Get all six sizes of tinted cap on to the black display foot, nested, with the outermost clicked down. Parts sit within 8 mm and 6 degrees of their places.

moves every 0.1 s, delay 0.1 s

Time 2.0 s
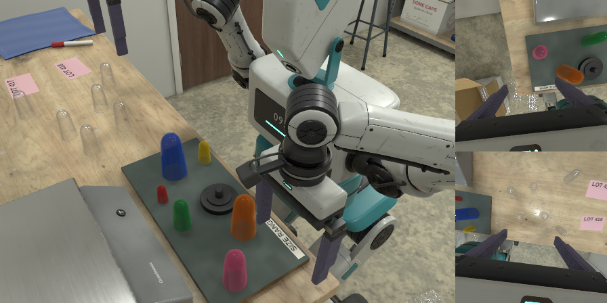C541 R433610474500600500446500584128e496577455 L525640346500600500446500584128e598588337

hold
R500498500 L500498500
R500494500e500494500 L500494500e500494500
R500488500e500487499 L500488500e500487500
R500483500e501482499 L500483500e500482500
R500479500e500480501 L500479500e500480500
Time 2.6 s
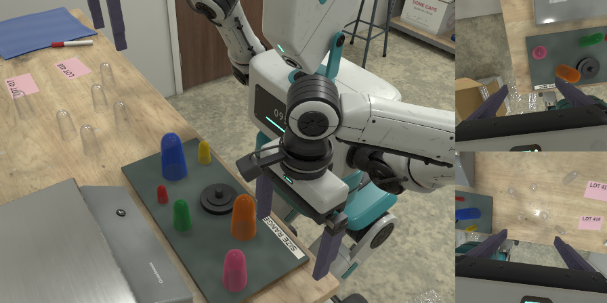C541 R433606474500600500446500584128e496575455 L525636346500600500446500584128e598585338

R500474500e498479503 L500474500e499478501
R500475500e498479502 L500475500e499478501
R500479500e500479500 L500479500e500479500
R500480500e501479500 L500481500e500479500
R500480500e500479500 L500480500e500479500
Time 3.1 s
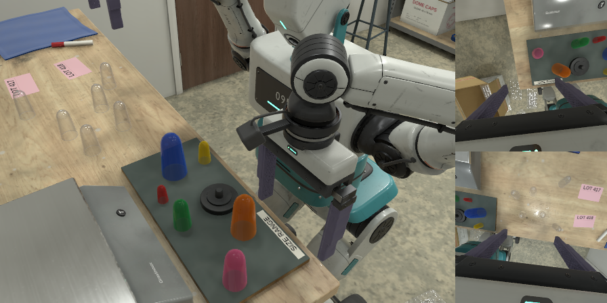C541 R433593474500600500446500584128e496563456 L525623346500600500446500584128e598573338

R500480500e500480500 L500479500e500479500
R500480500e500480500 L500479500e500480500
R500481500e500480500 L500481500e500480500
R500481500e500480500 L500481500e500480500
R500480500e500480499 L500481500e500481500
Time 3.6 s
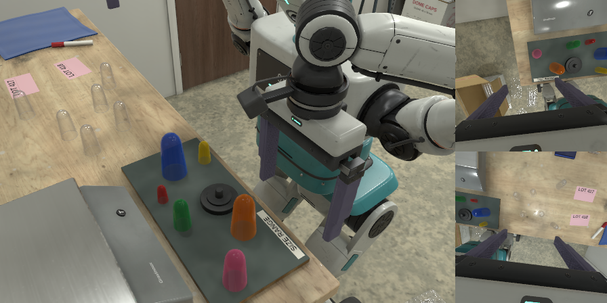C541 R433582474500600500446500584128e496552456 L525612346500600500446500584128e598562338

R500479500e500480500 L500480500e500480500
R500480500e500480500 L500480500e500480500
R500480500e500480500 L500480500e500480500
R500480500e500480500 L500480500e500480500
R500482500e500480499 L500482500e500481499
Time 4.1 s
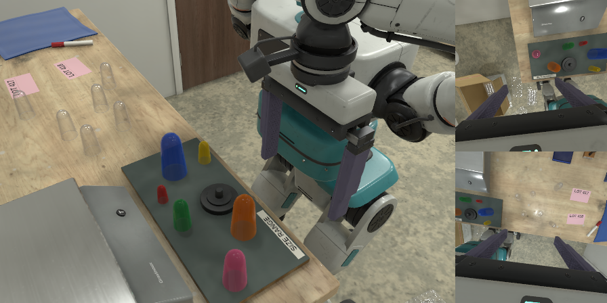C541 R433571474500600500446500584128e496540456 L525600346500600500446500584128e598551338

R500486500e502481497 L500486500e500482498
R500491500e502486497 L500491500e501487498
hold
hold
hold
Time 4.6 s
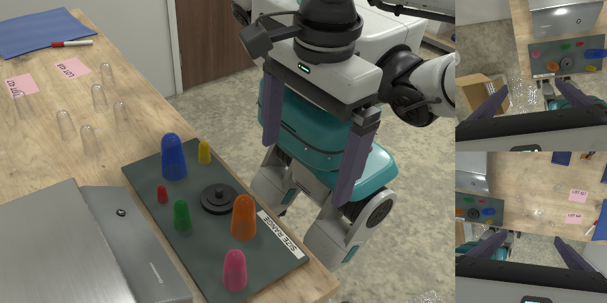C541 R433566474500600500446500584128e497532455 L525595346500600500446500584128e598543337

hold
R500499500 L502500500500500501460
L511507496501500503460
L522515490501499506460
L531520485502499508500
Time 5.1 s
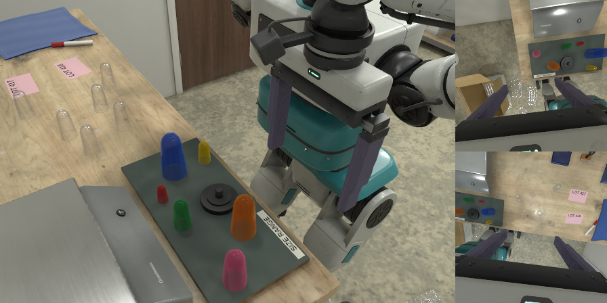C541 R433566474500600500446500584128e496533455 L528597345496600501446497584128e602545336

L535523483502499509460
L536524483502499509460
L533523485502499508460
L522516490501500505479
L511508495500500502500
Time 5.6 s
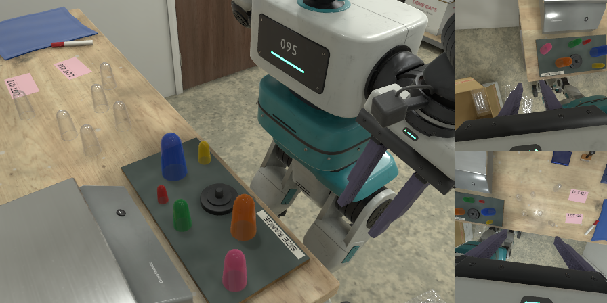C541 R433565474500600500446500584128e496533455 L546610336478597505446484582044e623581327

L506504497500500500500
L506503498500500500500
L506504497
L506504497500500501500
L505504498501500502500
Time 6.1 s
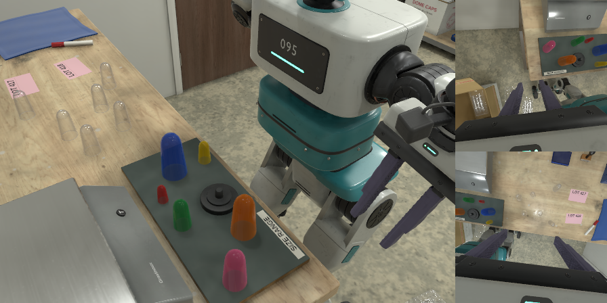C541 R433565474500600500446500584128e496533455 L549612335476597505446482582044e624593326

L505504498e504509502
L505504497500500501500e509503505
L507504497500500501500e509505506
L507504497e508508505
L506504497500499501500
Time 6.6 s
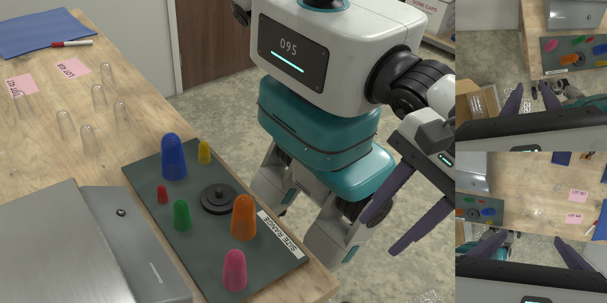C541 R433565474500600500446500584128e496532455 L552614333473596506447480582044e626599327

L508506496501499502500
L515511493501500505500e517521516
L521515490501500506500e523526523
L517511493e517519517
L506504497500500501500
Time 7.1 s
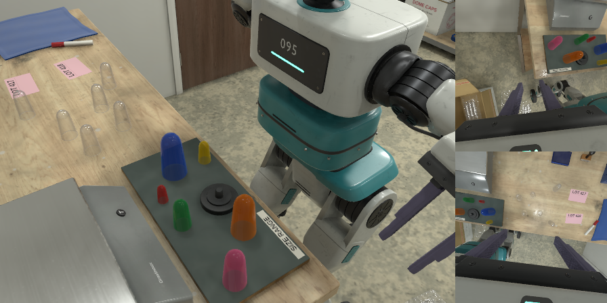C541 R433565474500600500446500584128e496532455 L560620329466594508448474581044e634609334

hold
hold
hold
hold
L499500500501499500500
L498500499501498501500
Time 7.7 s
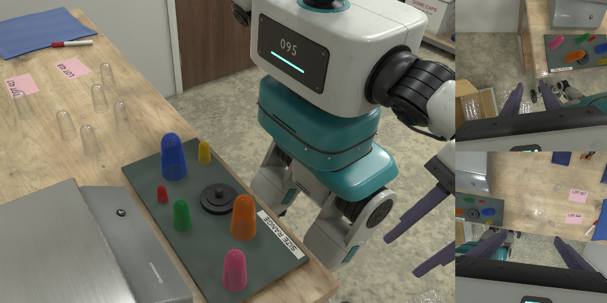C541 R433565474500600500446500584128e496532455 L561620329466594508448474581044e635611335

L497501499501498501500
L496501498501498501500e497505498
L495500497501497502500e496506498
L494500497502496503500e498505500
L493501497502496503500e495505498
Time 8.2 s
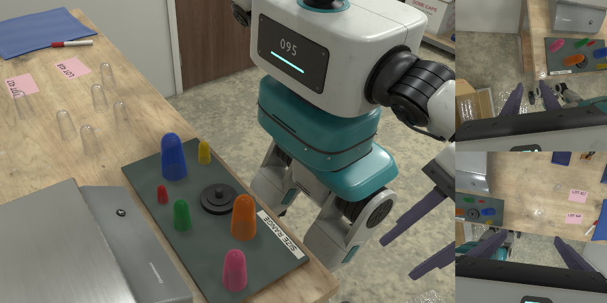C541 R433565474500600500446500584128e496532455 L559620328464593508445472578044e634612335

L491501496502496503500e494506497
L489500496502495503500e493506496
L489500496503494503500e492506496
L488500495503494503500e492507496
L486500495503494504500e492507496
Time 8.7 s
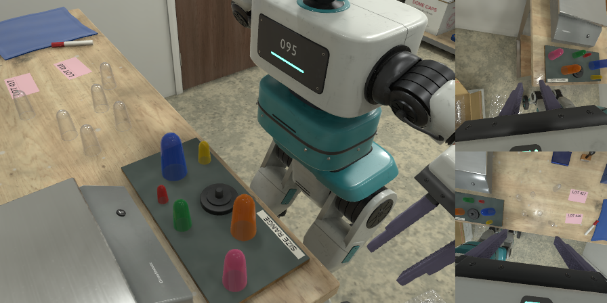C541 R433565474500600500446500584128e496532455 L553621326458590509440465572044e631616333

L484500495504494504500e490508495
L482499495504494504500e488508494
L481498495504493505500e488508495
L480498495504493505500e487507494
L479497496504494504500e486506493
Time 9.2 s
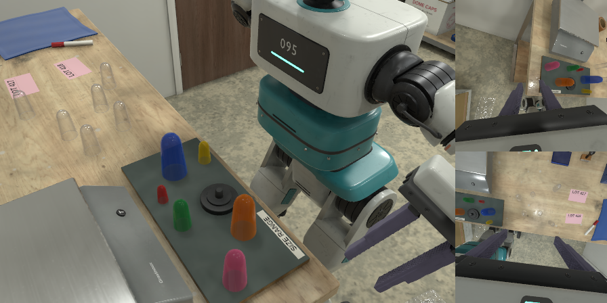C541 R433565474500600500446500584128e497532455 L544620323450586510435455561044e625619331

L477496496504494504500e483505492
L475495496504494504500e483505492
L475494497503494504500e483503492
L474493498503494504500e480502491
L472492499504495504500e478502491
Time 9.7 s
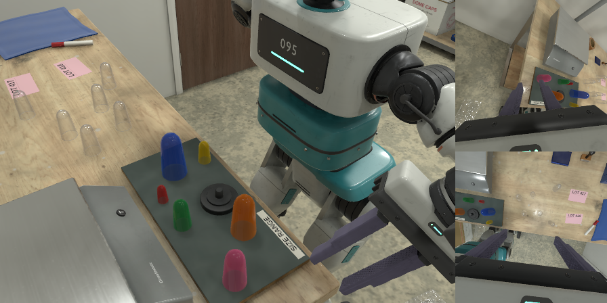C541 R433565474500600500446500584128e497532455 L531618322443582510431446549044e616621326

L470492502504497504500e477501491
L467492507504499504500e475501491
L464493513505502504500e471500491
L461493521506505504500e468501492
L459493529505509504500e465500493
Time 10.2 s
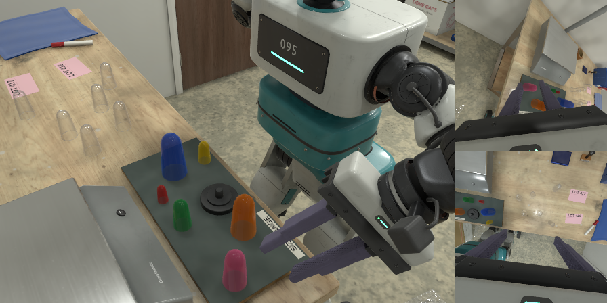C541 R433565474500600500446500584128e497532455 L514614325438577515433438542044e603620321

L458493537504513503500e461498494
L459492543504515502500e458495495
L461492548503517502500e459490496
L464492551501517501500e460486498
L469492551499516500500e459481500
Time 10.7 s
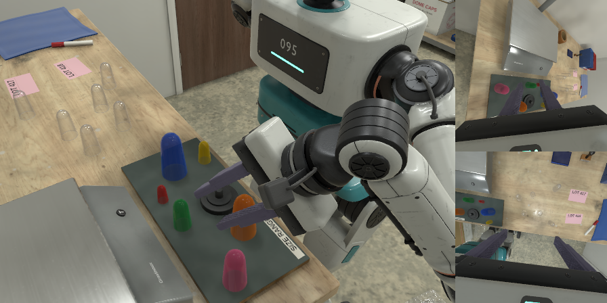C541 R433566474500600500446500584128e497533455 L492610346442573536447433551044e580617318

L473493551497516499500e460477502
L477496549495515498500e462473504
L480498547494514498500e468471505
L484500543493512497500e471469507
L487502539491511497500e471468509
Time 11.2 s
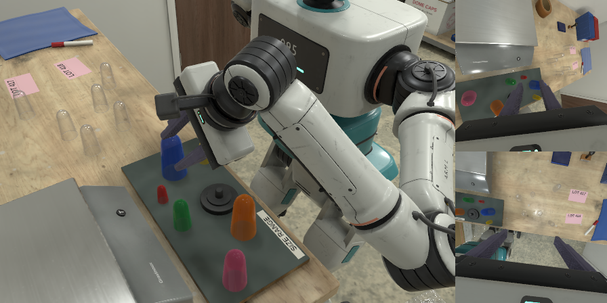C541 R433565474500600500446500584128e497532455 L477607374457579545462440570044e558603320

L490505534490510497500e474467512
L491507528489508496500e478466513
L492507522489506497500e482465514
L494508517489504497500e486467514
L495509512488503497500e488469515
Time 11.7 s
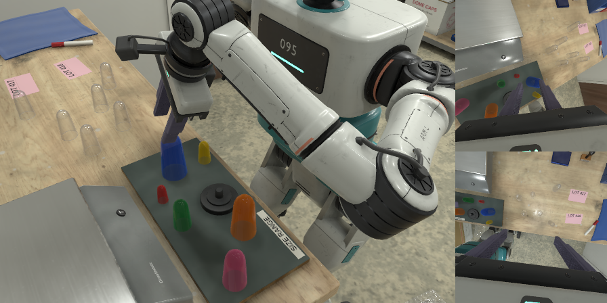C541 R433565474500600500446500584128e496532455 L472610392470589534471458586044e545584327

L494508508488503498500e489471516
L495507504489502498500e492472516
L496506500489500498500e494473516
L495505497490500499500e496476515
L495505496491500499500e497479514
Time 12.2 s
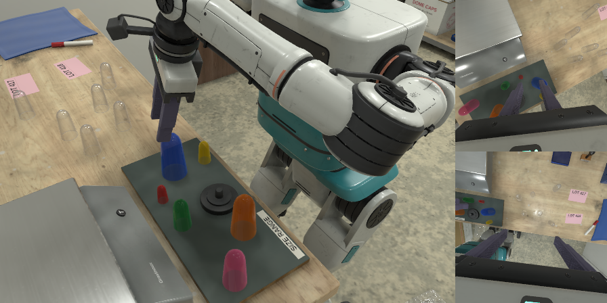C541 R433565474500600500446500584128e497532455 L469615395476596513473480594044e539568336

L496504494491499499500e498481513
L497502494492499500500e499483512
L497501494493499500500e500487510
L498501495495499500500e500489508
L498500495496499500500e500492506
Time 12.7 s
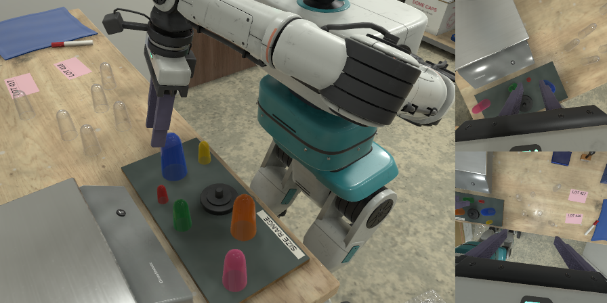C541 R433565474500600500446500584128e496533455 L467616393477597498472496596044e538558344

L499500497497499500500e500494505
L499500498
hold
hold
hold
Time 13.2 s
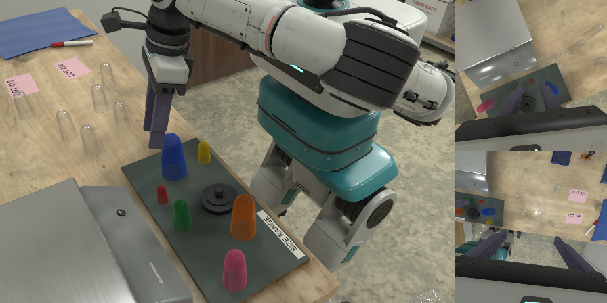C541 R433565474500600500446500584128e496532455 L466617391477597493471500596044e538555346

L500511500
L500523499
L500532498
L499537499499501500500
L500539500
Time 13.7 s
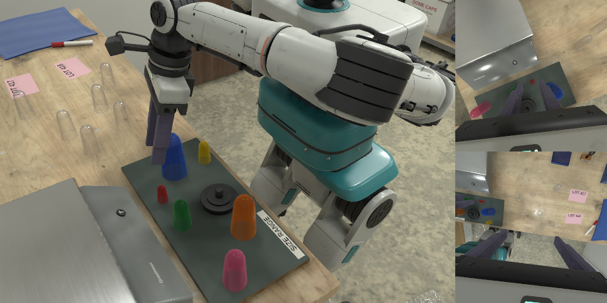C541 R433565474500600500446500584128e496532455 L466627390477597493471500596044e537559344

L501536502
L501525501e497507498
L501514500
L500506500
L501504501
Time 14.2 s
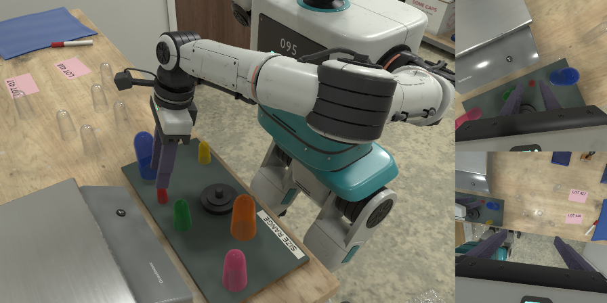C541 R433565474500600500446500584128e497532455 L466642391477597492471501596044e534565343

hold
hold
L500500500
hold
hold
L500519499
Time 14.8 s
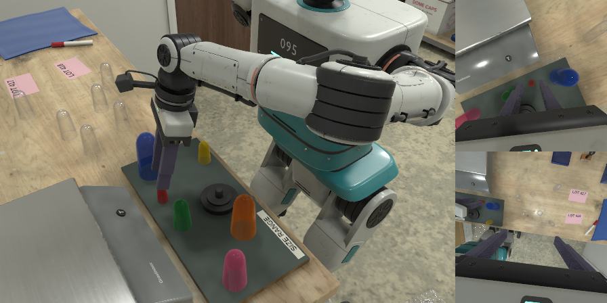C541 R433565474500600500446500584128e497532455 L466642391477597492471501596044e534565342

L500536499
L501531500
L501516500
L500506500
L500503500
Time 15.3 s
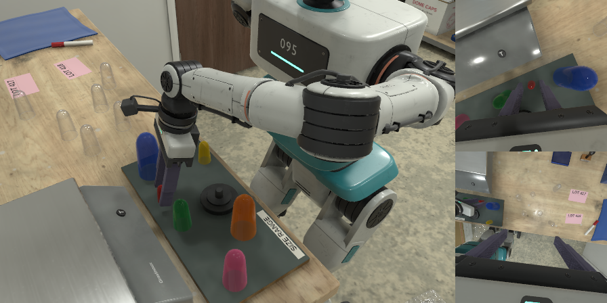C541 R433565474500600500446500584128e497532455 L467655391477597492471501596044e532571342

hold
hold
hold
L500499500500500500471
hold
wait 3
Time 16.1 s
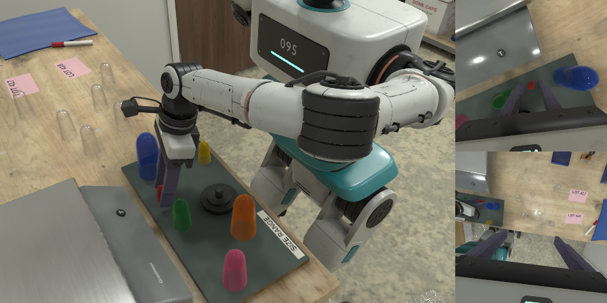C541 R433565474500600500446500584128e497532455 L467655391477597492471501596038e532571342

hold
hold
L500501500500500500495
L504494500
L511481499
L524476499
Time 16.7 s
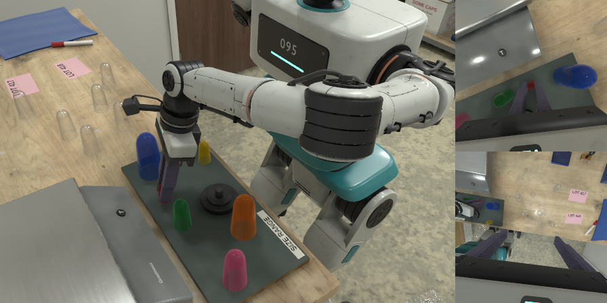C541 R433566474500600500446500584128e497532455 L468653391477597492471501596020e532571341

L540483499e526483487
L549489499500499500500
L550492499
L541495500
L525498501
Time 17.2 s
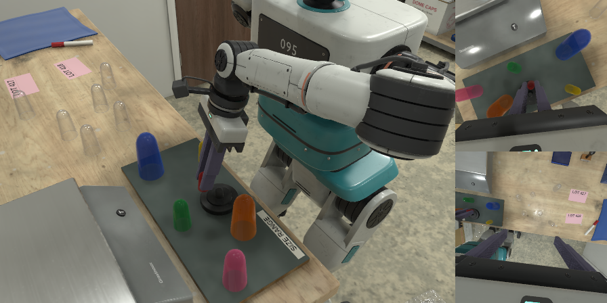C541 R433565474500600500446500584128e496532455 L491645389475597492471500596020e546563334

L511499501
L505499501
hold
L501500500
hold
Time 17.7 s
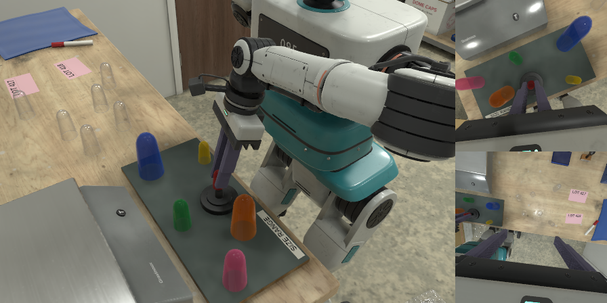C541 R433565474500600500446500584128e496532455 L496644390476597492471500596020e550562332

hold
L501509500
L502517500
L501516500
L500510500
L500505500
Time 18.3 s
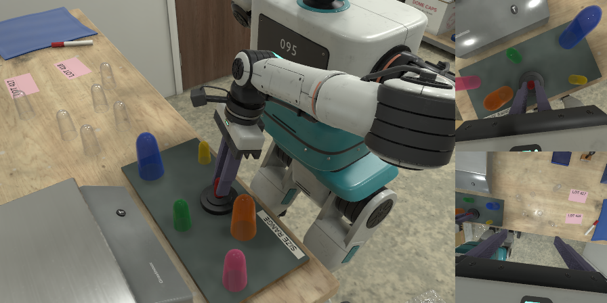C541 R433565474500600500446500584128e496532455 L496650390477597492471500596020e548564332

L500502500
L500501500
hold
hold
L500500500500500500531
hold
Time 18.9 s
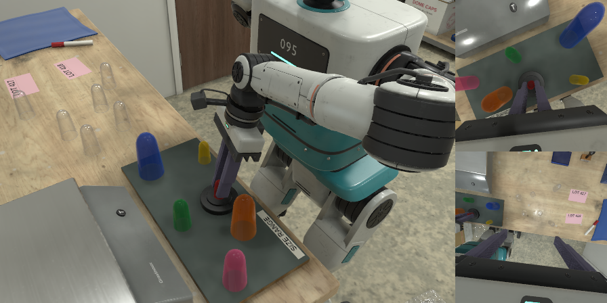C541 R433565474500600500446500584128e496532455 L496651390476597492471500596020e548565332

hold
hold
hold
hold
L500498500e501495502
L500486501
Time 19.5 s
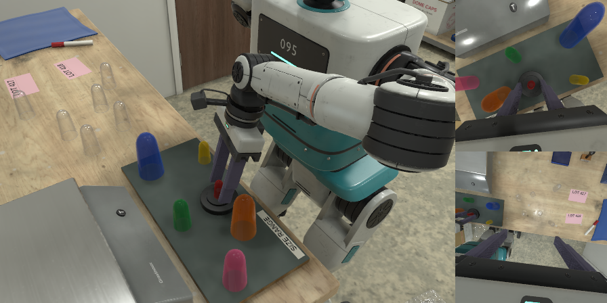C541 R433565474500600500446500584128e496532455 L496651390476597492471500596051e548565332

L499473505500501500500
L495470518500502500500
L491475533500503500500
L488487543500504499500
L486498547500505499500e466491535
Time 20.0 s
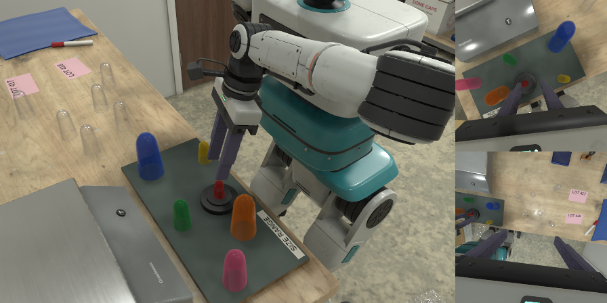C541 R433565474500600500446500584128e497532455 L494639398476597493473500596051e545558337

L486503545500504500500
L488503541501503501500
L492503528501502501500
L496502513
L498501505
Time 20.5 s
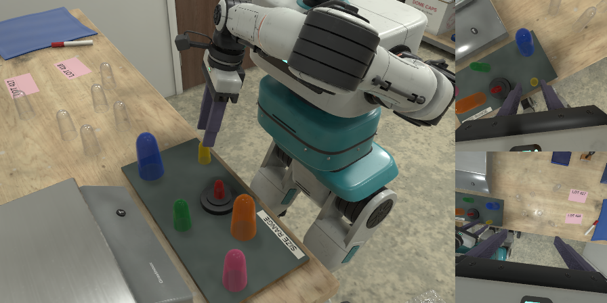C541 R433565474500600500446500584128e496533455 L488639420476597494479501598051e530556355

L498500503
hold
hold
hold
L500511499
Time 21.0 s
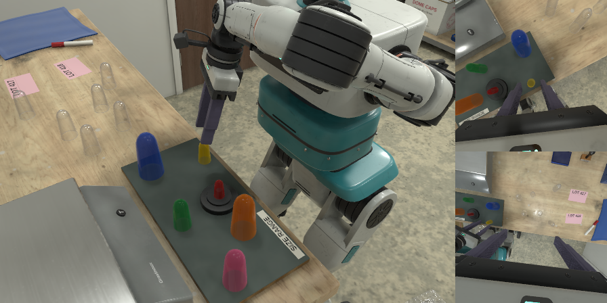C541 R433565474500600500446500584128e496533455 L487639422476597495480500598051e529556357

L499522499
L499528500
L499528500
L500522500e494506503
L500513500
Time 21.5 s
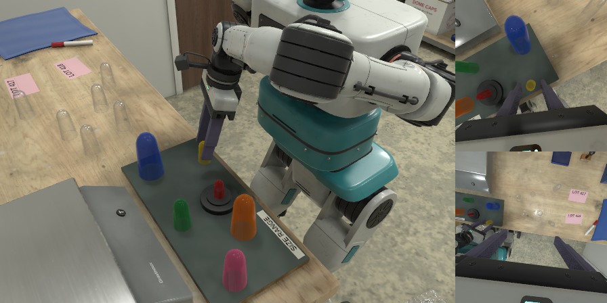C541 R433565474500600500446500584128e496533455 L487652422476597495480500598051e525561357

L500506500
L500503500
hold
hold
L500500500
hold
L500500500500500500472
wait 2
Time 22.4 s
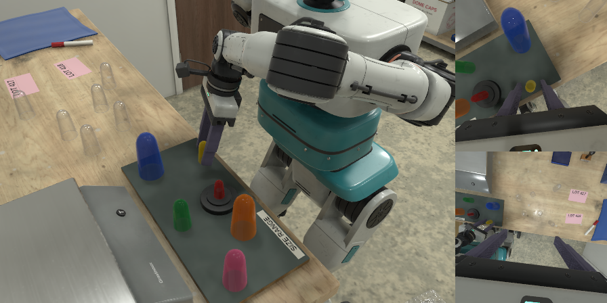C541 R433565474500600500446500584128e496532455 L487655422476597495480500598051e524562358

hold
hold
hold
L500498499
L501489496500500500495
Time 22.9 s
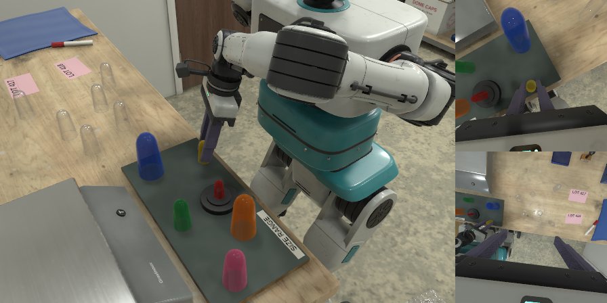C541 R433565474500600500446500584128e496532455 L487654422476597495480500598027e524562358

L503480491500499500500
L507477478500497500500
L510478466500497500500
L512480459500497499500
L511481457499496499500
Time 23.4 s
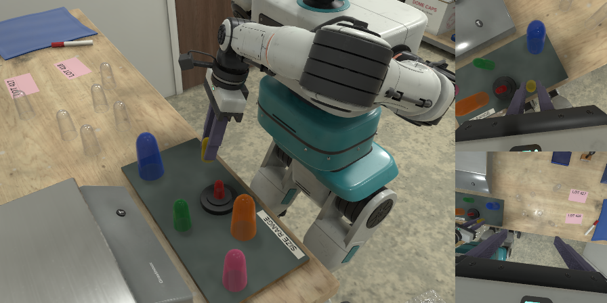C541 R433565474500600500446500584128e496532455 L490644410476597494476500597027e533558349

L511484459499496499500e536496474
L510487463499496500500
L507492474
L504497485
L502500493500500499500
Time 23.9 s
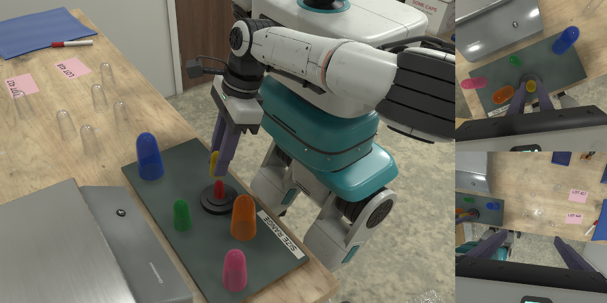C541 R433565474500600500446500584128e496533455 L495637391476597493471500596027e551558334

hold
L500501500
hold
hold
hold
L501510499
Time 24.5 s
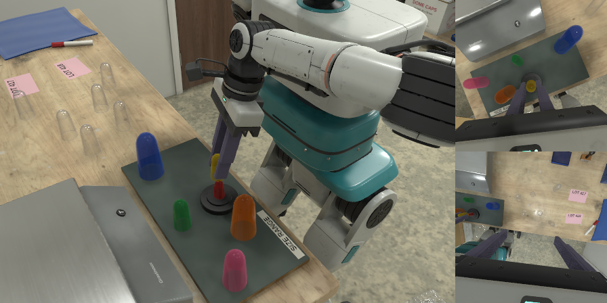C541 R433565474500600500446500584128e496533455 L495637390477597493471500596027e552558333

L502520498
L501525499
L499525499
L499519500
L500511500
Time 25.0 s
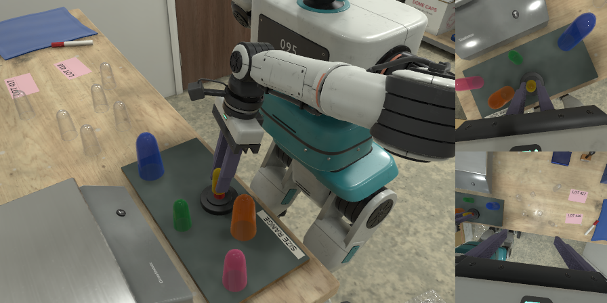C541 R433565474500600500446500584128e496533455 L496647389477597493471500596027e549563332

L500505500
L500503500e499497502
Le499497502
hold
hold
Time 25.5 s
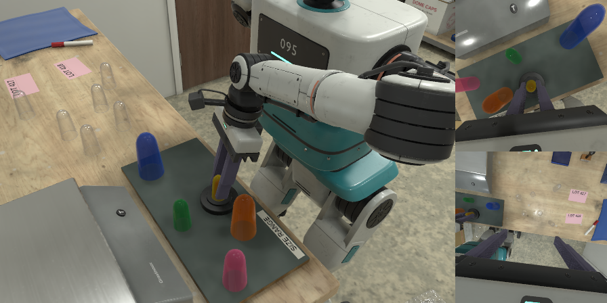C541 R433565474500600500446500584128e497532455 L495651389477597493471500596027e548563332

L500500500500500500530
hold
hold
hold
hold
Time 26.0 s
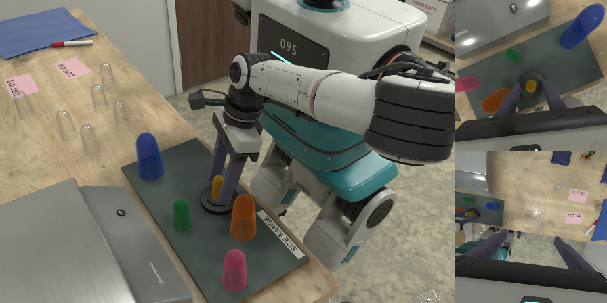C541 R433565474500600500446500584128e496532455 L495651389477597493471500596057e548564332

hold
L499498499
L496488497
L491479492
L480476484500499500500
L470477477500497500500
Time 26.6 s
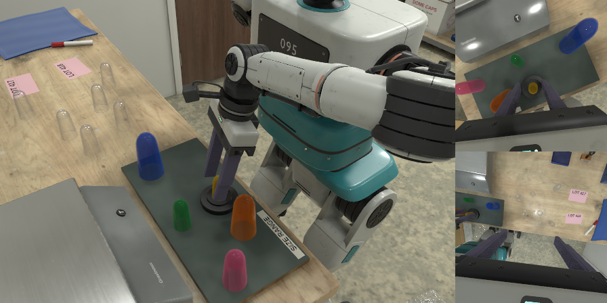C541 R433565474500600500446500584128e496532455 L492644387477597493471500596057e550562332

L468481474500497500500
L471484476500498500500
L480489483e498498502
L490495492
L496498496
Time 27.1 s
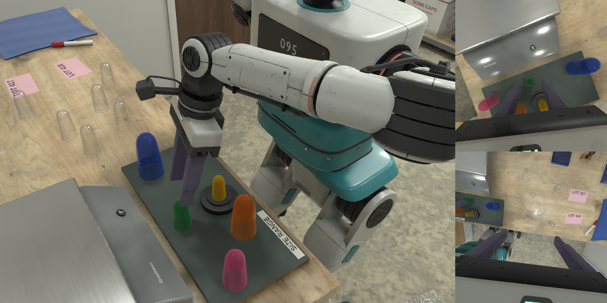C541 R433565474500600500446500584128e497532455 L478636376478597492467500594057e550562332

L498499498
hold
L499500500
hold
hold
L502512499
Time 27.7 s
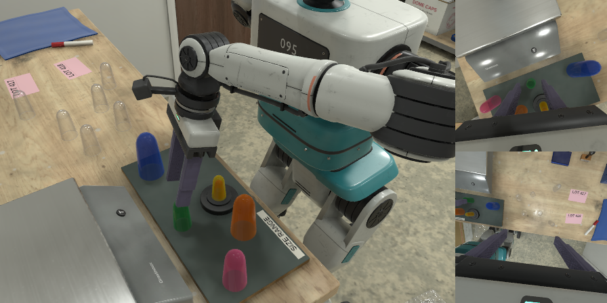C541 R433565474500600500446500584128e497532455 L477635375477597492467500594057e550562332

L504525498
L503532498
L501532500
L500524500
L499514500
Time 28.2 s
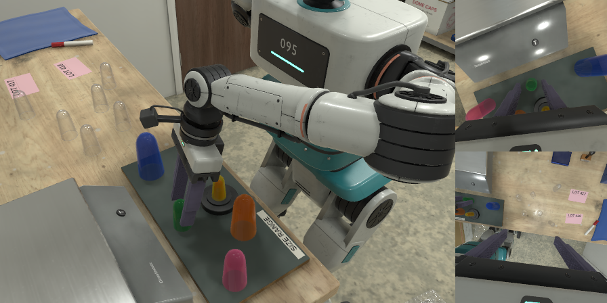C541 R433565474500600500446500584128e497532455 L478649374477597492467500594057e548568330

L500507500
L500503500
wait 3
L500500500500500500471
hold
hold
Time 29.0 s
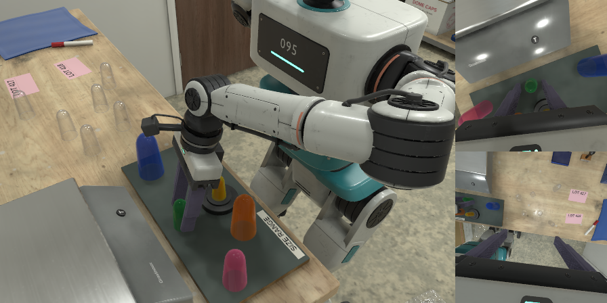C541 R433565474500600500446500584128e497532455 L478652374477597492467500594057e547570330

hold
hold
hold
L500494500
L500483500500500500495e504489503
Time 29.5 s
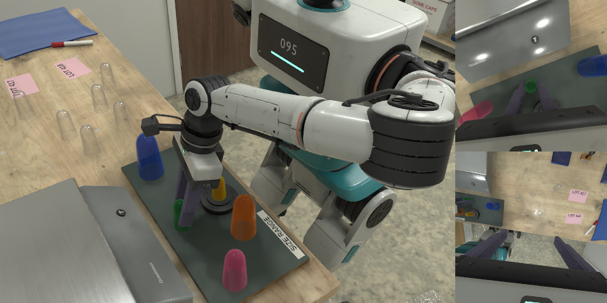C541 R433565474500600500446500584128e497532455 L478652374477597492467500594032e547570330

L503473503
L509467509500501500500
L516467516500502500500
L524473521
L527480524500502499500
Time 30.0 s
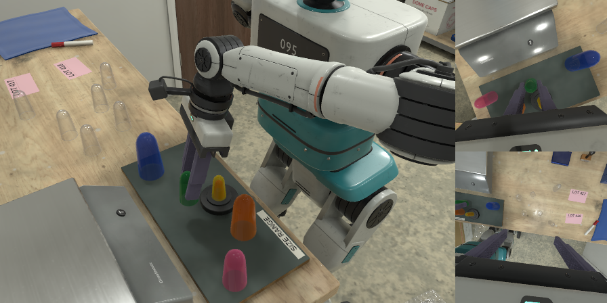C541 R433565474500600500446500584128e496532455 L483636379476597492469500595032e551562331

L527485525e506484506
L523491520500501499500
L515497513
L507501507
L503502502
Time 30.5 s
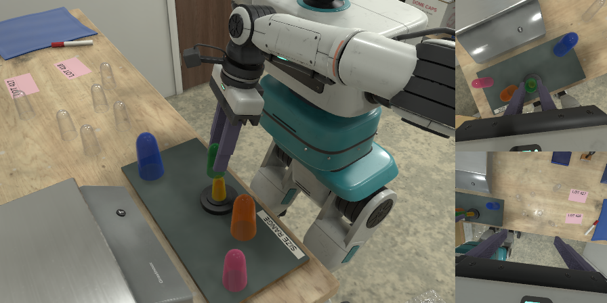C541 R433565474500600500446500584128e496532455 L495631389477597492470501596032e554555334

L502502501
hold
L500501500
hold
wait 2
L500513499
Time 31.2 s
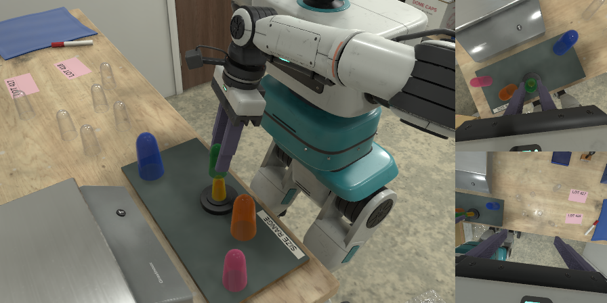C541 R433565474500600500446500584128e497532455 L496631390477597492471500596032e554556334

L500527499
L500533499500500501500
L501532499e492511498
L501523500e494507500
L501512501
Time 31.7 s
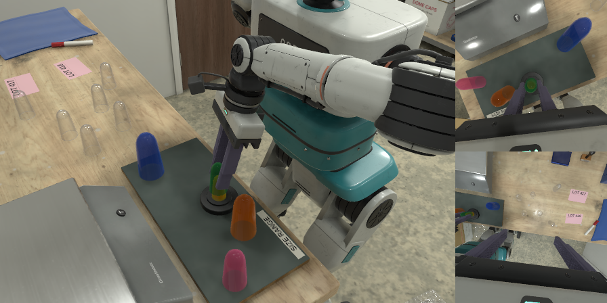C541 R433565474500600500446500584128e497532455 L496645389477597492470501596032e550561332

L500505501
L500503500
hold
hold
L500501500500500500530
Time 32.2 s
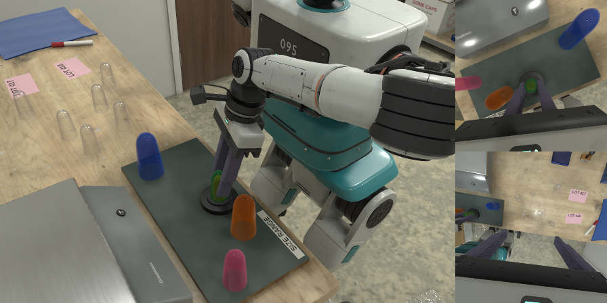C541 R433565474500600500446500584128e496532455 L496648390476597492470500596032e549562332

hold
hold
hold
hold
hold
L500493500
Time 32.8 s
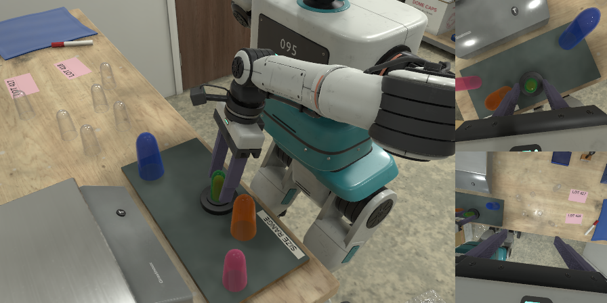C541 R433565474500600500446500584128e496532455 L496648390476597492470500596062e549562332

L500480499
L501468494500499500500
L503462484500497500500
L505466473500496499500
L505476464500496499500e533500487
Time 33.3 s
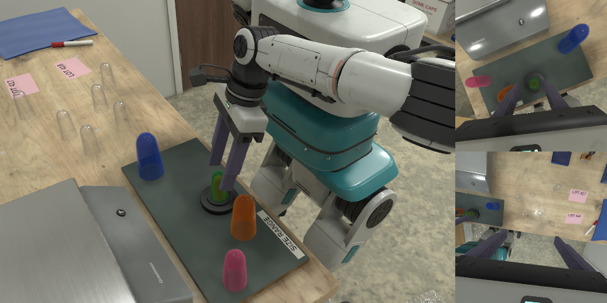C541 R433565474500600500446500584128e496532455 L497636386476597492469500595062e556559331

L506485457500496500500e535506486
L506492453499496500500e534511486
L507498453499496500500e531515487
L507501453499496500500e529515489
L506504455500496500500e526516491
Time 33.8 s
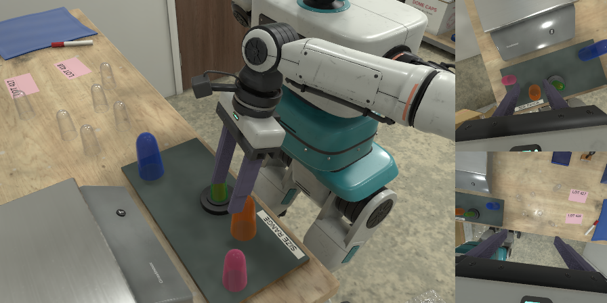C541 R433565474500600500446500584128e496532455 L499628363477597491462500592062e575563323

L507506460500496499500e522515493
L505507469499497500500e515509497
L502507484e507506498
L500505494
L500504498
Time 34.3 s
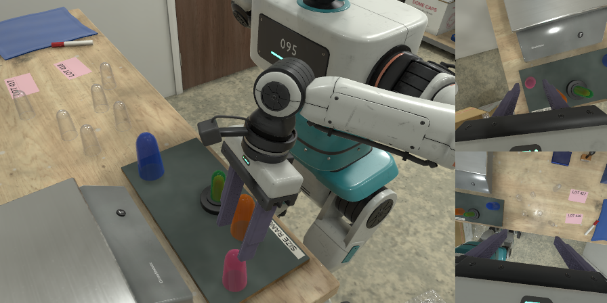C541 R433565474500600500446500584128e496532455 L502631344478597490457500590062e585570319

hold
hold
hold
L502512500
L504526499
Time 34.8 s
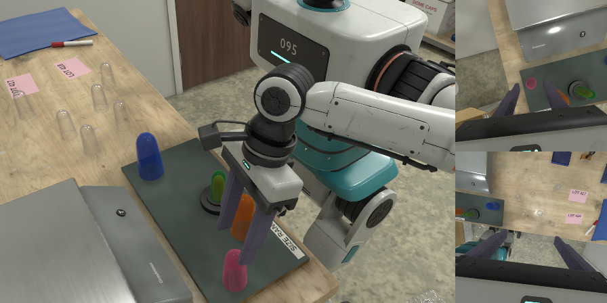C541 R433565474500600500446500584128e497532455 L502633344477597489457500590062e585571319

L504533499
L502533500
L500524501
L500513500
L500507500
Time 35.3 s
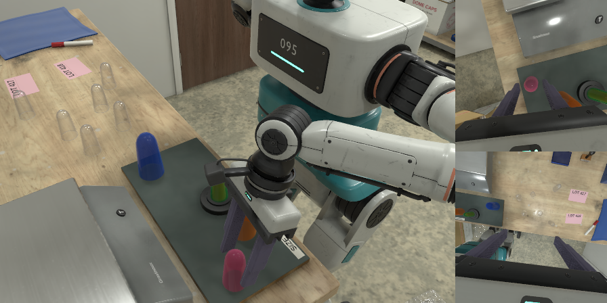C541 R433565474500600500446500584128e497532455 L503648343478597489457500590062e586577317

L500503500
L500501500
hold
hold
L500500500500500500471
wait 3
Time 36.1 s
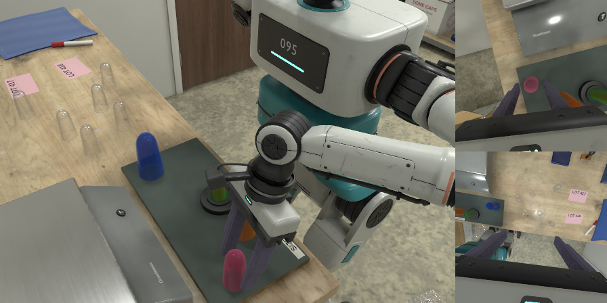C541 R433565474500600500446500584128e497532455 L503649343478597489457500590062e586578317

hold
hold
L500497500
L500485499e501491503
L500472500500501500500
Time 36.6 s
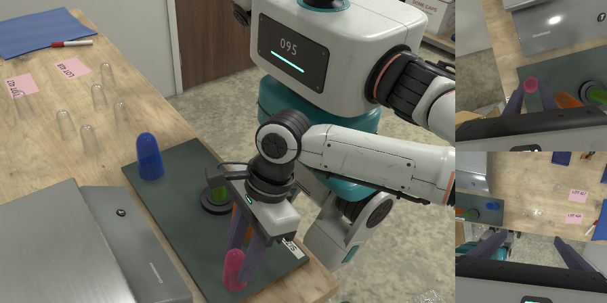C541 R433565474500600500446500584128e497532455 L503648343478597489457500590037e586578317

L499461507500503499500
L497457514500503499500
L495461525500503500500
L494470534500504500500e483477509
L493481541500504500500e477477511
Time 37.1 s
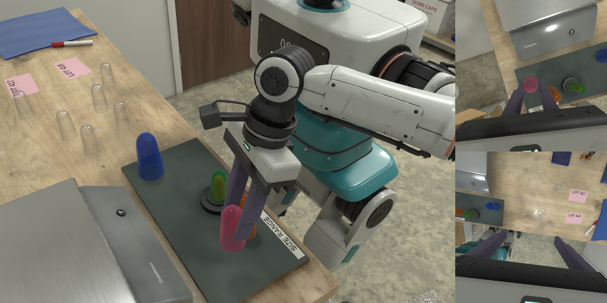C541 R433565474500600500446500584128e496532455 L502628352477597490461500592037e583569320

L493491546501504500500e473481511
L493497549501504500500e469482513
L492500550501504500500e466483516
L492502548501504500500e466484519
L492502543501503500500
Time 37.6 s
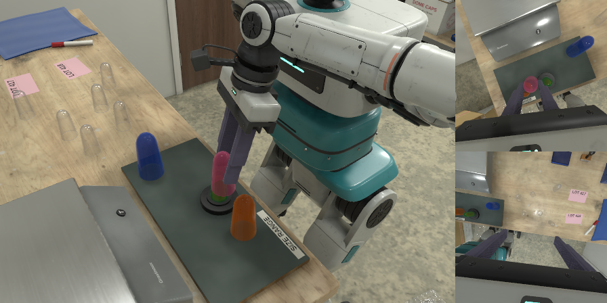C541 R433565474500600500446500584128e497532455 L498624378477597491468501595037e567557328

L495503529501502500500
L497503515
L499503505
L499503502
hold
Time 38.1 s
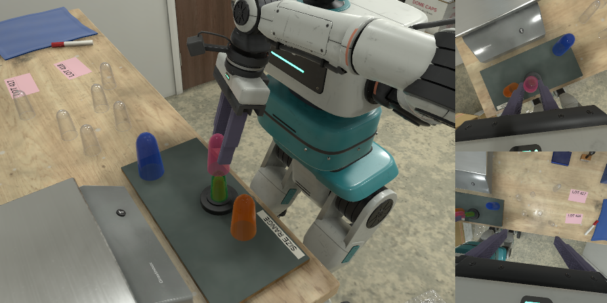C541 R433565474500600500446500584128e497532455 L497625389477597493471500596037e557553334

hold
L500500499
hold
hold
hold
L500516501
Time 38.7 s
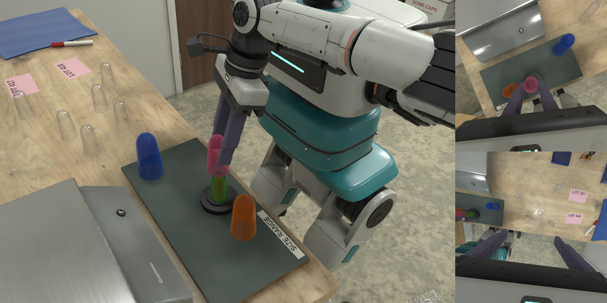C541 R433565474500600500446500584128e497532455 L496626389477597493471500596037e557553334

L500532502
L500539502e488510499
L499539500
L500527500
L501513500
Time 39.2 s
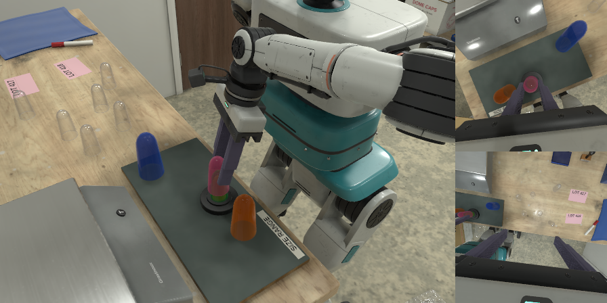C541 R433565474500600500446500584128e496532455 L496642389477597493471500596037e552558333

L500504500
L500501500
L500501500
hold
hold
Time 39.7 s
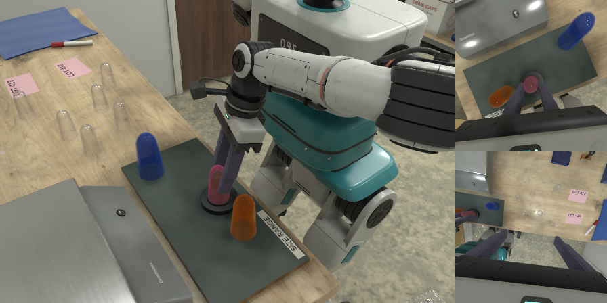C541 R433565474500600500446500584128e497532455 L496645389477597493471500596037e551560333

hold
L500500500500500500530
hold
hold
hold
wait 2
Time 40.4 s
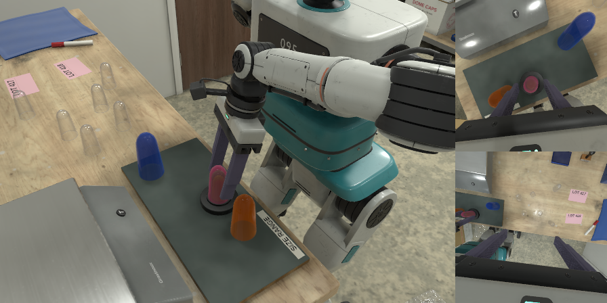C541 R433565474500600500446500584128e497532455 L496645389477597493471500596067e551560333

L501490499
L502474498
L506463490500498500500
L513461479500496500500e534489493
L519471469500496500500e542497487
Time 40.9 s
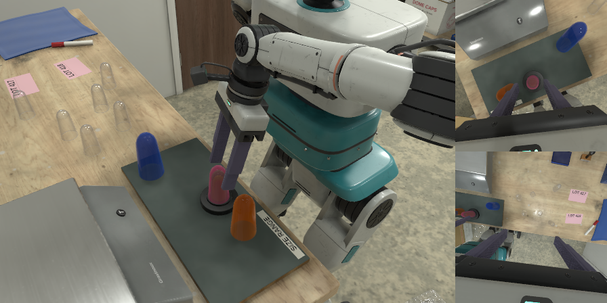C541 R433565474500600500446500584128e496532455 L498636387477597492470500595067e556557332

L523489461500496500500e545511482
L520501465e537515485
L512503479499498499500e520509492
L504501492
L501501498
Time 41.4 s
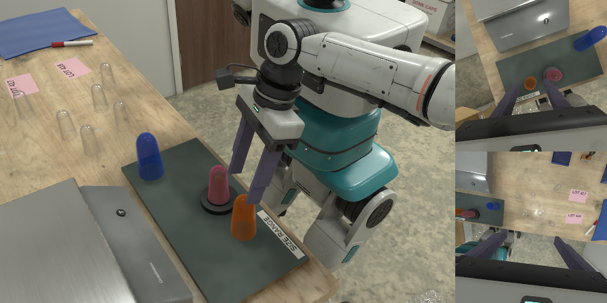C541 R433565473500600500446500584128e496532455 L507629371477597492464500593067e576560324

L501500499
L501500499
hold
hold
L500514501
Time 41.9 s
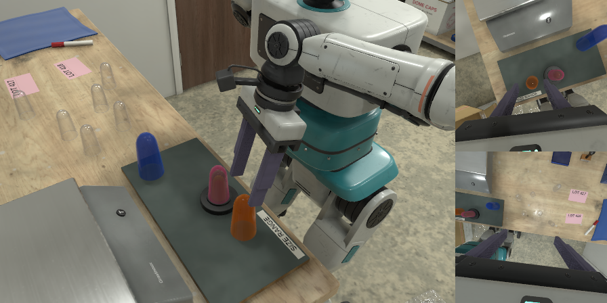C541 R433565474500600500446500584128e497532455 L507629370478597491463501593067e577561324

L500528501
L501536501
L501536500
L500525500e496508497
L500513500e498502500
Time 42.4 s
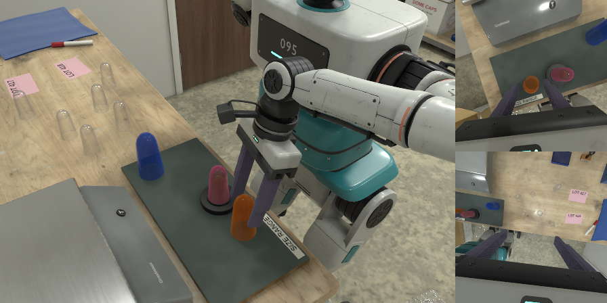C541 R433565474500600500446500584128e497532455 L508645370478597491463501593067e573566322

L500505500
L500503501
hold
hold
hold
L500500500500500500472
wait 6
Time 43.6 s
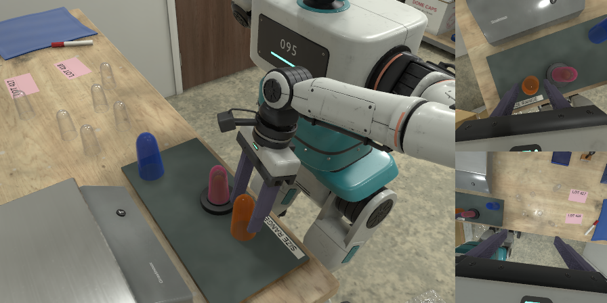C541 R433565474500600500446500584128e496533455 L508647371478597491464501593067e572567322

hold
hold
hold
L500492500
L500479500500501500495
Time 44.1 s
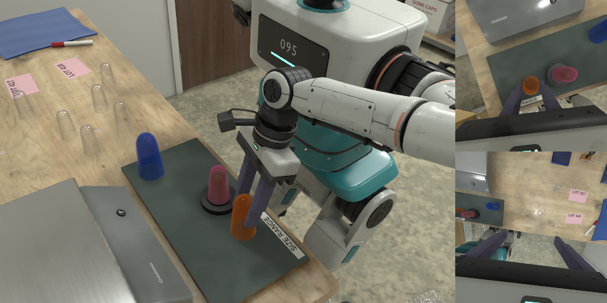C541 R433565474500600500446500584128e496533455 L508647371478597491464501593043e572567322

L498466503500502500500
L496457508500502500500
L491457516500503500500e492476513
L485464525500503500500e481474517
L480473531500503500500e471477520
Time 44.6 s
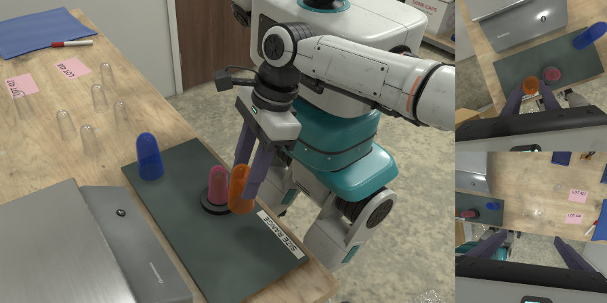C541 R433565474500600500446500584128e496532455 L506629374477597491467500594043e573559325

L478481535500503500500e467481522
L482489529e473486519
L489496518e485493511
L495500508
L498502502
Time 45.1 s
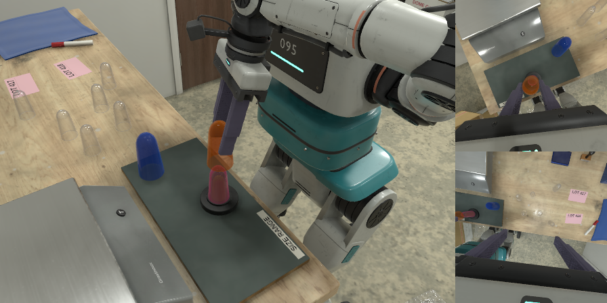C541 R433566474500600500446500584128e497532455 L497619390477597492470501595043e559550336

L499502500
hold
L500501500
hold
hold
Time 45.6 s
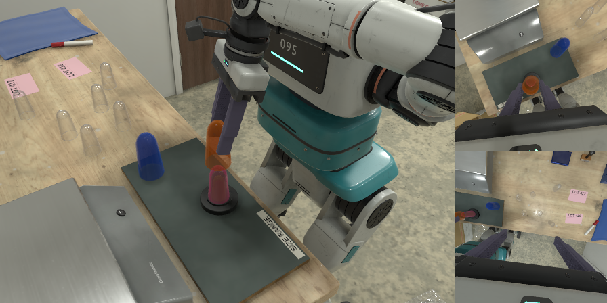C541 R433565474500600500446500584128e496532455 L496620390477597492470501595043e558550336

hold
L500519499
L499538498
L499548498e488515495
L500547499e487514496
L500531500e491511497
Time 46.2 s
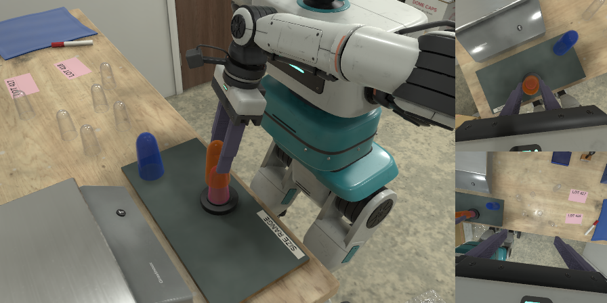C541 R433565474500600500446500584128e496532455 L496634390477597492470501596043e554554335

L500514500e496505499
L501505500
L500502500
L500501500
hold
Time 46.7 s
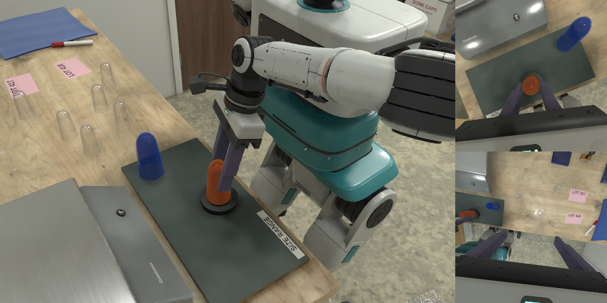C541 R433565474500600500446500584128e496532455 L496643390476597492470501596043e551558334

hold
L500501500500500500530
hold
hold
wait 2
L500500500
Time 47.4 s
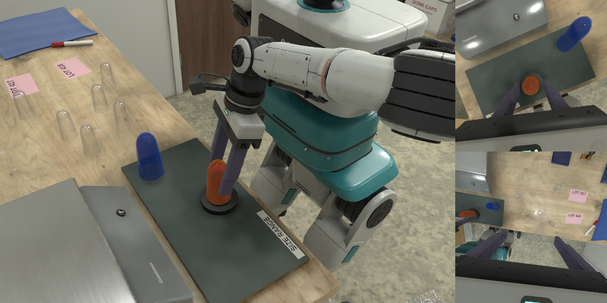C541 R433565474500600500446500584128e496533455 L496643390476597492470501595072e551558334

hold
hold
L500491501
L499476502
L491465506500501500500
L479462511500502499500
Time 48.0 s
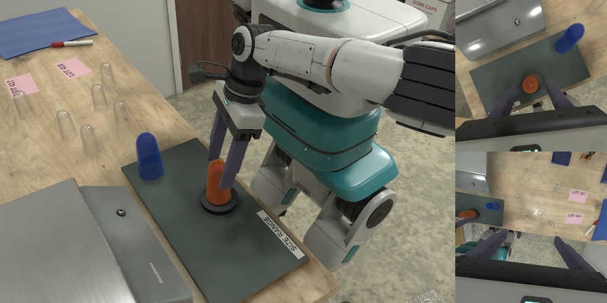C541 R433565474500600500446500584128e496532455 L495636390476597492470501596073e553556334

L468469518500502499500e480487522
L459482523500502500500e470492527
L455493526e464499530
L454499527500502501500e464504531
L455502526e466507531
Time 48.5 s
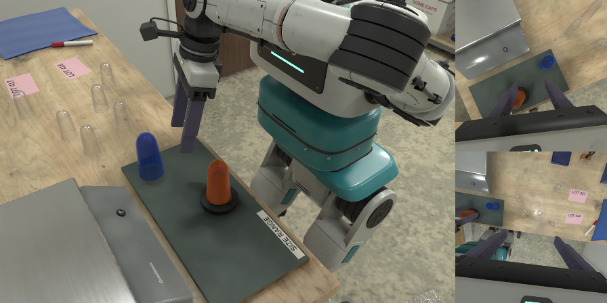C541 R433565474500600500446500584128e497532455 L475625402477597493474501596073e540551347

L458503523500502501500e470508530
L467503518
L480502511
L491501504
L496500501
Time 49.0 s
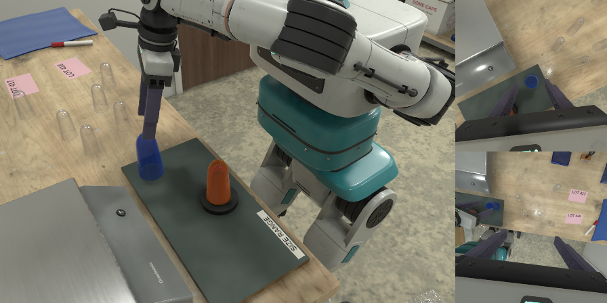C541 R433565474500600500446500584128e497532455 L459626413477597493476501597073e526555362

hold
L499501500
hold
L500500500
hold
L499507500
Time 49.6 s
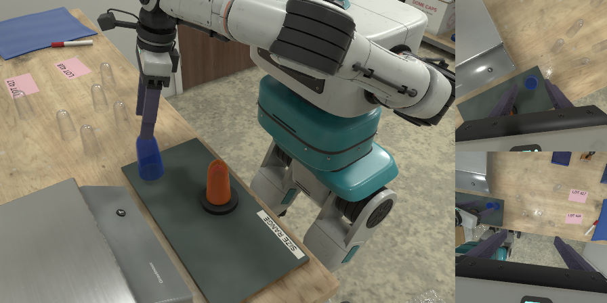C541 R433565474500600500446500584128e496532455 L458626413476597494476501597073e526555363

L499520500
L500532499
L500538499
L500532499
L500520500
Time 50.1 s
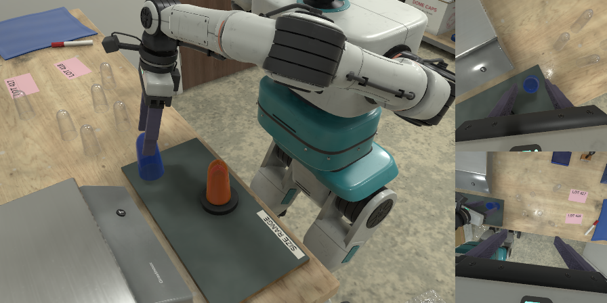C541 R433565474500600500446500584128e496532455 L458638413477597494476501597073e523561361

L500510500
L500504499
hold
hold
hold
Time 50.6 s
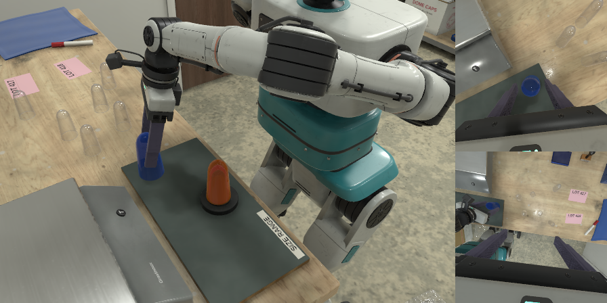C541 R433565474500600500446500584128e497532455 L458644412476597493476501597073e522563361

L501500500500500500467
hold
L500500500
hold
hold
hold
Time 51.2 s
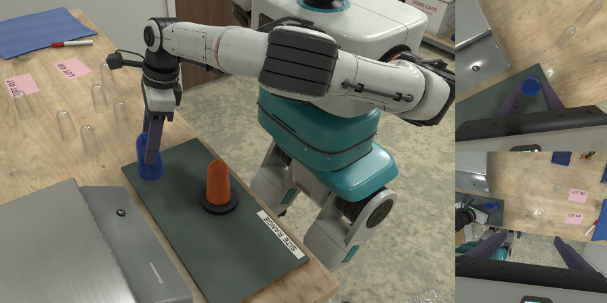C541 R433565474500600500446500584128e497532455 L458644412476597494476501597049e522563361

hold
hold
L502492499
L505478497
L514468492500499500500e516481492
L527464486500498500500e526476484
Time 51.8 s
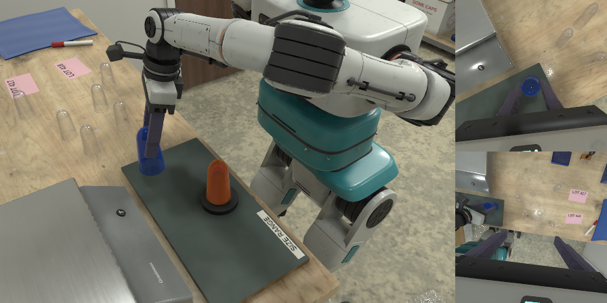C541 R433565474500600500446500584128e496532455 L459638411476597494476501597048e524561360

L536464481e532478477
L539467478500498499500e535483475
L540471477e536486476
L541473477500498499500e538489476
L541476476500498499500e539492477
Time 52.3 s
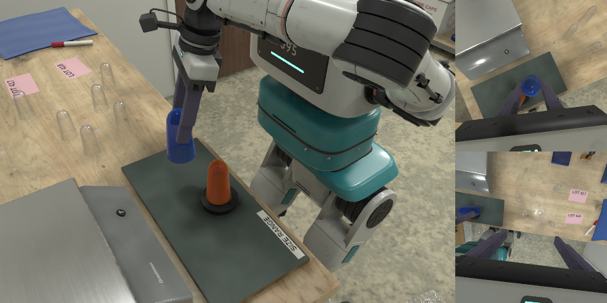C541 R433565474500600500446500584128e496532455 L479620400476597493473500596048e541550348

L540480475e539496479
L532488481500499499500
L519498490
L508503496
L502504498
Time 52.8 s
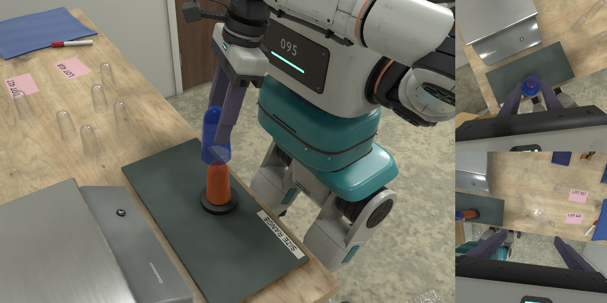C541 R433565474500600500446500584128e496532455 L495613390476597493471500596048e559548337

hold
hold
hold
hold
L500521500
L501542499
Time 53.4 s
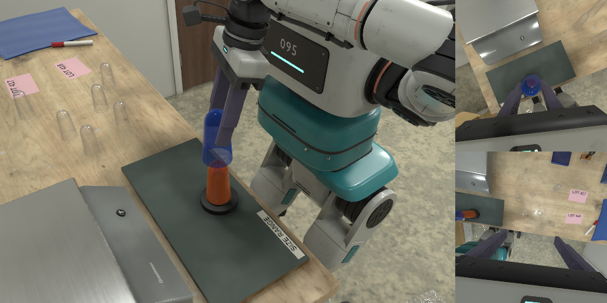C541 R433565474500600500446500584128e496532455 L495615390476597493471500596048e559549336

L501550499e490513495
L501546500500500500500
L501532501
L500517501
L500508500
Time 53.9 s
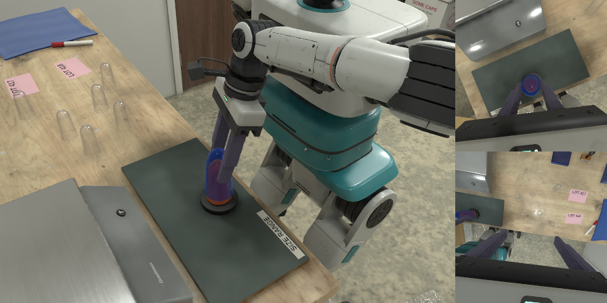C541 R433565474500600500446500584128e496532455 L496637390477597492471501596048e554556334

L500504500
hold
L500501500
hold
hold
hold
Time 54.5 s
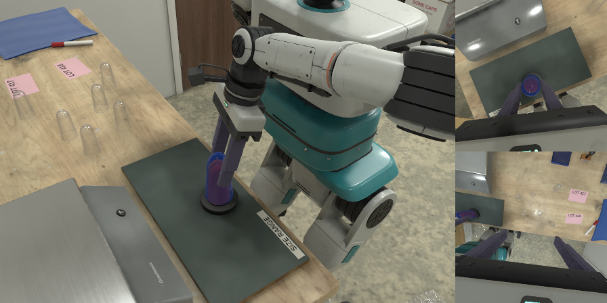C541 R433565474500600500446500584128e496532455 L496639390477597492471500596048e553557334

L500502500
L499504500
L499507500
L500508500
L500511500
L500515500
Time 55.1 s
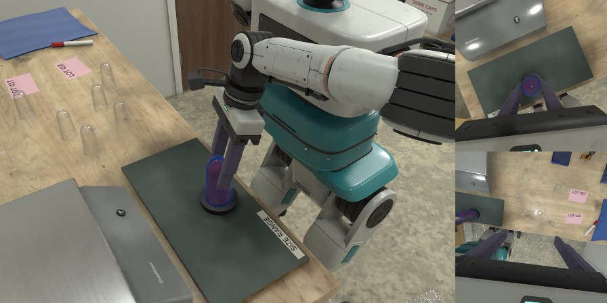C541 R433565474500600500446500584128e496532455 L496641390476597492471500596048e552558334

L499515500
L499514500
L499507500
L499501500
L499499500
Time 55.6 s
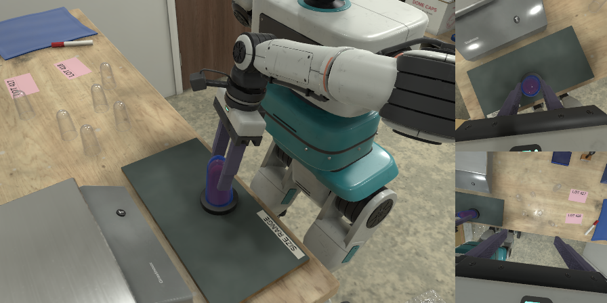C541 R433565474500600500446500584128e497532455 L496642390476597492471501596049e551558334

hold
hold
L499499501500500500530
hold
hold
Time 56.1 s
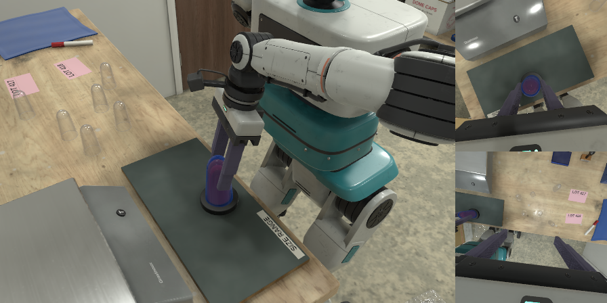C541 R433565474500600500446500584128e496532455 L496642390477597492471501596049e551558334

hold
L500500500
hold
hold
hold
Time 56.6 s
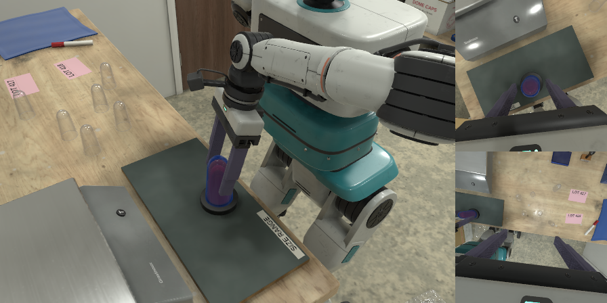C541 R433565474500600500446500584128e496532455 L495642390477597492471501596079e551558334

L500492500
L499478500e508490502
L501466501e512485504
L506458502e516484504
L515458505e519484503
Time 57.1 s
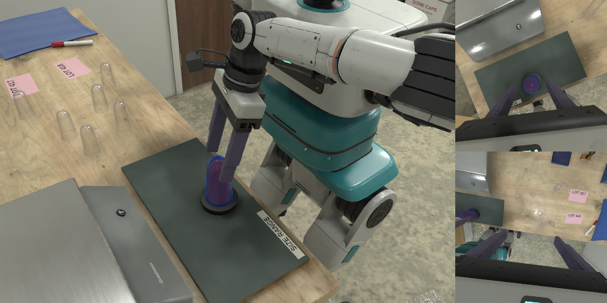C541 R433565474500600500446500584128e496532455 L496631390477597492471501596079e554554335

L527465509e522485502
L534475511e522487502
L532482511e519490501
L523489507e513494501
L510496503
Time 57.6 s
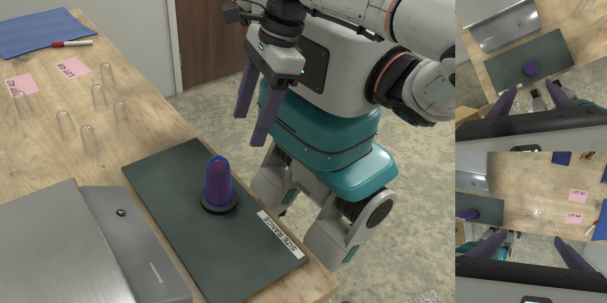C541 R433565474500600500446500584128e496533455 L511615395476597492471501596079e566547336

L502500501
hold
hold
hold
hold
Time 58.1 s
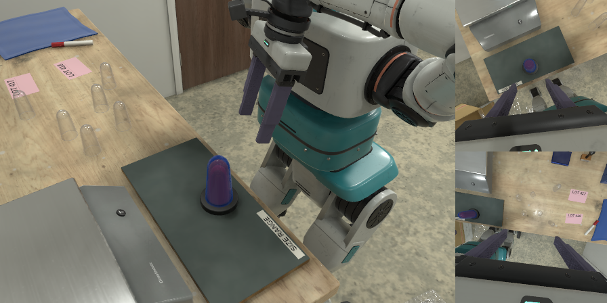C541 R433565474500600500446500584128e496533455 L512614395477597492471501596079e567546336

hold
hold
hold
hold
hold
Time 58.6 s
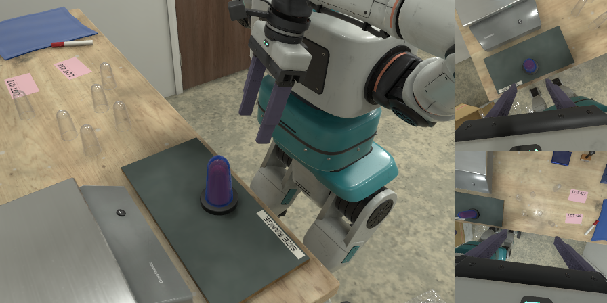C541 R433565474500600500446500584128e496533455 L512614395477597492471501596079e567546336

done
